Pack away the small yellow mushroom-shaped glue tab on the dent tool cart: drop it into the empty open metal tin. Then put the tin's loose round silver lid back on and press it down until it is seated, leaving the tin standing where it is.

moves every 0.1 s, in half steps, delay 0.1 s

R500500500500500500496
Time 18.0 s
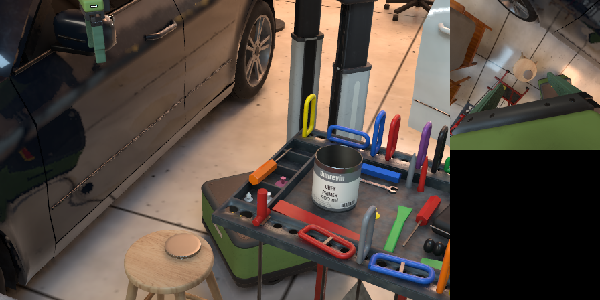C530 R416636605500600500466500594110e433569623

R516500493500496500500
R539500482500488500491
R572500467499476502500
R598500455497468501493
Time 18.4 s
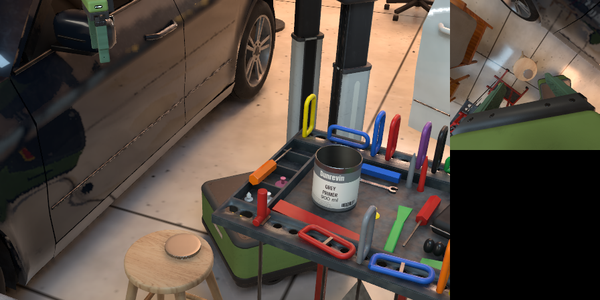C530 R422636602500600500460500592099e438569621

R617500447497464501500
R623500444497462501493
R626500444499460502500
R626500444499460502493
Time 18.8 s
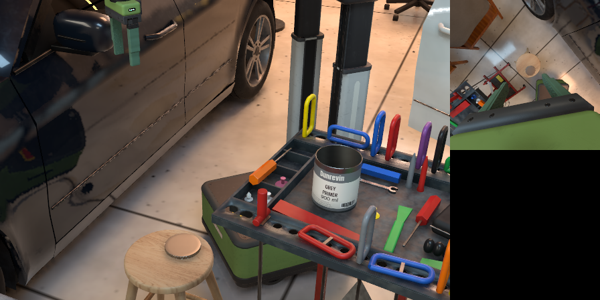C530 R442636592499600498440501580085e457569614

R623500444500460500500
R623500444498460499494
R623500444497460501500
R624500443497462501493
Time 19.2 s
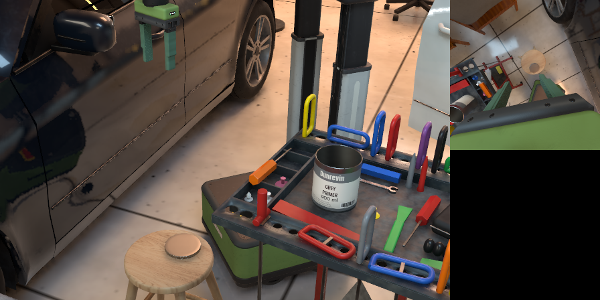C530 R464636582498600497423500564072e476569607

R624500443499462502500
R624500443499460502493
R624500443499460502500
R625500445497460501493
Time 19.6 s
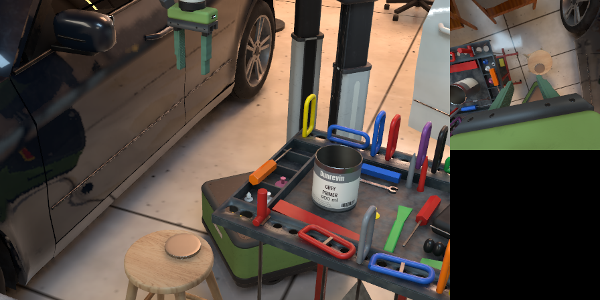C530 R485636572497600496410499544058e495569598

R625500445497462501500
R625500445499460502493
R624500443499460502500
R624500443499460502493
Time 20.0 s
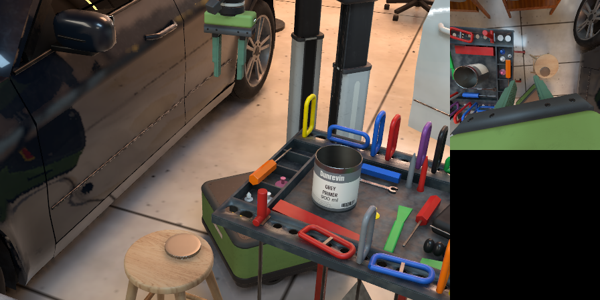C530 R507636562497600495402498521044e514569590

R624500443499462502500
R624500443499462502496
R624500443499460502500
R624500443499460502500
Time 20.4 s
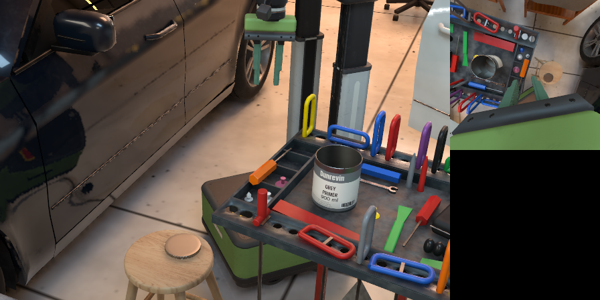C530 R528636552496600494400496498033e533569581

R624500443499460502500
R623500444499460502500
R625500445498460503500
R626500444498460503500
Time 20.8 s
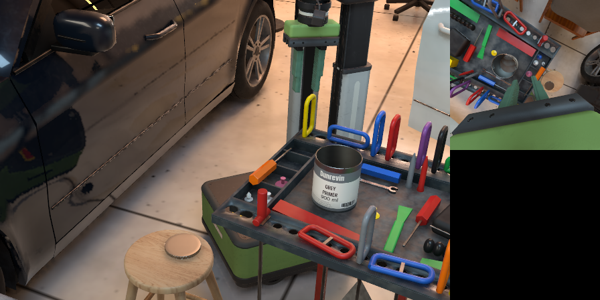C530 R550636542496600493404494474033e551569572

R626498444498462503500
R624500443499462502500
R623500444499460502500
R623500444499460502500
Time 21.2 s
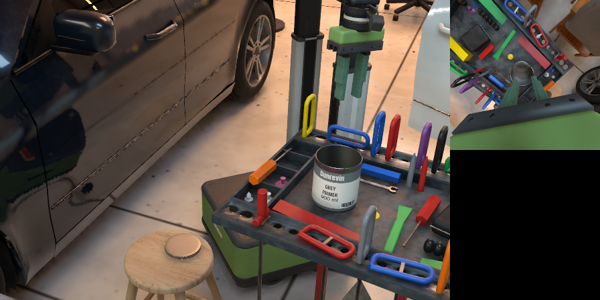C530 R571636532496600492412492452033e571569562

R613498450498464503500
R592498460498472503500
R560498476499482502500
R528500489498490499500
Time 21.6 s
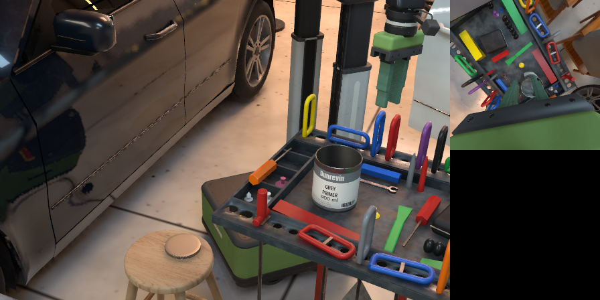C530 R588636525495599490423490437033e586569556

R509500496
hold
hold
hold
hold
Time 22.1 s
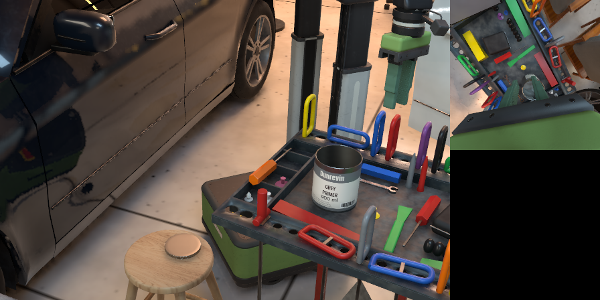C530 R589636524496599490424490436033e587569555

R500502500
R500510500e501510498
R500520500e501520498
R500534500e501534498
R500546500e501544498
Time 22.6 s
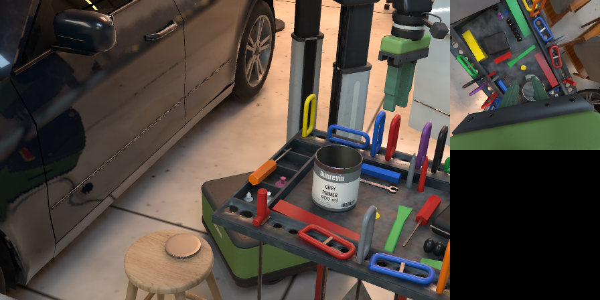C530 R589639524496599490424490436033e587572555

R500558500e501552498
R500568500e500556496
R500568500e500556496
R498570499e499556497
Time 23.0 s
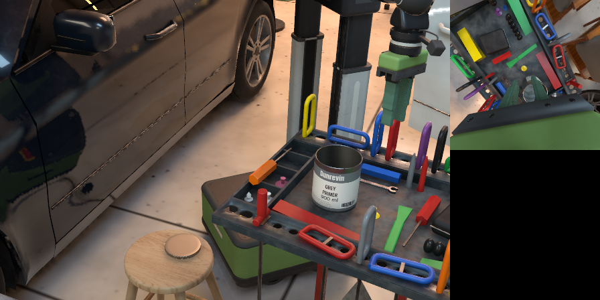C530 R589648524496599490424491436033e587582555

R499568502e501556498
R499570502e501556498
R500570500e501556498
R500568500e501556498
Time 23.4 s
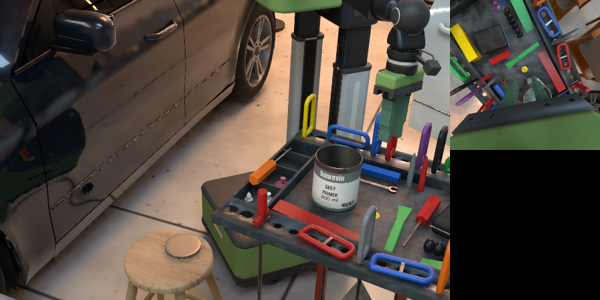C530 R589658524496599490424491436033e587592555

R500568500e501556498
R500568500e501556498
R500568500e501556498
R498570499e501556498
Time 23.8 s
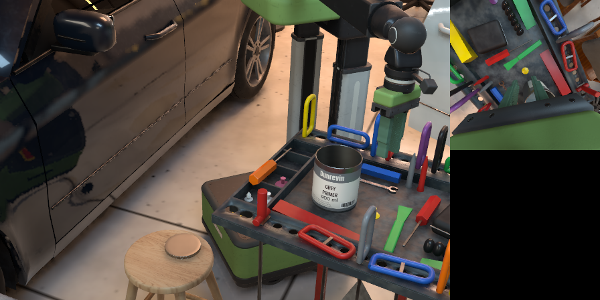C530 R589668524496599490424491436033e587602555

R498568499e501556498
R500568500e501556498
R500568500e501556498
R500568500e501556498
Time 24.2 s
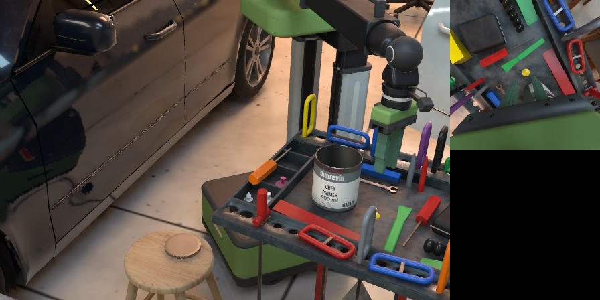C530 R589678524496599490424491436033e587612555

R500568500e501556498
R500562500e502556501
R500552500e502554504
R500538500e502538501
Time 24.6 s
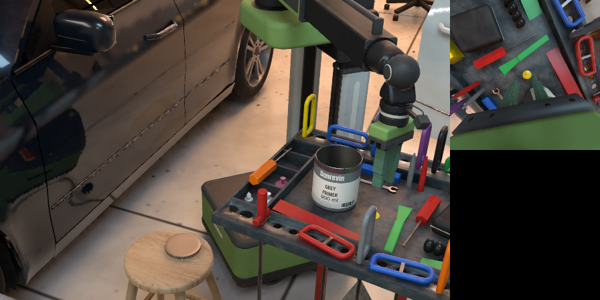C530 R589688524496599490424491436033e587621555

R499520502e502522501
hold
hold
hold
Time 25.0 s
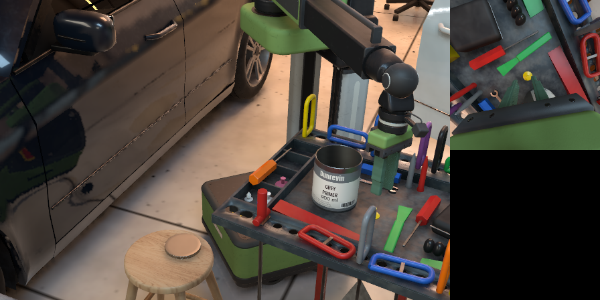C530 R589691524496599490424490436033e587624556

R487500494
R475500492
R475500492
hold
hold
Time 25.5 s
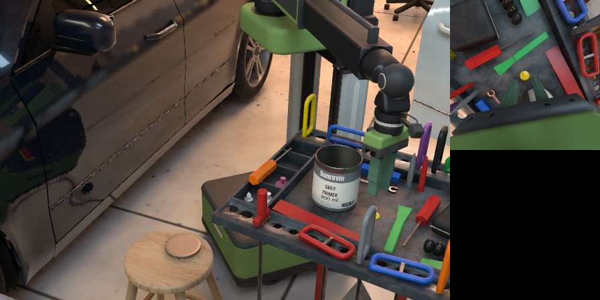C530 R586691523496599490424490436033e584624555

hold
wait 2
R500504500
R500518500e502518501
R500536500e500536500
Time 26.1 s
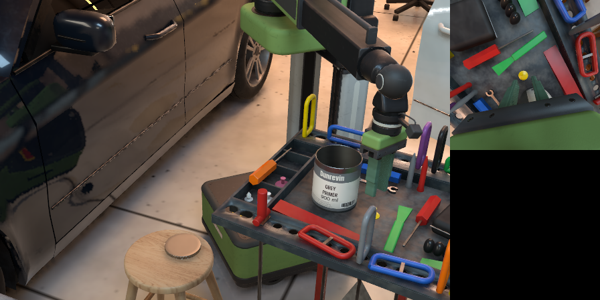C530 R586691523496599490424490436033e584625555

R500554500e500548500
R500562500e500554500
R498562499e500556500
R498552499e501554503
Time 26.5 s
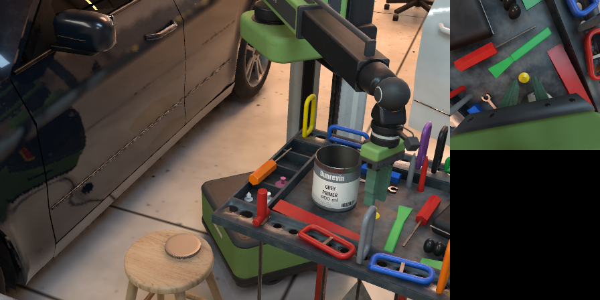C530 R586701523496599490424491436033e584634554

R500536500e501536503
hold
hold
hold
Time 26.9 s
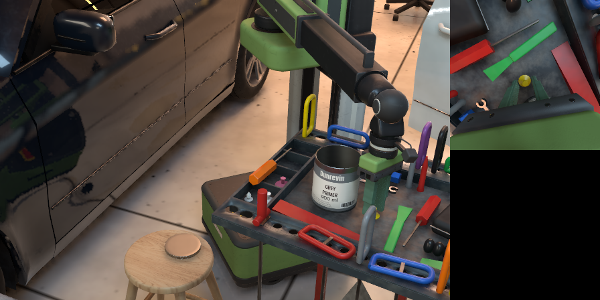C530 R586705523496599490424490436033e584639555

R500498500500500500467
hold
hold
hold
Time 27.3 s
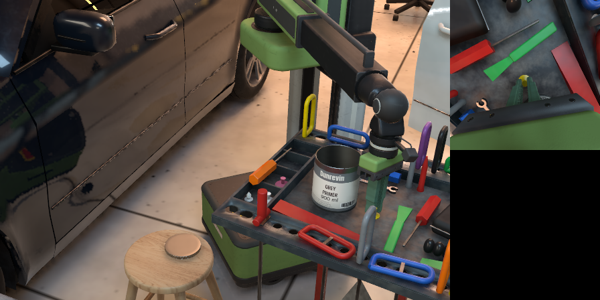C530 R586705523496599490424490436012e584638555

R498502499
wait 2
R498500499
R498492499e501492503
R498478499e501478503
R498462499e502462501
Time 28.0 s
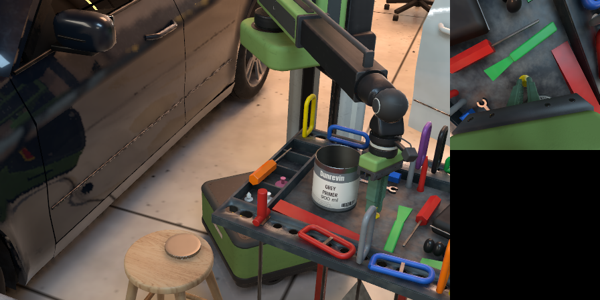C530 R586704523496599490424490436011e584637555

R500446500e501452503
R500434500e501446506
R500432500e501444506
R499430502e501444506
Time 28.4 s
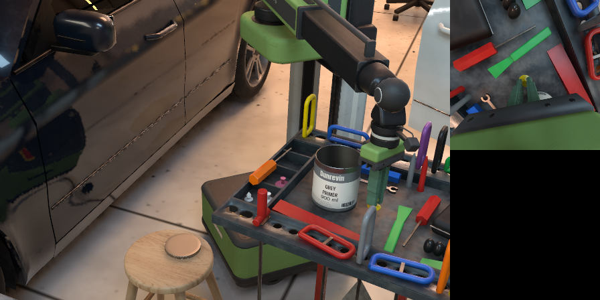C530 R586696523496599489424490436011e584628555

R500430500e500444504
R500432500e501444503
R500430500e501444503
R500432500e501444503
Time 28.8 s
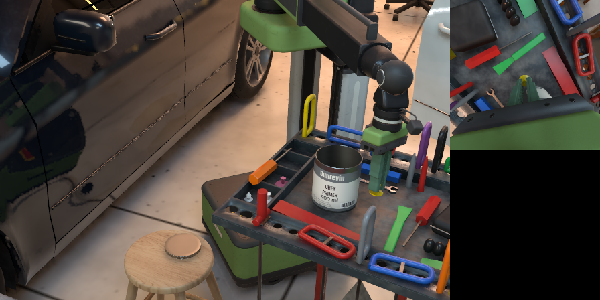C530 R586686523496599489424490436011e584618555

R500430500e501444503
R500430500e501444503
R498432499e499444502
R498440499e498444499
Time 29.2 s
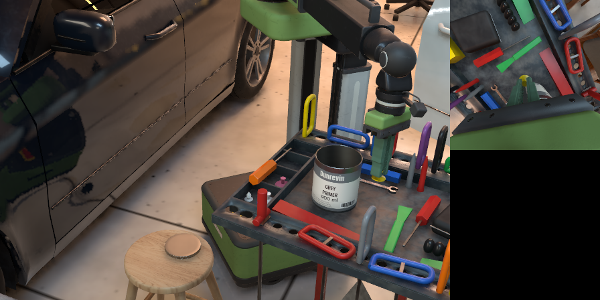C530 R586676523496599489424490436011e584608555

R497452501e498452499
hold
hold
hold
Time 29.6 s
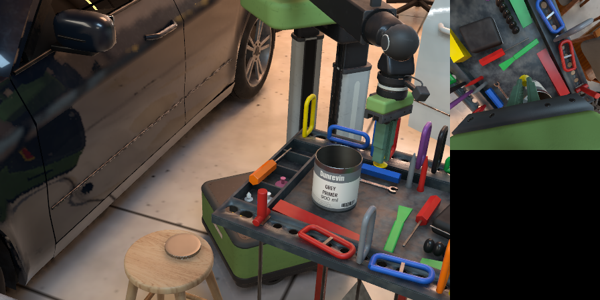C530 R586669523496599490424490436011e584602555

hold
hold
R478500517503500499500
R454500537507500497500
R424502559510500495500
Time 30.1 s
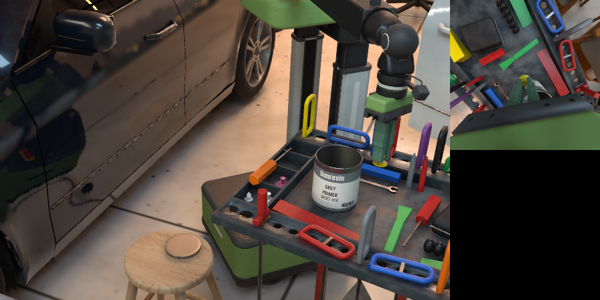C530 R584669524496599490424491436011e581602556

R408502573513500494500
R412502571512500496500
R431500556509500496500
R457500535507500497500
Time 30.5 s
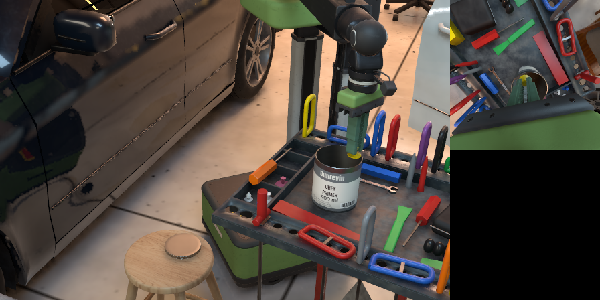C530 R570669536500600497424497435011e566602564

hold
hold
R497500501502500501500
hold
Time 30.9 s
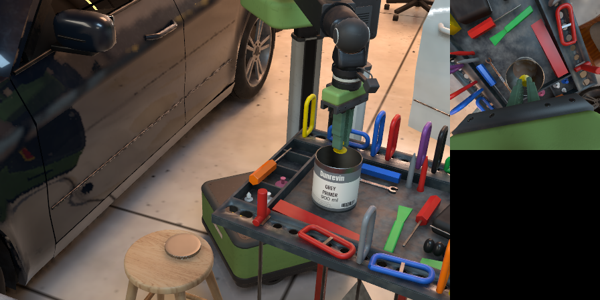C530 R566669539501600499424500435011e563602565

hold
R500504500
R500516500e502516501
R500532500e502534501
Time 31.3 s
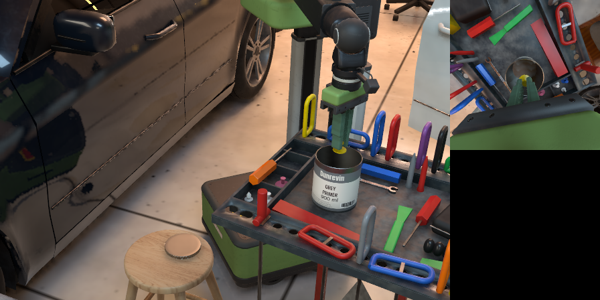C530 R566670539500600499424500435011e563603565

R500552500e500546500
R500566500e500554500
R500568500e500556500
R500570500e500556500
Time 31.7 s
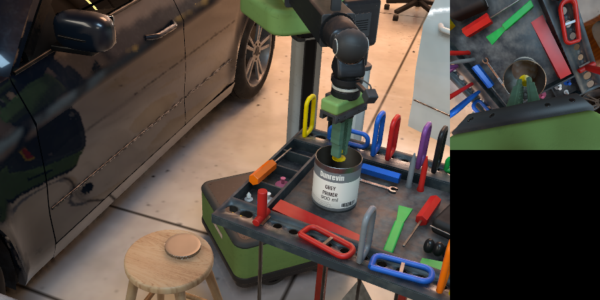C530 R566677539500600499424500435011e563612565

R500568500e500556500
R500562500e500556500
R500546500e500546500
hold
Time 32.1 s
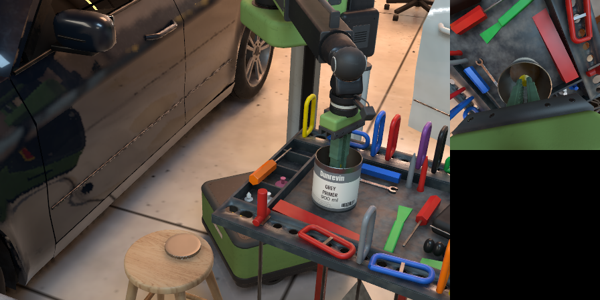C530 R566687539500600499424500435011e563621565

hold
hold
hold
hold
R500500500500500500519
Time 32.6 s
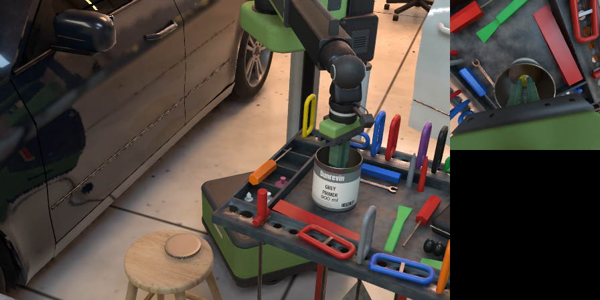C530 R566689539500600499424500435011e563622565

hold
hold
hold
hold
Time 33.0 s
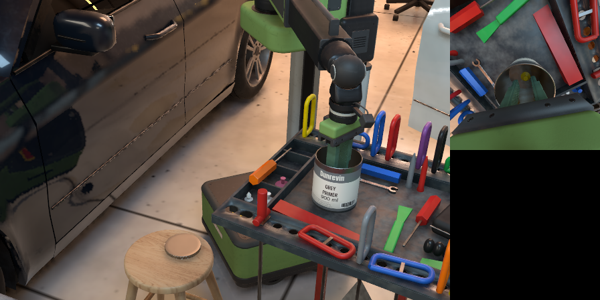C530 R566689539500600499424500435030e563622565

hold
R498498499
R498486499e499486502
R500470500e499470502
R500450500e501456503
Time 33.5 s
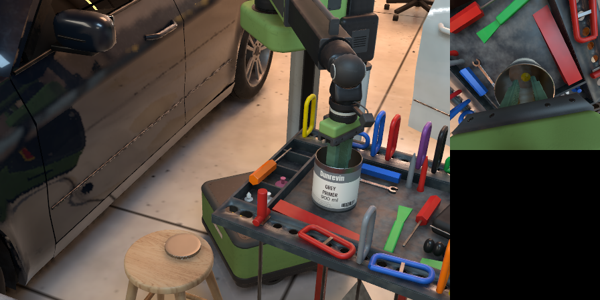C530 R566688539500600499424500435030e563621564

R500436500e501448503
R500432500e499444502
R500430500e499444502
R499430502e499444502
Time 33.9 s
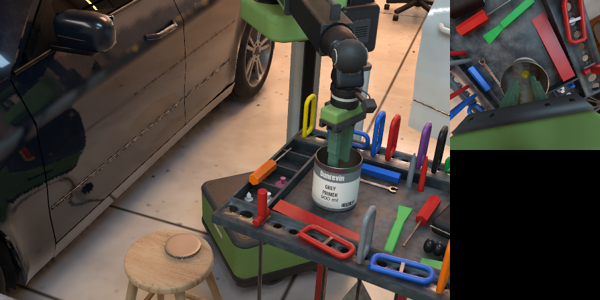C530 R566678539500600499424500435030e563611564

R499430502e499444502
R500434500e499444502
R500446500e500446500
R500464500e500464500
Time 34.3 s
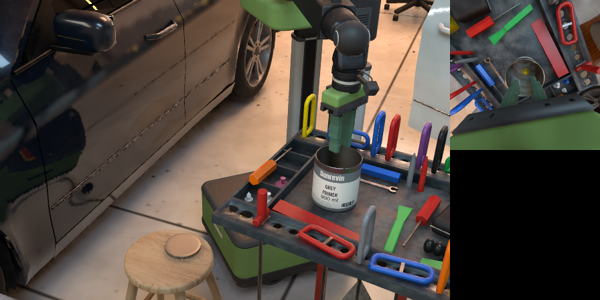C530 R566668539500600499424500435030e563601565

hold
hold
hold
hold
R478500517500510500497
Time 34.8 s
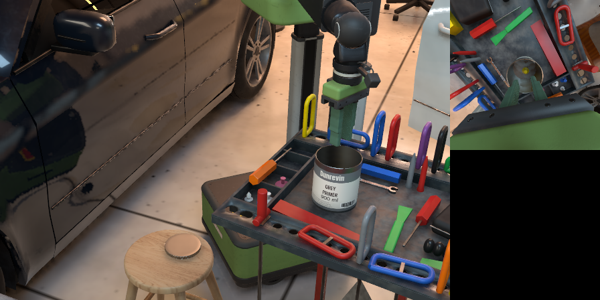C530 R566666539500600499424500435030e563599565

R455500536500520500490
R426500560500534500495
R409498576500542500500
R398500583500546500496
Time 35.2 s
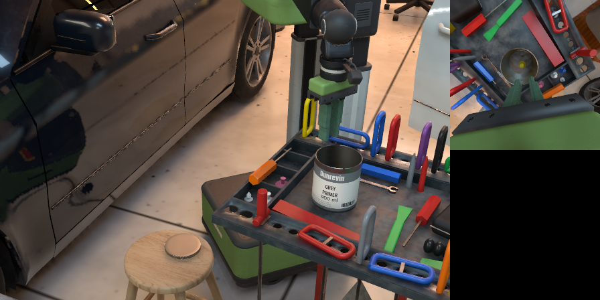C530 R555666548500600499414499449022e554599573

R394500585500548500491
R393500587500548500500
R393500587502548501496
R396498586503548499500
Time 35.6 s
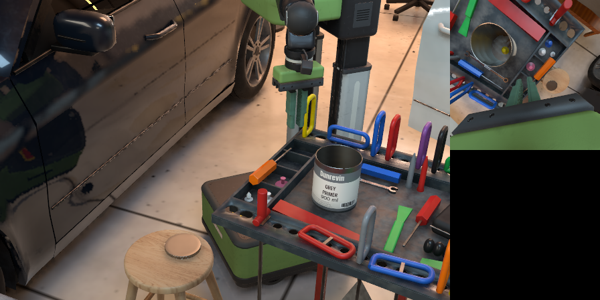C530 R537666563500600498403500476008e538599589

R394498585503548499500
R394500585500550500500
R393500587502550501492
R393500587502548501500
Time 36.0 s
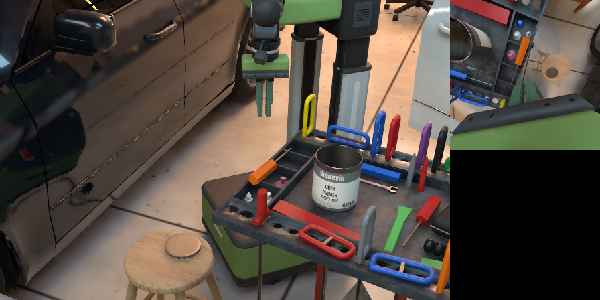C530 R519666578501600499400501505000e522599603

R393500587502548501500
R394500585502548501500
R394498585502548501500
R394500585502548501500
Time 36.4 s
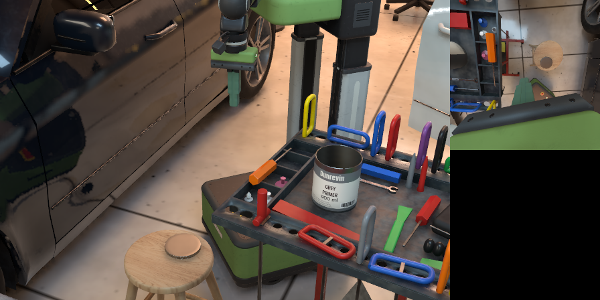C530 R501666593500600499406501534000e507599617

R397500584500548500500
R413500573500540500500
R432500557502532501500
R459498533
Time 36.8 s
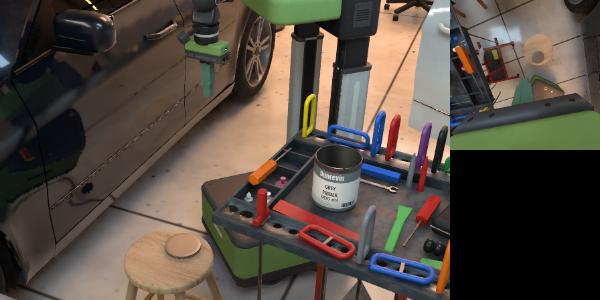C530 R485666606501600499417501556000e494599630

R480498514502508501500
hold
R500500500
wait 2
R500502500
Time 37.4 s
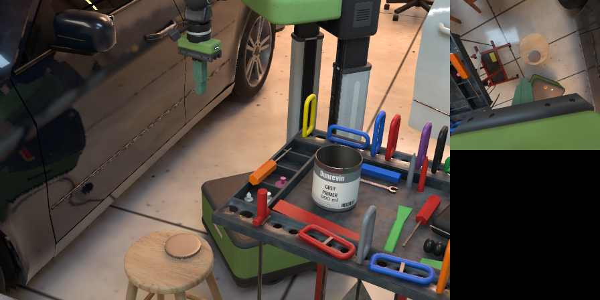C530 R483666608500600499419501559000e493599631

R500508500e502508501
R500518500e502518501
R500530500e502530501
R500540500e502540501
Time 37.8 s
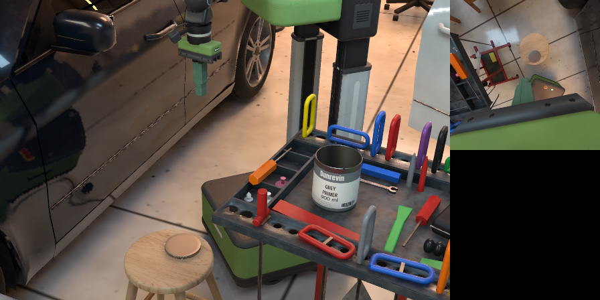C530 R483668608500600499419501559000e493601631

R500550500e500548500
R500558500e500552500
R500568500e500556500
R500568500e500556500
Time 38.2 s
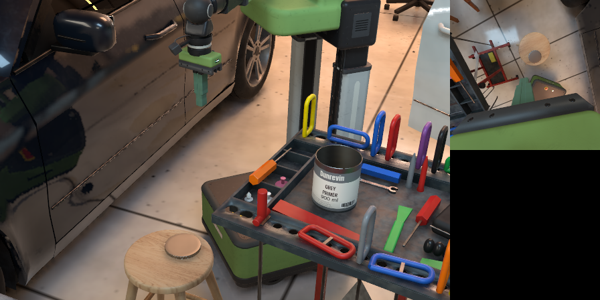C530 R483677608500600499419501559000e493610631

R500568500e500556500
R500570500e500556500
R500568500e500556500
R500568500e500556500
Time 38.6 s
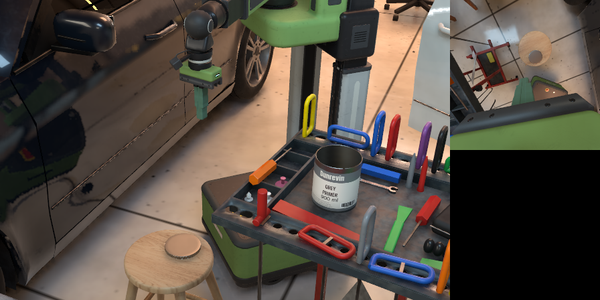C530 R483687608500600499419501559000e493620631

R500568500e500556500
R500568500e500556500
R500568500e500556500
R500568500e500556500
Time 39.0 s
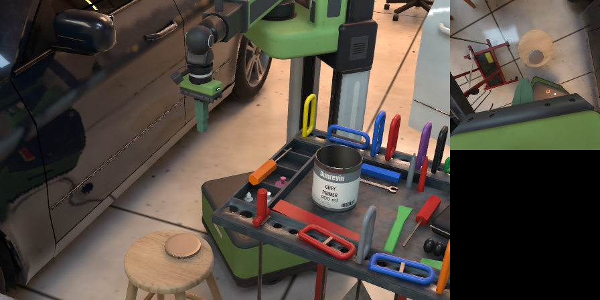C530 R483697608500600499419501559000e493630631

R500568500e500556500
R500568500e500556500
R500570500e500556500
R498570499e500556500
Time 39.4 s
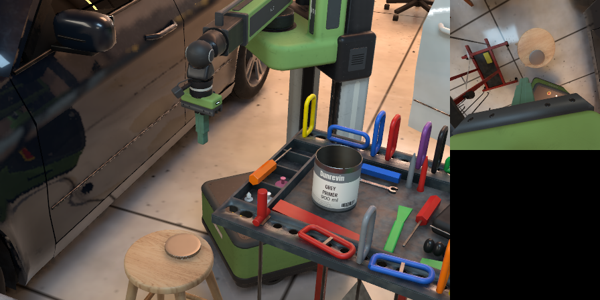C530 R483707608500600499419501559000e493640631

R498570499e500556500
R499568502e500556500
R499570502e502556501
R500568500e502556501
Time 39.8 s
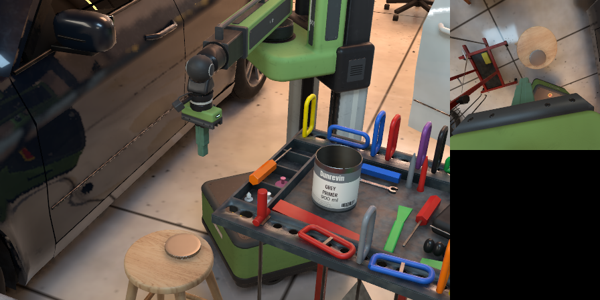C530 R483717608500600499419501559000e493650631

R500570500e500556500
R500568500e500556500
R500566500e502556501
R500560500e500556500
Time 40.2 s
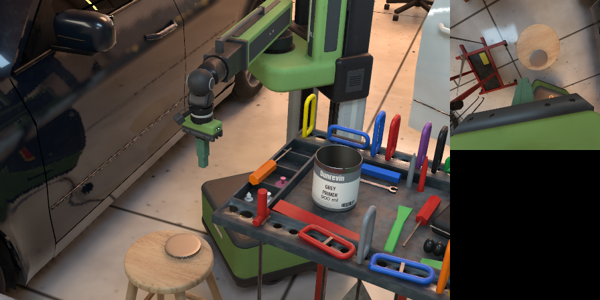C530 R483727608500600499419501559000e493660631

R500552500e500552500
R500538500e502538501
R500522500e500522500
hold
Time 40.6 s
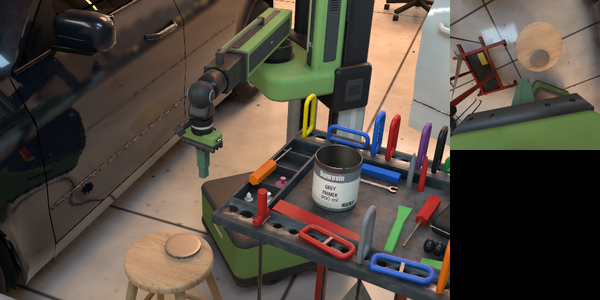C530 R483735608500600499419501559000e493668631

hold
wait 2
R500504500
R500510500e500512500
R500520500e500522500
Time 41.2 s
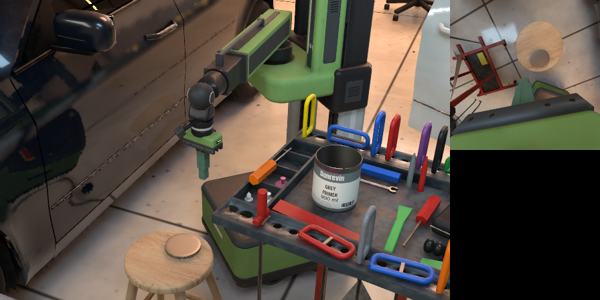C530 R483736608500600499419501559000e493669631

R500532500e500532500
R500544500e500544500
R500554500e500550500
R500562500e500554500
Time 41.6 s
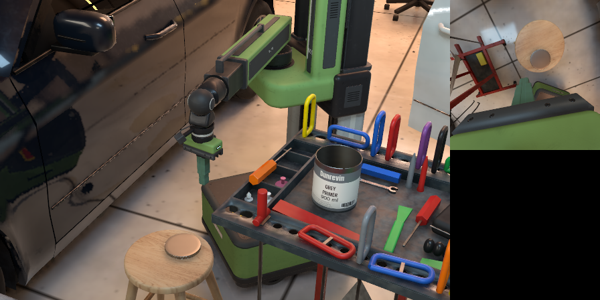C530 R483742608500600499419501559000e493675631

R500570500e500556500
R500570500e500556500
R500568500e500556500
R500570500e500556500
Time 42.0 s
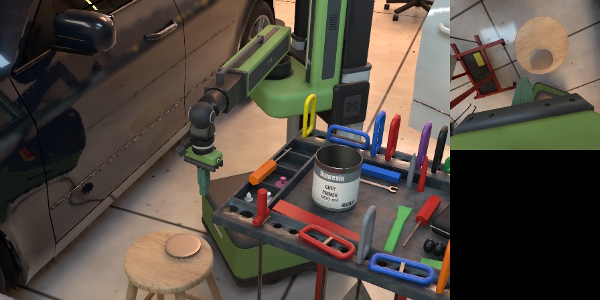C530 R483752608500600499419501559000e493685631

R500568500e500556500
R500568500e500556500
R500568500e500556500
R500568500e500556500
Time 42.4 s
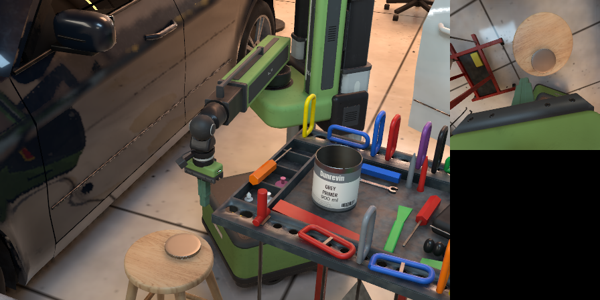C530 R483762608500600499419501559000e493695631

R500568500e500556500
R500568500e500556500
R500570500e500556500
R500570500e500556500
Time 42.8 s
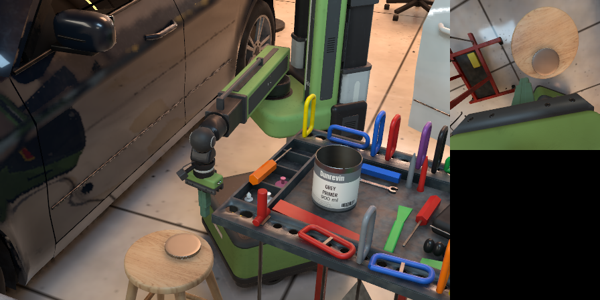C530 R483772608500600499419501559000e493705631

R498570499e500556500
R498568499e500556500
R500568500e500556500
R500568500e502556501
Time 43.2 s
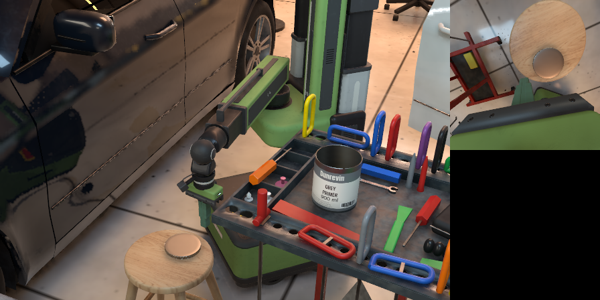C530 R483782607500600499419501559000e493715631

R500570500e502556501
R500570500e502556501
R500570500e502556501
R500568500e502556501
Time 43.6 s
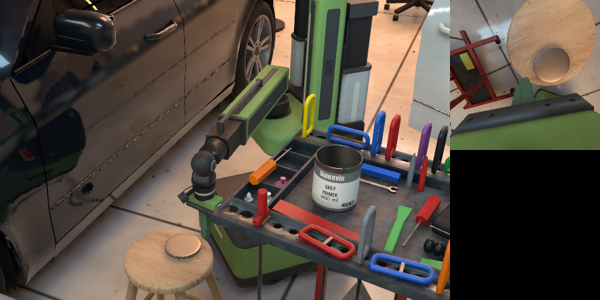C530 R483792607500600499419501559000e493725631

R500564500e502556501
R500556500e502556501
R500546500e502546501
R500530500e502530501
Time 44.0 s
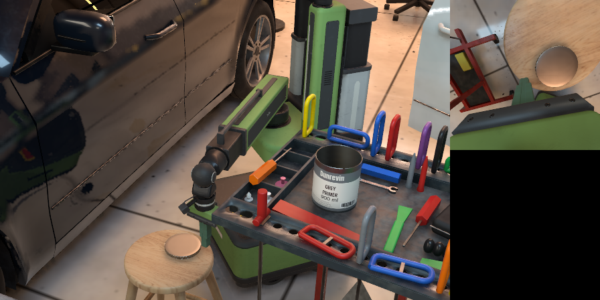C530 R483802607500600499419501559000e493735631

hold
hold
hold
R499500502
R499510502e500510500
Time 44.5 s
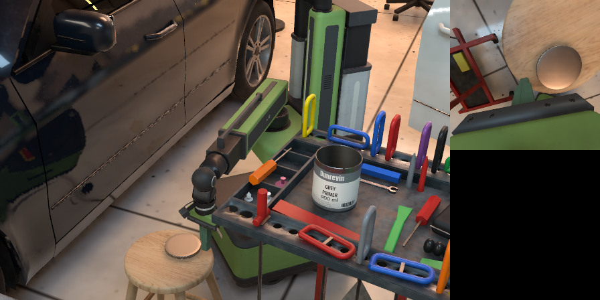C530 R483804607500600499419501559000e493736631

R500524500e500526500
R500540500e500540500
R500546500e500546500
R500538500e500538500
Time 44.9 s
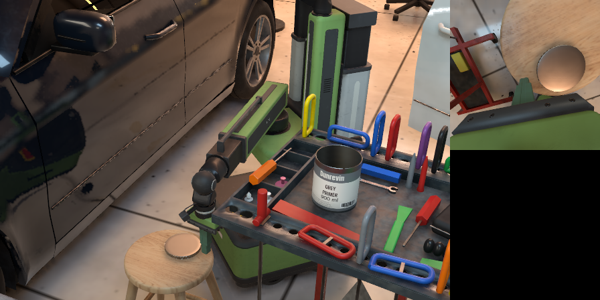C530 R483809608500600499419501559000e493742631

hold
hold
hold
R490500496500504500500
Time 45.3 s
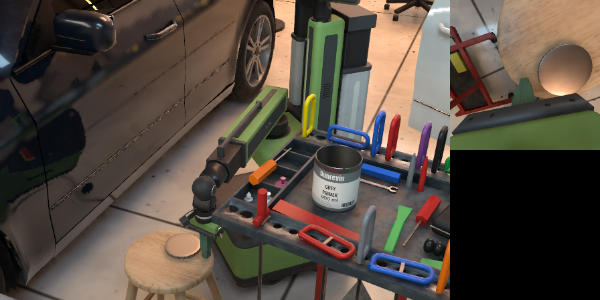C530 R483812608500600499419501559000e493745631

R482500496500508500500
R476500501
R472500511
R467500524
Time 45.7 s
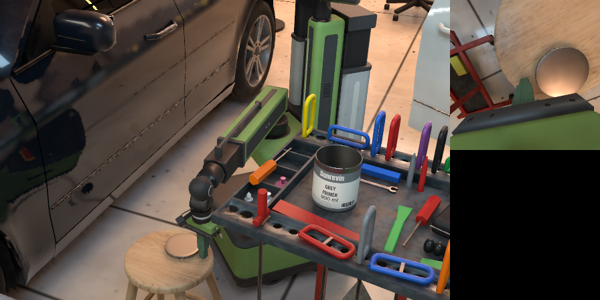C530 R479812608500600499421501562000e490745631

R461500530
R456500534
R455500536
R455500536
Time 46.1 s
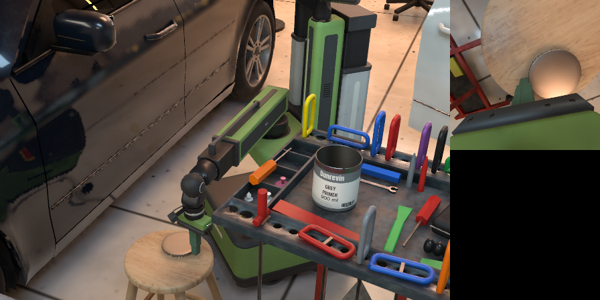C530 R472812613501600499421501562000e484745636

R455500536
R455500536
R455500536
R455500536
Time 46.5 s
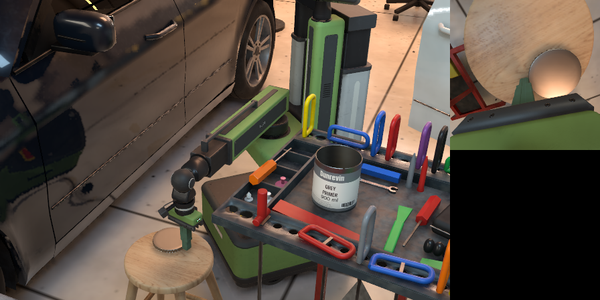C530 R464812619501600499421501562000e477745641

R456500534
R462500528
R470500522
R483500513
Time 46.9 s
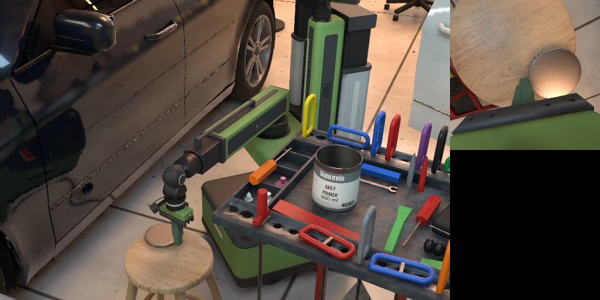C530 R458812625500600499421501562000e472745646

hold
hold
hold
R504500498494504494500
R508498495488508485500
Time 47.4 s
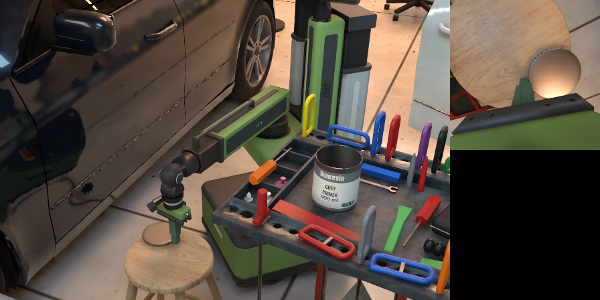C530 R457812625500600499421501562000e471745647

R511494493481514477500
R511488493476516471500
R510482495470516468500
R506474499469516467500
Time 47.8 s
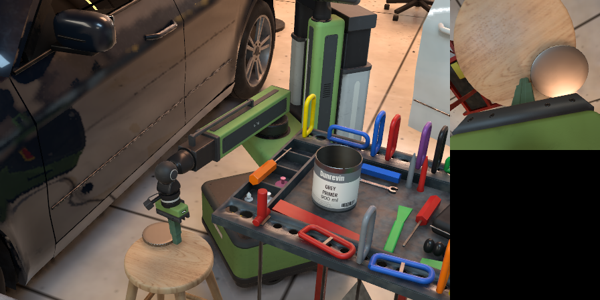C530 R459810624513598487428518567000e464745654

R502466504468518468500
R498460508468518468500
R492454514467518470500
R487448518467518470515
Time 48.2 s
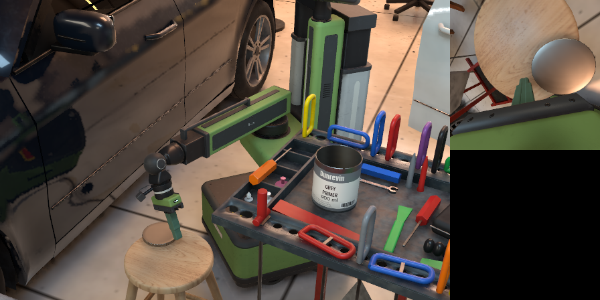C530 R459805625529590467440544567000e457744666

R484442523464518471500
R482436526463518473527
R476430532463518473500
R471426536462518474515
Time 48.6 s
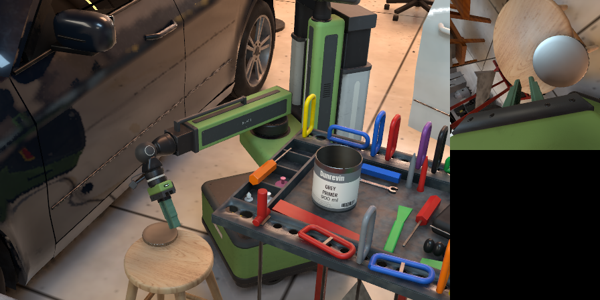C530 R456795629538575446457566561029e450744682

R466420540462518474500
R463416545461518476515
R457412551460516478500
R454408556459518479514
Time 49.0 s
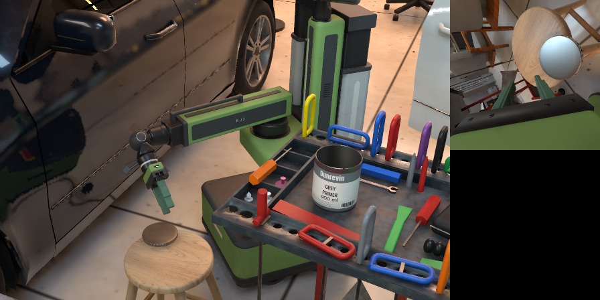C530 R450781636540555427474584548057e445744699

R449404560459518479500
R448404562460516480508
R452416555466514484500
R461434544472510488500
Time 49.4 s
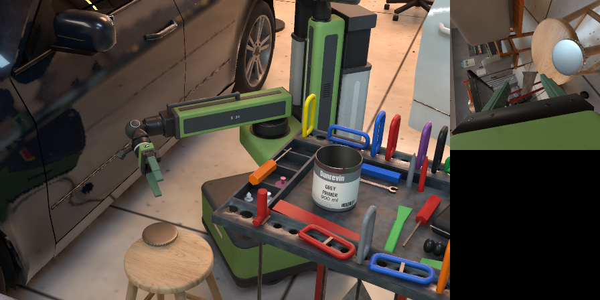C530 R441765647536531412488595529079e440744715

R476458528483506494500
hold
hold
R500498500498500499500
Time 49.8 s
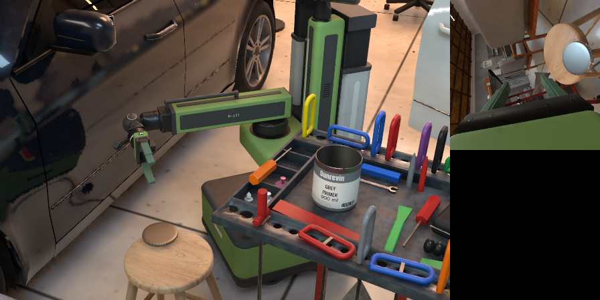C530 R437759651534521408492598520079e439744719

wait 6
R500502500
R500510500e502512501
R500524500e500524500
R500538500e500536500
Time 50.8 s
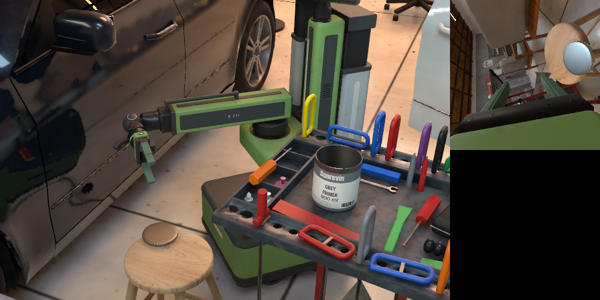C530 R438760651534521408492598519079e439746719

R500550500e500548500
R500562500e500554500
R500572500e501556498
R500568500e501556498
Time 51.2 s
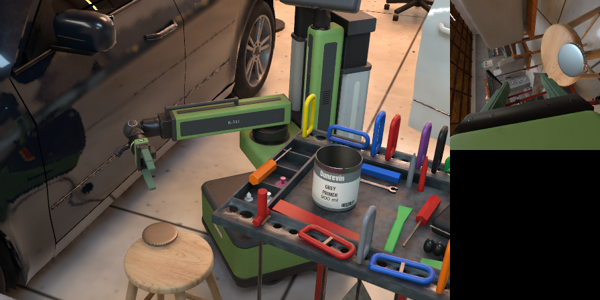C530 R438768651534521408492598520079e439755719

R498566499e500556500
R498562499e500556500
R500562500e500556500
R500562500e502556501
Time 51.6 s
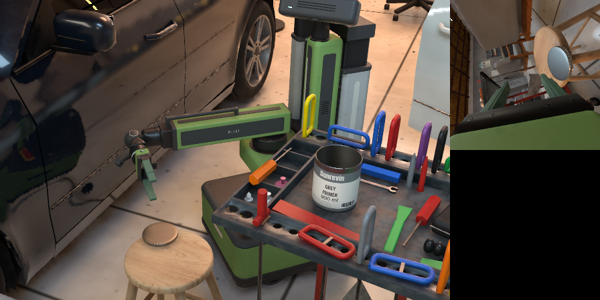C530 R437779651534522409492597521079e439765719

R500560500e502556501
R500560500e502556501
R500562500e502556501
R500560500e502556501
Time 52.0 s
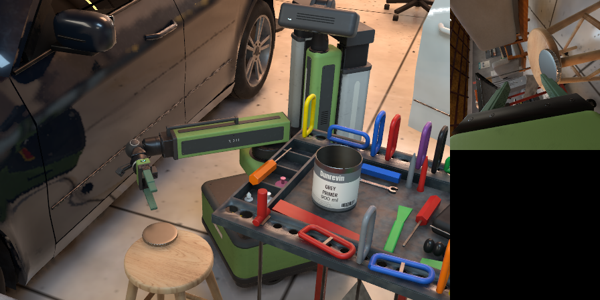C530 R437789651534522409492597521079e439775719

R500560500e502556501
R500560500e502556501
R500560500e502556501
R499554502e501556503
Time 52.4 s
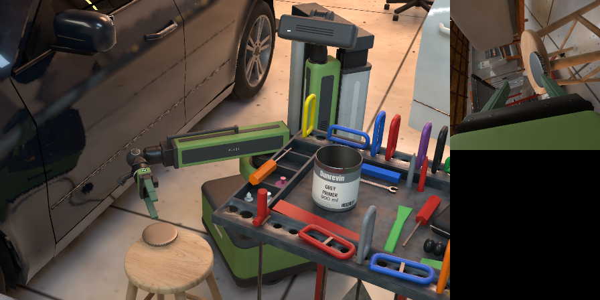C530 R437799651534522409492597521079e439785719

R500542500e501550503
R500528500e501534503
Re502516501
hold
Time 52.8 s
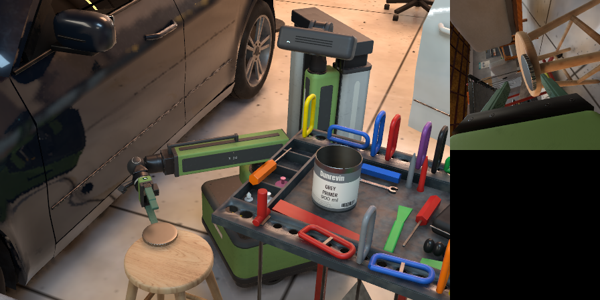C530 R437806651534521408492598519079e439792719

hold
R504500486
R508500472
R511500462
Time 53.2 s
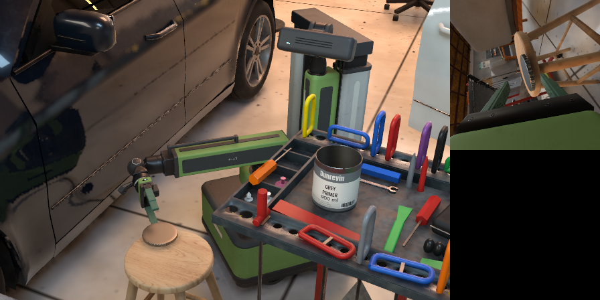C530 R438806650534521408492598519079e439792718

R511500462
R510500473
hold
hold
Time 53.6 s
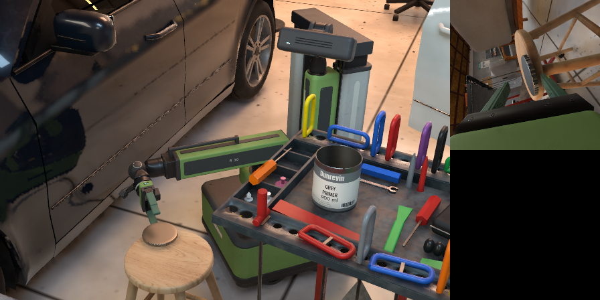C530 R440806644534521408492598519079e440792714

R500500500500500500460
R500500500500500500460
R500500500500500500460
R500500500500500500460
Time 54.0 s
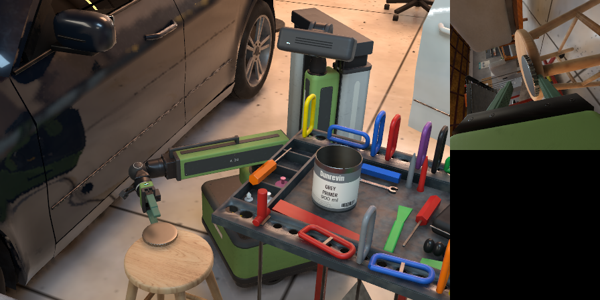C530 R440806644534521408492598519049e440792714

R500500500500500500460
R500500500500500500473
hold
hold
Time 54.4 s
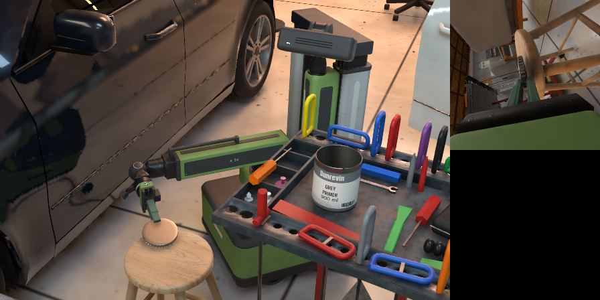C530 R440806644534521408492598519012e440792714

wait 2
R500498500
R500490500e502488501
R500478500e502476501
R500462500e502460501
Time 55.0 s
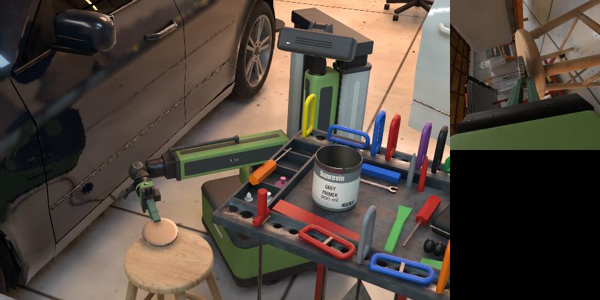C530 R440805644534521408493598519011e440790714

R500450500e502452501
R500438500e501446503
R500430500e501444503
R500434500e501444503
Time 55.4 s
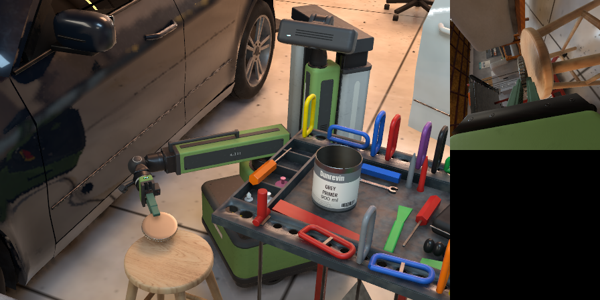C530 R440796644534520408493598519011e440782714

R500434500e501444503
R500438500e502444501
R500436500e502444501
R500438500e502444501
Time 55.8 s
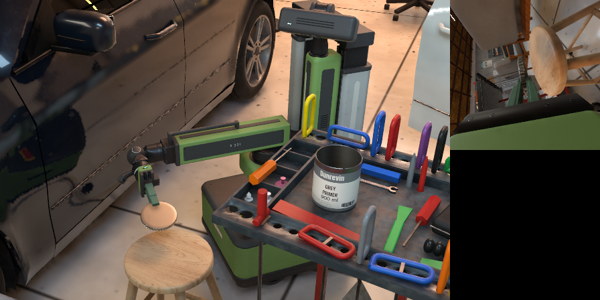C530 R440786644534519408493598518011e440772714

R500440500e502444501
R500440500e500444500
R500438500e500444500
R500438500e500444500
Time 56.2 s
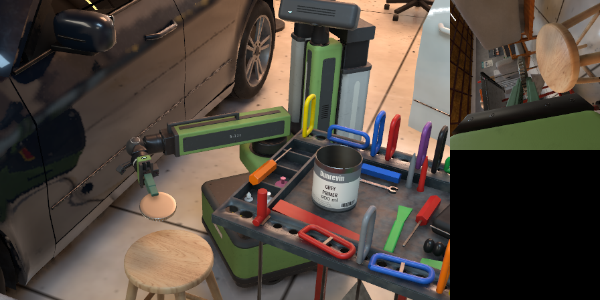C530 R440776644534519408493598518011e440762714

R500438500e500444500
R500440500e500444500
R500440500e500444500
R500446500e500444500
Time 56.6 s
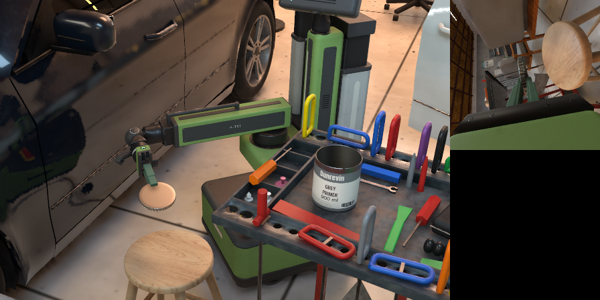C530 R440766644534519408493598518011e440752714

R500458500e500450500
R500472500e500466500
hold
hold
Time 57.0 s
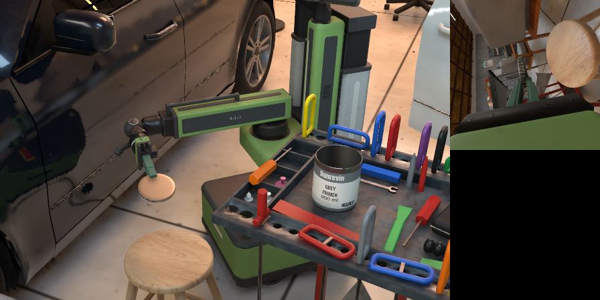C530 R440759644534521408492598519011e440745714

hold
R518500483500496500500
R538500465500492500500
R563500443500486500500
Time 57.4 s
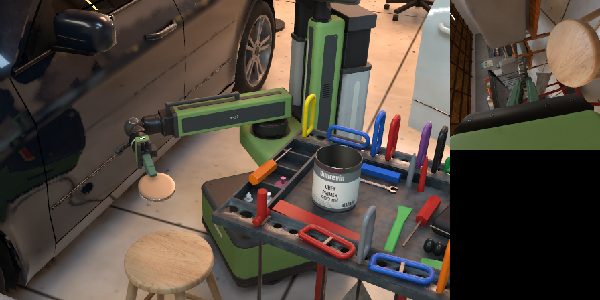C530 R441759643535521409492598519011e442745711

R578498430500482500500
R589498421500478500500
R592498418500478500500
R592498418500476500500
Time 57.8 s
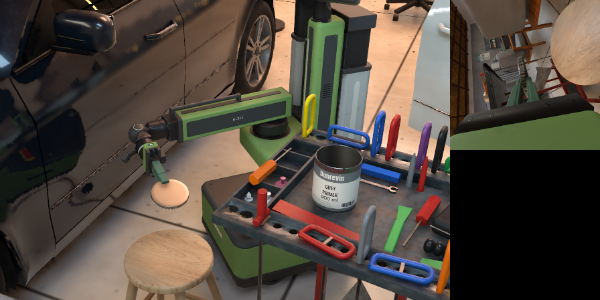C530 R454759630545521413490598519011e448745698

R592498418500478500500
R592498418500478500500
R590498422500478500500
R577498432500480500500
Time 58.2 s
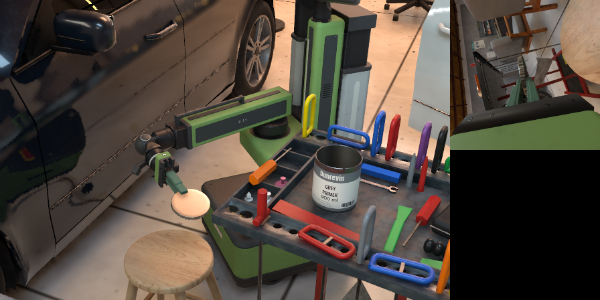C530 R470759616556521420488598517011e454745682

R558498447498486499500
R535496470498492499500
R516498486
R505498496
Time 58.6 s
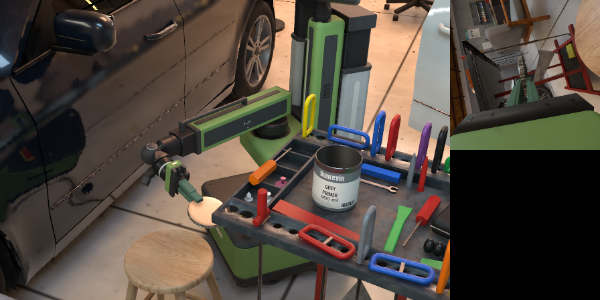C530 R480759608562521425487598516011e457745674

hold
hold
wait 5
R497498501
R497492501e498492499
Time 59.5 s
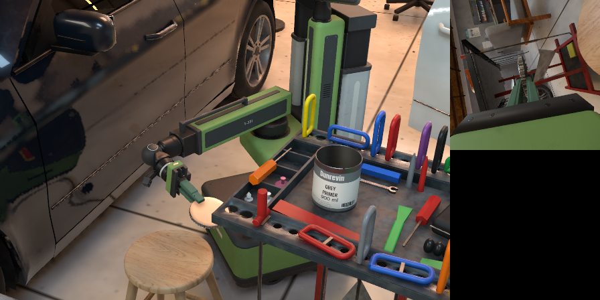C530 R480759607563521425487598516011e457745674

R500484500e498484499
R500476500e498474499
R500468500e500466500
R500458500e498458499
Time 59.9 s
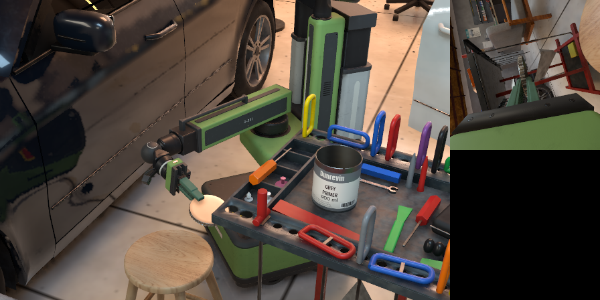C530 R480755607563521425487598516011e457741674

R500450500e498452499
R500442500e498448499
R500434500e498446499
R500432500e497444501
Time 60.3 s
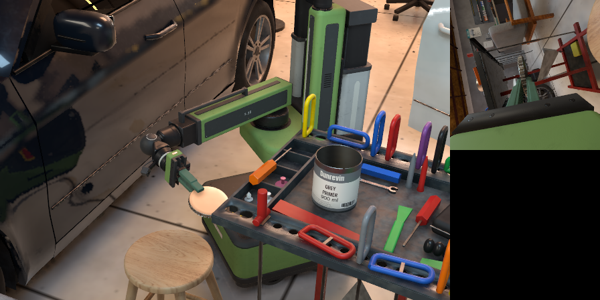C530 R480746607563520425487598515011e457733674

R500436500e498444499
R500438500e498444499
R500436500e498444499
R500438500e498444499
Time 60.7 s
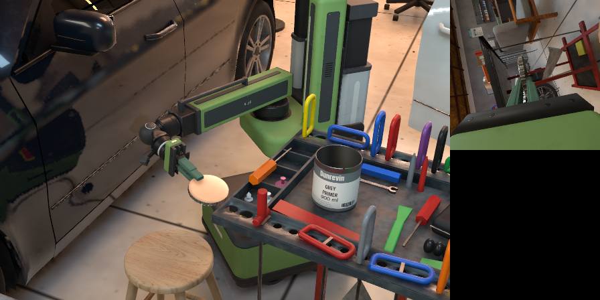C530 R480736607563519425488598515011e457723674

R500438500e498444499
R500440500e498444499
R500440500e498444499
R500440500e498444499
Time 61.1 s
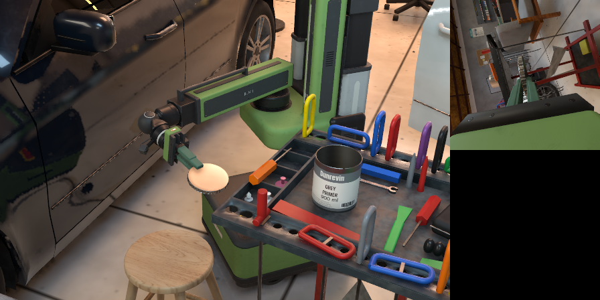C530 R480726607563519425487598515011e457713674

R500438500e498444499
R500438500e498444499
R500438500e498444499
R500438500e498444499
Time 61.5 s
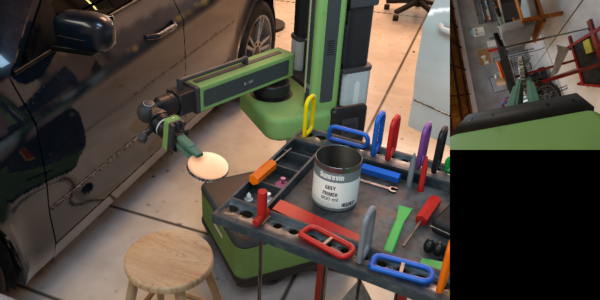C530 R480715607563519425488598515011e457703674

R500436500e498444499
R500436500e498444499
R500438500e498444499
R500438500e498444499
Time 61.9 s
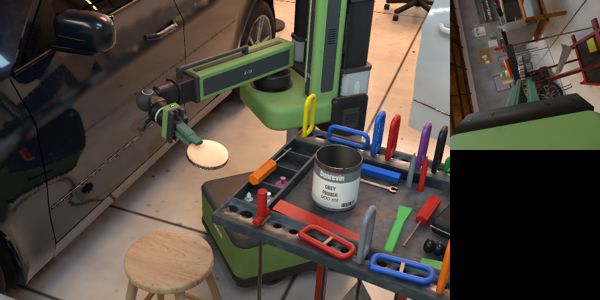C530 R480705607563519425488598514011e457693674

R500440500e498444499
R500440500e498444499
R500438500e498444499
R500440500e498444499
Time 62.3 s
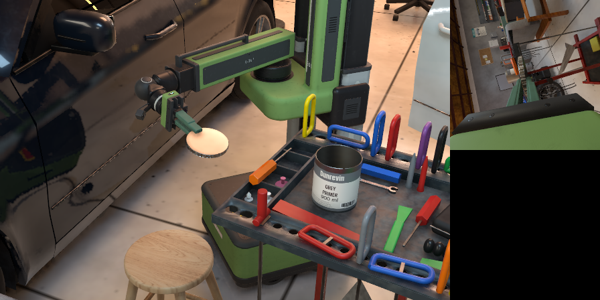C530 R480695607563519425488598514011e457683674

R500440500e498444499
R500438500e498444499
R500438500e498444499
R500440500e498444499
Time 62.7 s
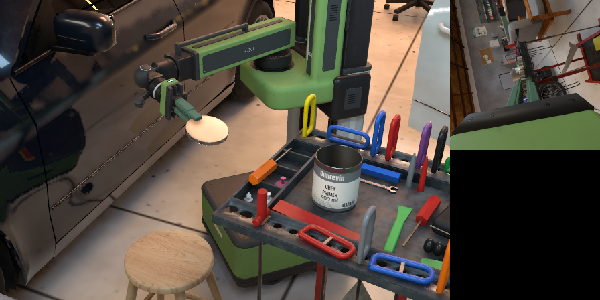C530 R480685607563519425488598514011e457673674

R500440500e498444499
R500442500e498444499
R500444500e498444499
R498450499e498444499
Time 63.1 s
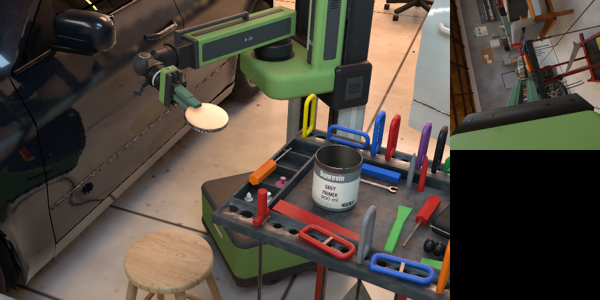C530 R480676607563520425487598515011e457663674

R498460499e498454499
R500470500e498466499
R500480500e500480500
Re500488500
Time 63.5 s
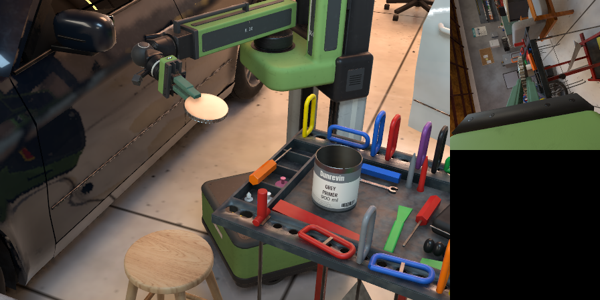C530 R480670607563521425487598516011e457656674

hold
hold
hold
R520496486500498500500
R541494467499494497500
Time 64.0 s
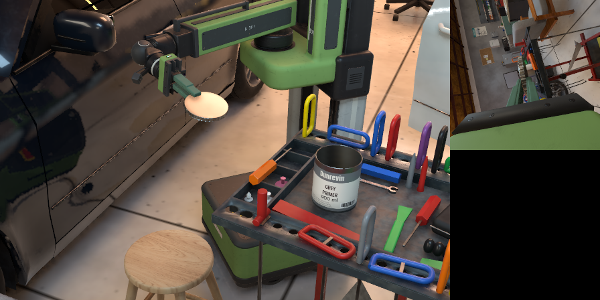C530 R481669607563520425487598515011e457656673

R568492446498492496500
R584490432497490498500
R595488425497490498500
R599486422495490497500
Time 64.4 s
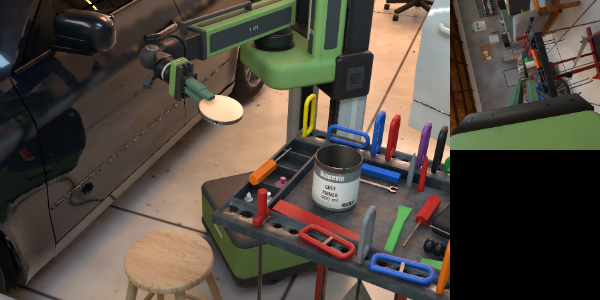C530 R494668596567519428487598513011e466656662

R599486422496490495500
R599486422496488495500
R600486421496488495500
R600486421498488496500
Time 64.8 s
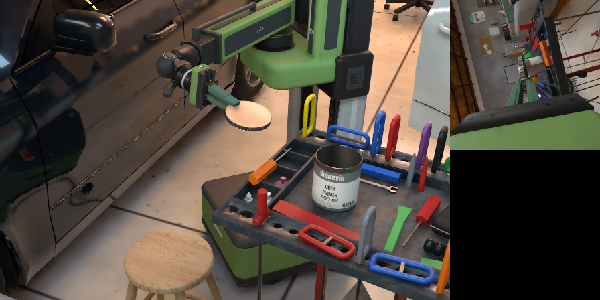C530 R511666582572516433489599511011e476656648

R600490421498490496500
R599494422498490499500
R599496422498490499500
R599498422500490500500
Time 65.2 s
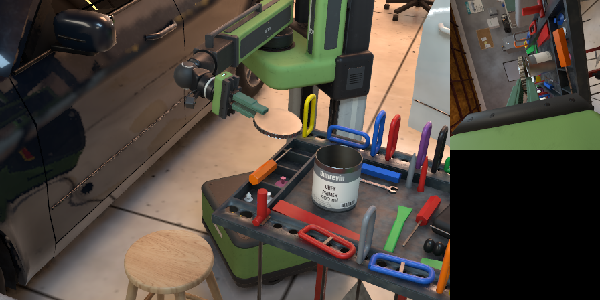C530 R528665568577514438489599509011e488656632

R600498421500488500500
R600500421500488500500
R600498421500488500500
R596498423500490500500
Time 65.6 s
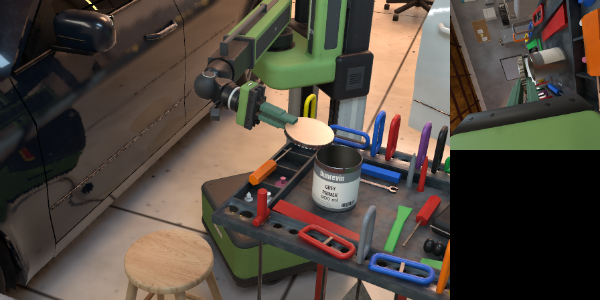C530 R546665554581514444489599508011e499656616

R580498434500492500500
R562498449500494500500
R538498469
hold
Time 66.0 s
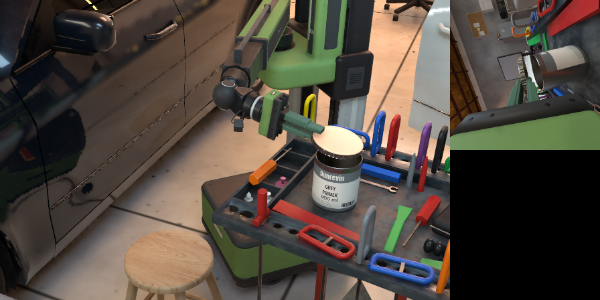C530 R557665545584514447488599508011e508656604

hold
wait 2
R500504500
R500516500e500516500
R500530500e500530500
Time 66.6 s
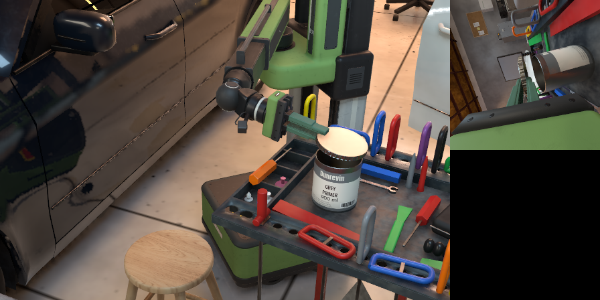C530 R558665544584514447488599508011e508656604

R500536500e498538499
R500528500e498528499
hold
hold
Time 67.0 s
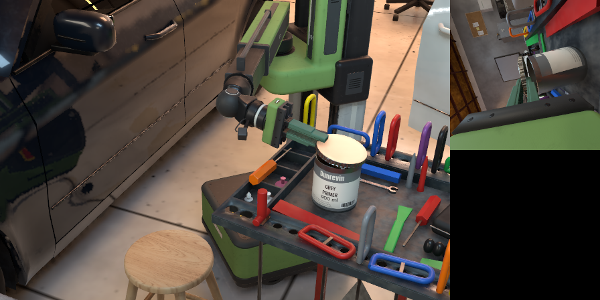C530 R558671544584514447488599508011e508661604

hold
R499498502500500500515
R500498500500500500507
hold
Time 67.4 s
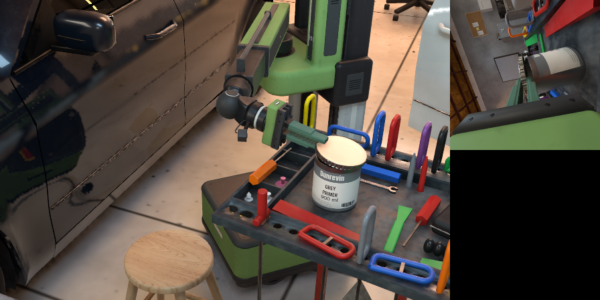C530 R558671544584514447488599508024e508661604

R496500502
R490500505
R482500510
R477500514
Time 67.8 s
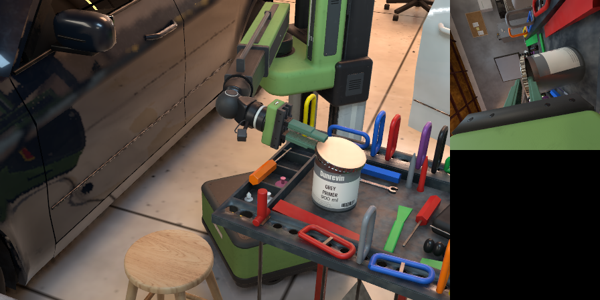C530 R557671545584514447488599508018e507661605

R474500515
R473498517
R474498515
R480500514
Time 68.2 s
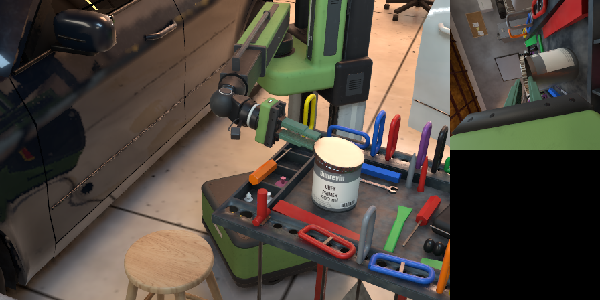C530 R553671547584514447488599508018e503661607

R488500509
hold
R497500501
hold
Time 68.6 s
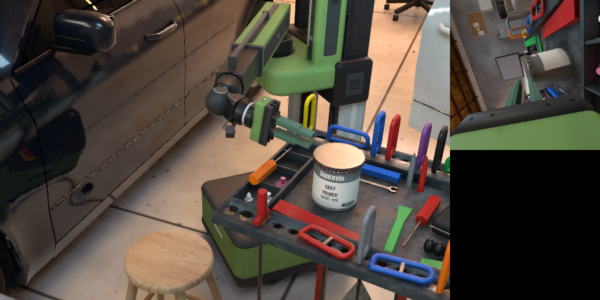C530 R551671549584514447488599508018e502661608

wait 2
R500496500
R500488500e500490500
R500478500e500478500
R499464502e500464500
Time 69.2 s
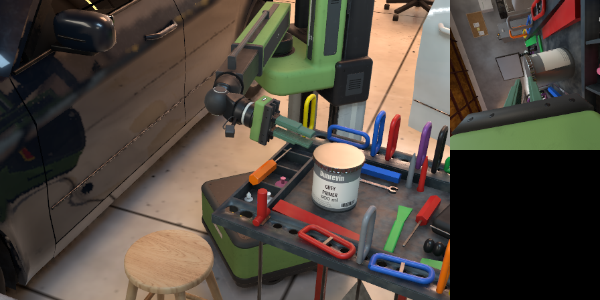C530 R551669549584514447488599508018e502660608

R499454502e500454500
R500442500e500448500
R500432500e498446499
R500430500e498444499
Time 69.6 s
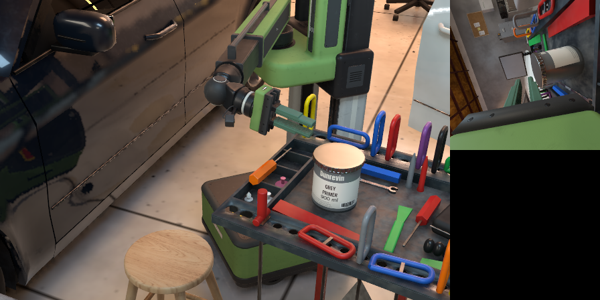C530 R551660549584513447489599507018e502651608

R500434500e498444499
R500436500e498444499
R500438500e498444499
R500440500e498444499
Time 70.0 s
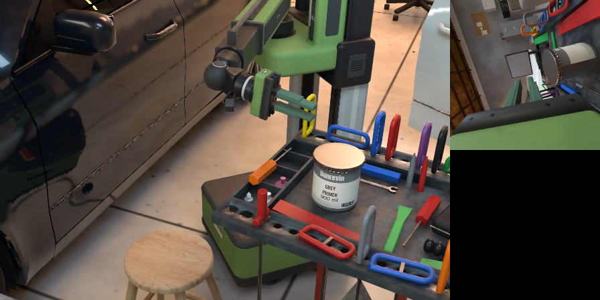C530 R551650549584512447490599507018e502641608

R500440500e498444499
R500436500e498444499
R500436500e498444499
R500438500e498444499
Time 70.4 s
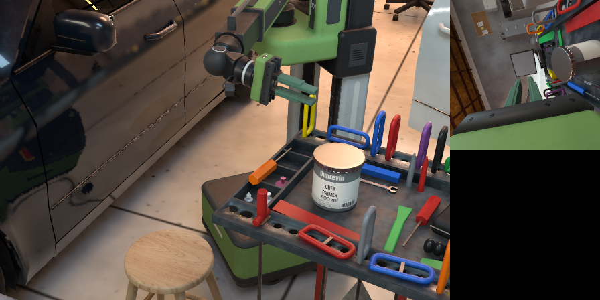C530 R551639549584512447490599507018e502631608

R500438500e498444499
R500440500e498444499
R500440500e498444499
R500438500e498444499
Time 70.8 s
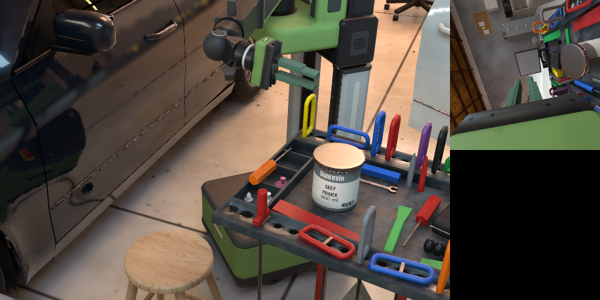C530 R551630549584512447490599507018e502621608

R500438500e498444499
R500440500e498444499
R500442500e498444499
R500448500e498444499
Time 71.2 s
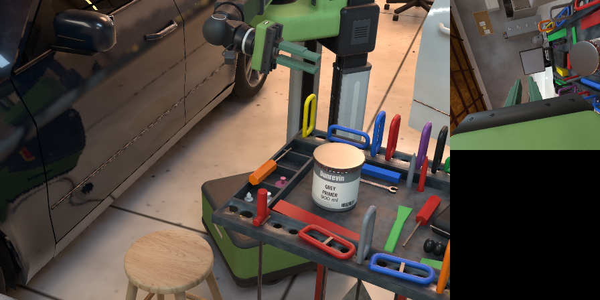C530 R551620549584513447489599507018e502611608

R500458500e500452500
R498472499e498468499
R498486499
hold
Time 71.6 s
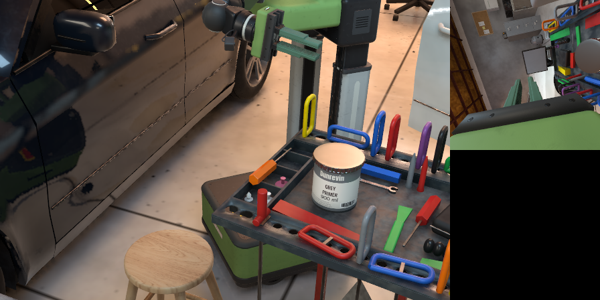C530 R551614549584514447488599508018e502605608

hold
R503520499505500508503
R507544497511500516496
R511572493517500527500
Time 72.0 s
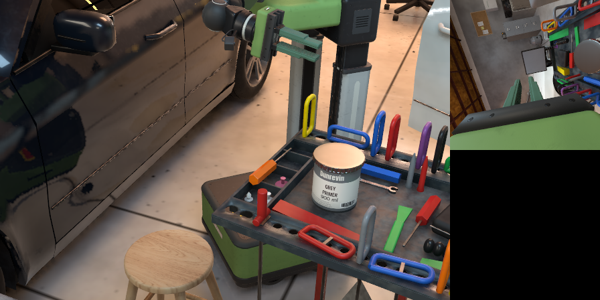C530 R551617549583518447485598510015e503605608

R515590491521500534497
R516600489523500540500
R515604491526500542500
R515602491526500542500
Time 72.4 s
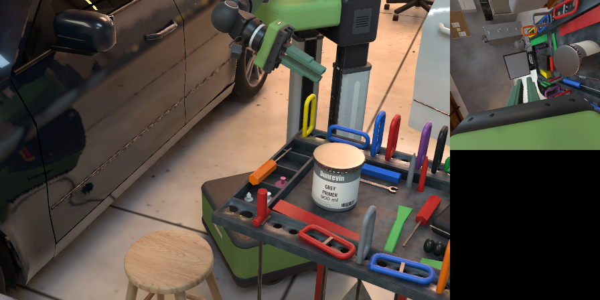C530 R554633547577542451465591522012e509605604

R515598491526500542497
R516592489526500542500
R516588489526500542500
R518582490526500542500
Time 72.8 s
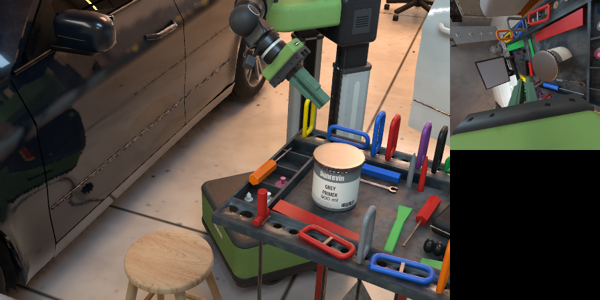C530 R557648545564565460445576535007e518605596

R515578491525500543493
R515570491525500543500
R515564491526500542500
R516556489524500541500
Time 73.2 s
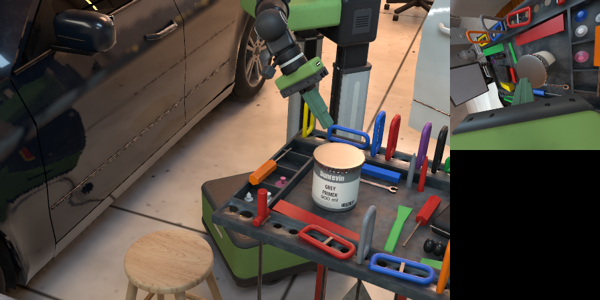C530 R560661543546584472429554545000e531604587

R516550489524500541500
R518544490524500541500
R518536490526500542500
R516528489526500542500
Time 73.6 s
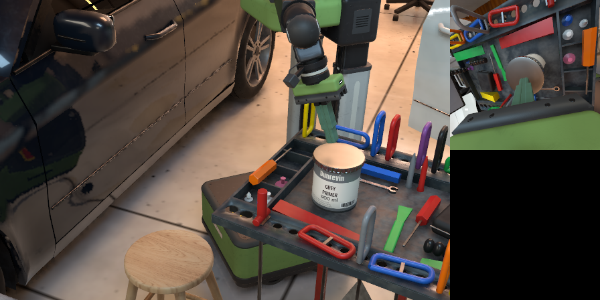C530 R563669541524596485419528551000e547605576

R516518489524500541500
R514510492520500533500
R510504495515500526500
R507502497508500517500
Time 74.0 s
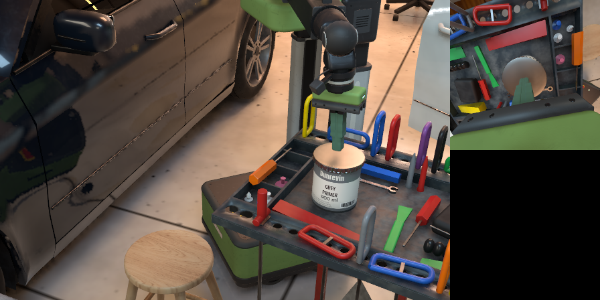C530 R565672540504600498415504553000e561605566

R504500498
hold
hold
hold
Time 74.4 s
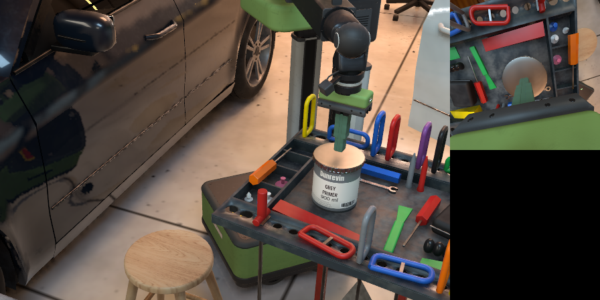C530 R566672540500600500415500553000e564605565

R500504500
R500516500e498516499
R498530499e499530497
R498534499e499534497
R500526500e499526497
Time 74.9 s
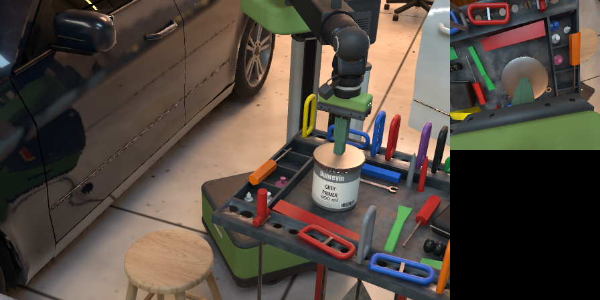C530 R566675539500600500415500553000e564608565

hold
R499502497500500500514
R499500497500500500505
R501502498
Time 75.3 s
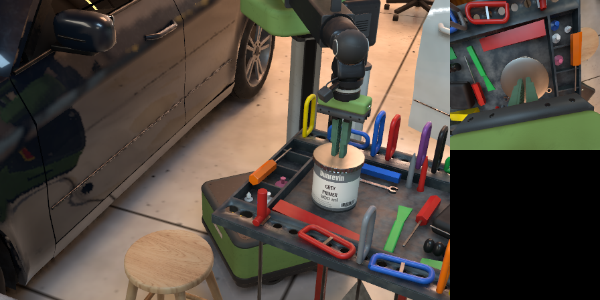C530 R566675540500600500415500553014e563608565

hold
hold
R498498499
R498484499e499484502
R498466499e499466502
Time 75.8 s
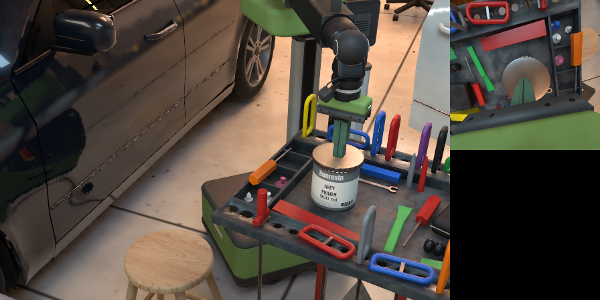C530 R566675539500600500415500553000e563608564

R499446502e501452503
R499436502e501446503
R500434500e501444503
R500440500e502444501
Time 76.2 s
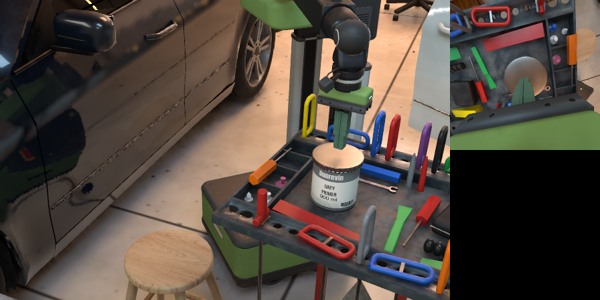C530 R566667539500600500415500553000e563599564

R500454500e502454501
hold
hold
hold
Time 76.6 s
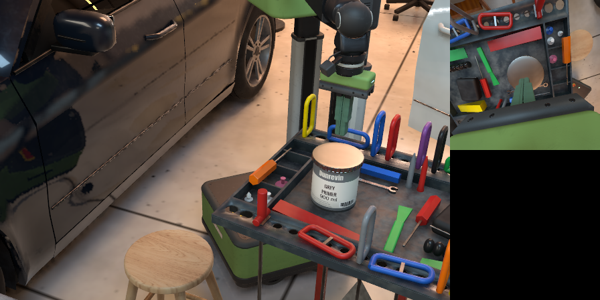C530 R566660539500600500415500553000e564593564

R476500516500500500531
R451500531500500500540
R419500551500500500540
R404500561500500500540
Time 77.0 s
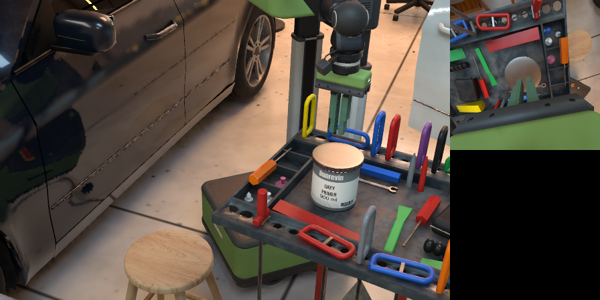C530 R561660542500600500415500553024e557593569

R408500558500500500540
R427500547500500500540
R454500528500500500540
R478500512502500501536
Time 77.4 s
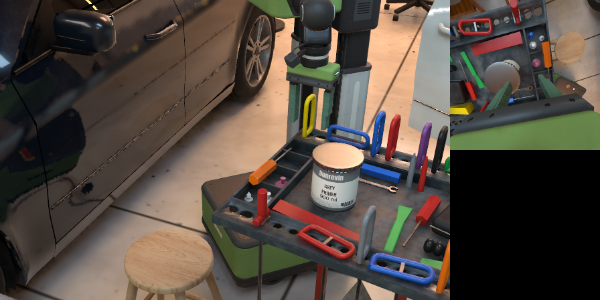C530 R546660552500600499415501553082e545593578

hold
hold
hold
hold
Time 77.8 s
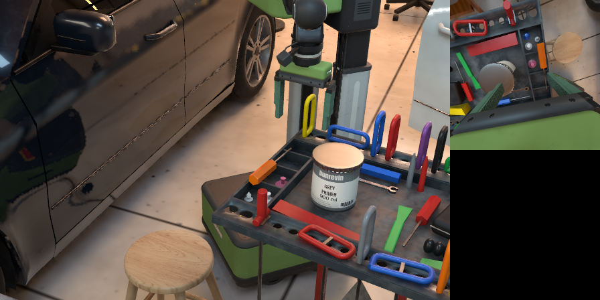C530 R545660553500600500415500553110e545593578

hold
hold
hold
hold
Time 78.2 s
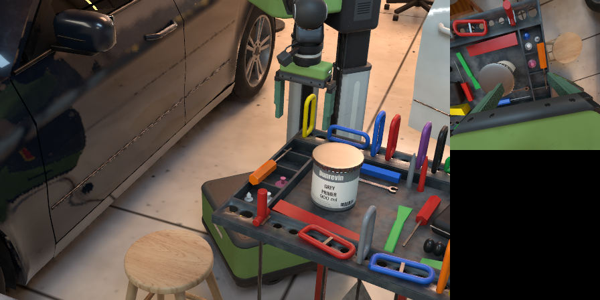C530 R545660553500600500415500553110e545593578

hold
hold
hold
hold
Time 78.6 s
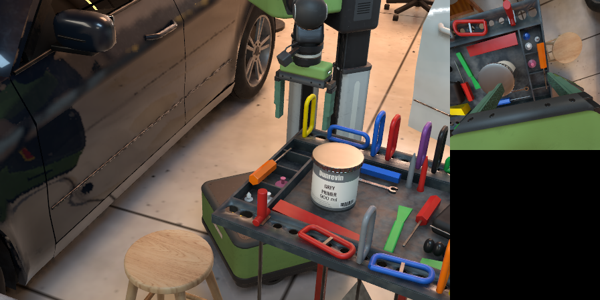C530 R545660553500600500415500553110e545593578

done
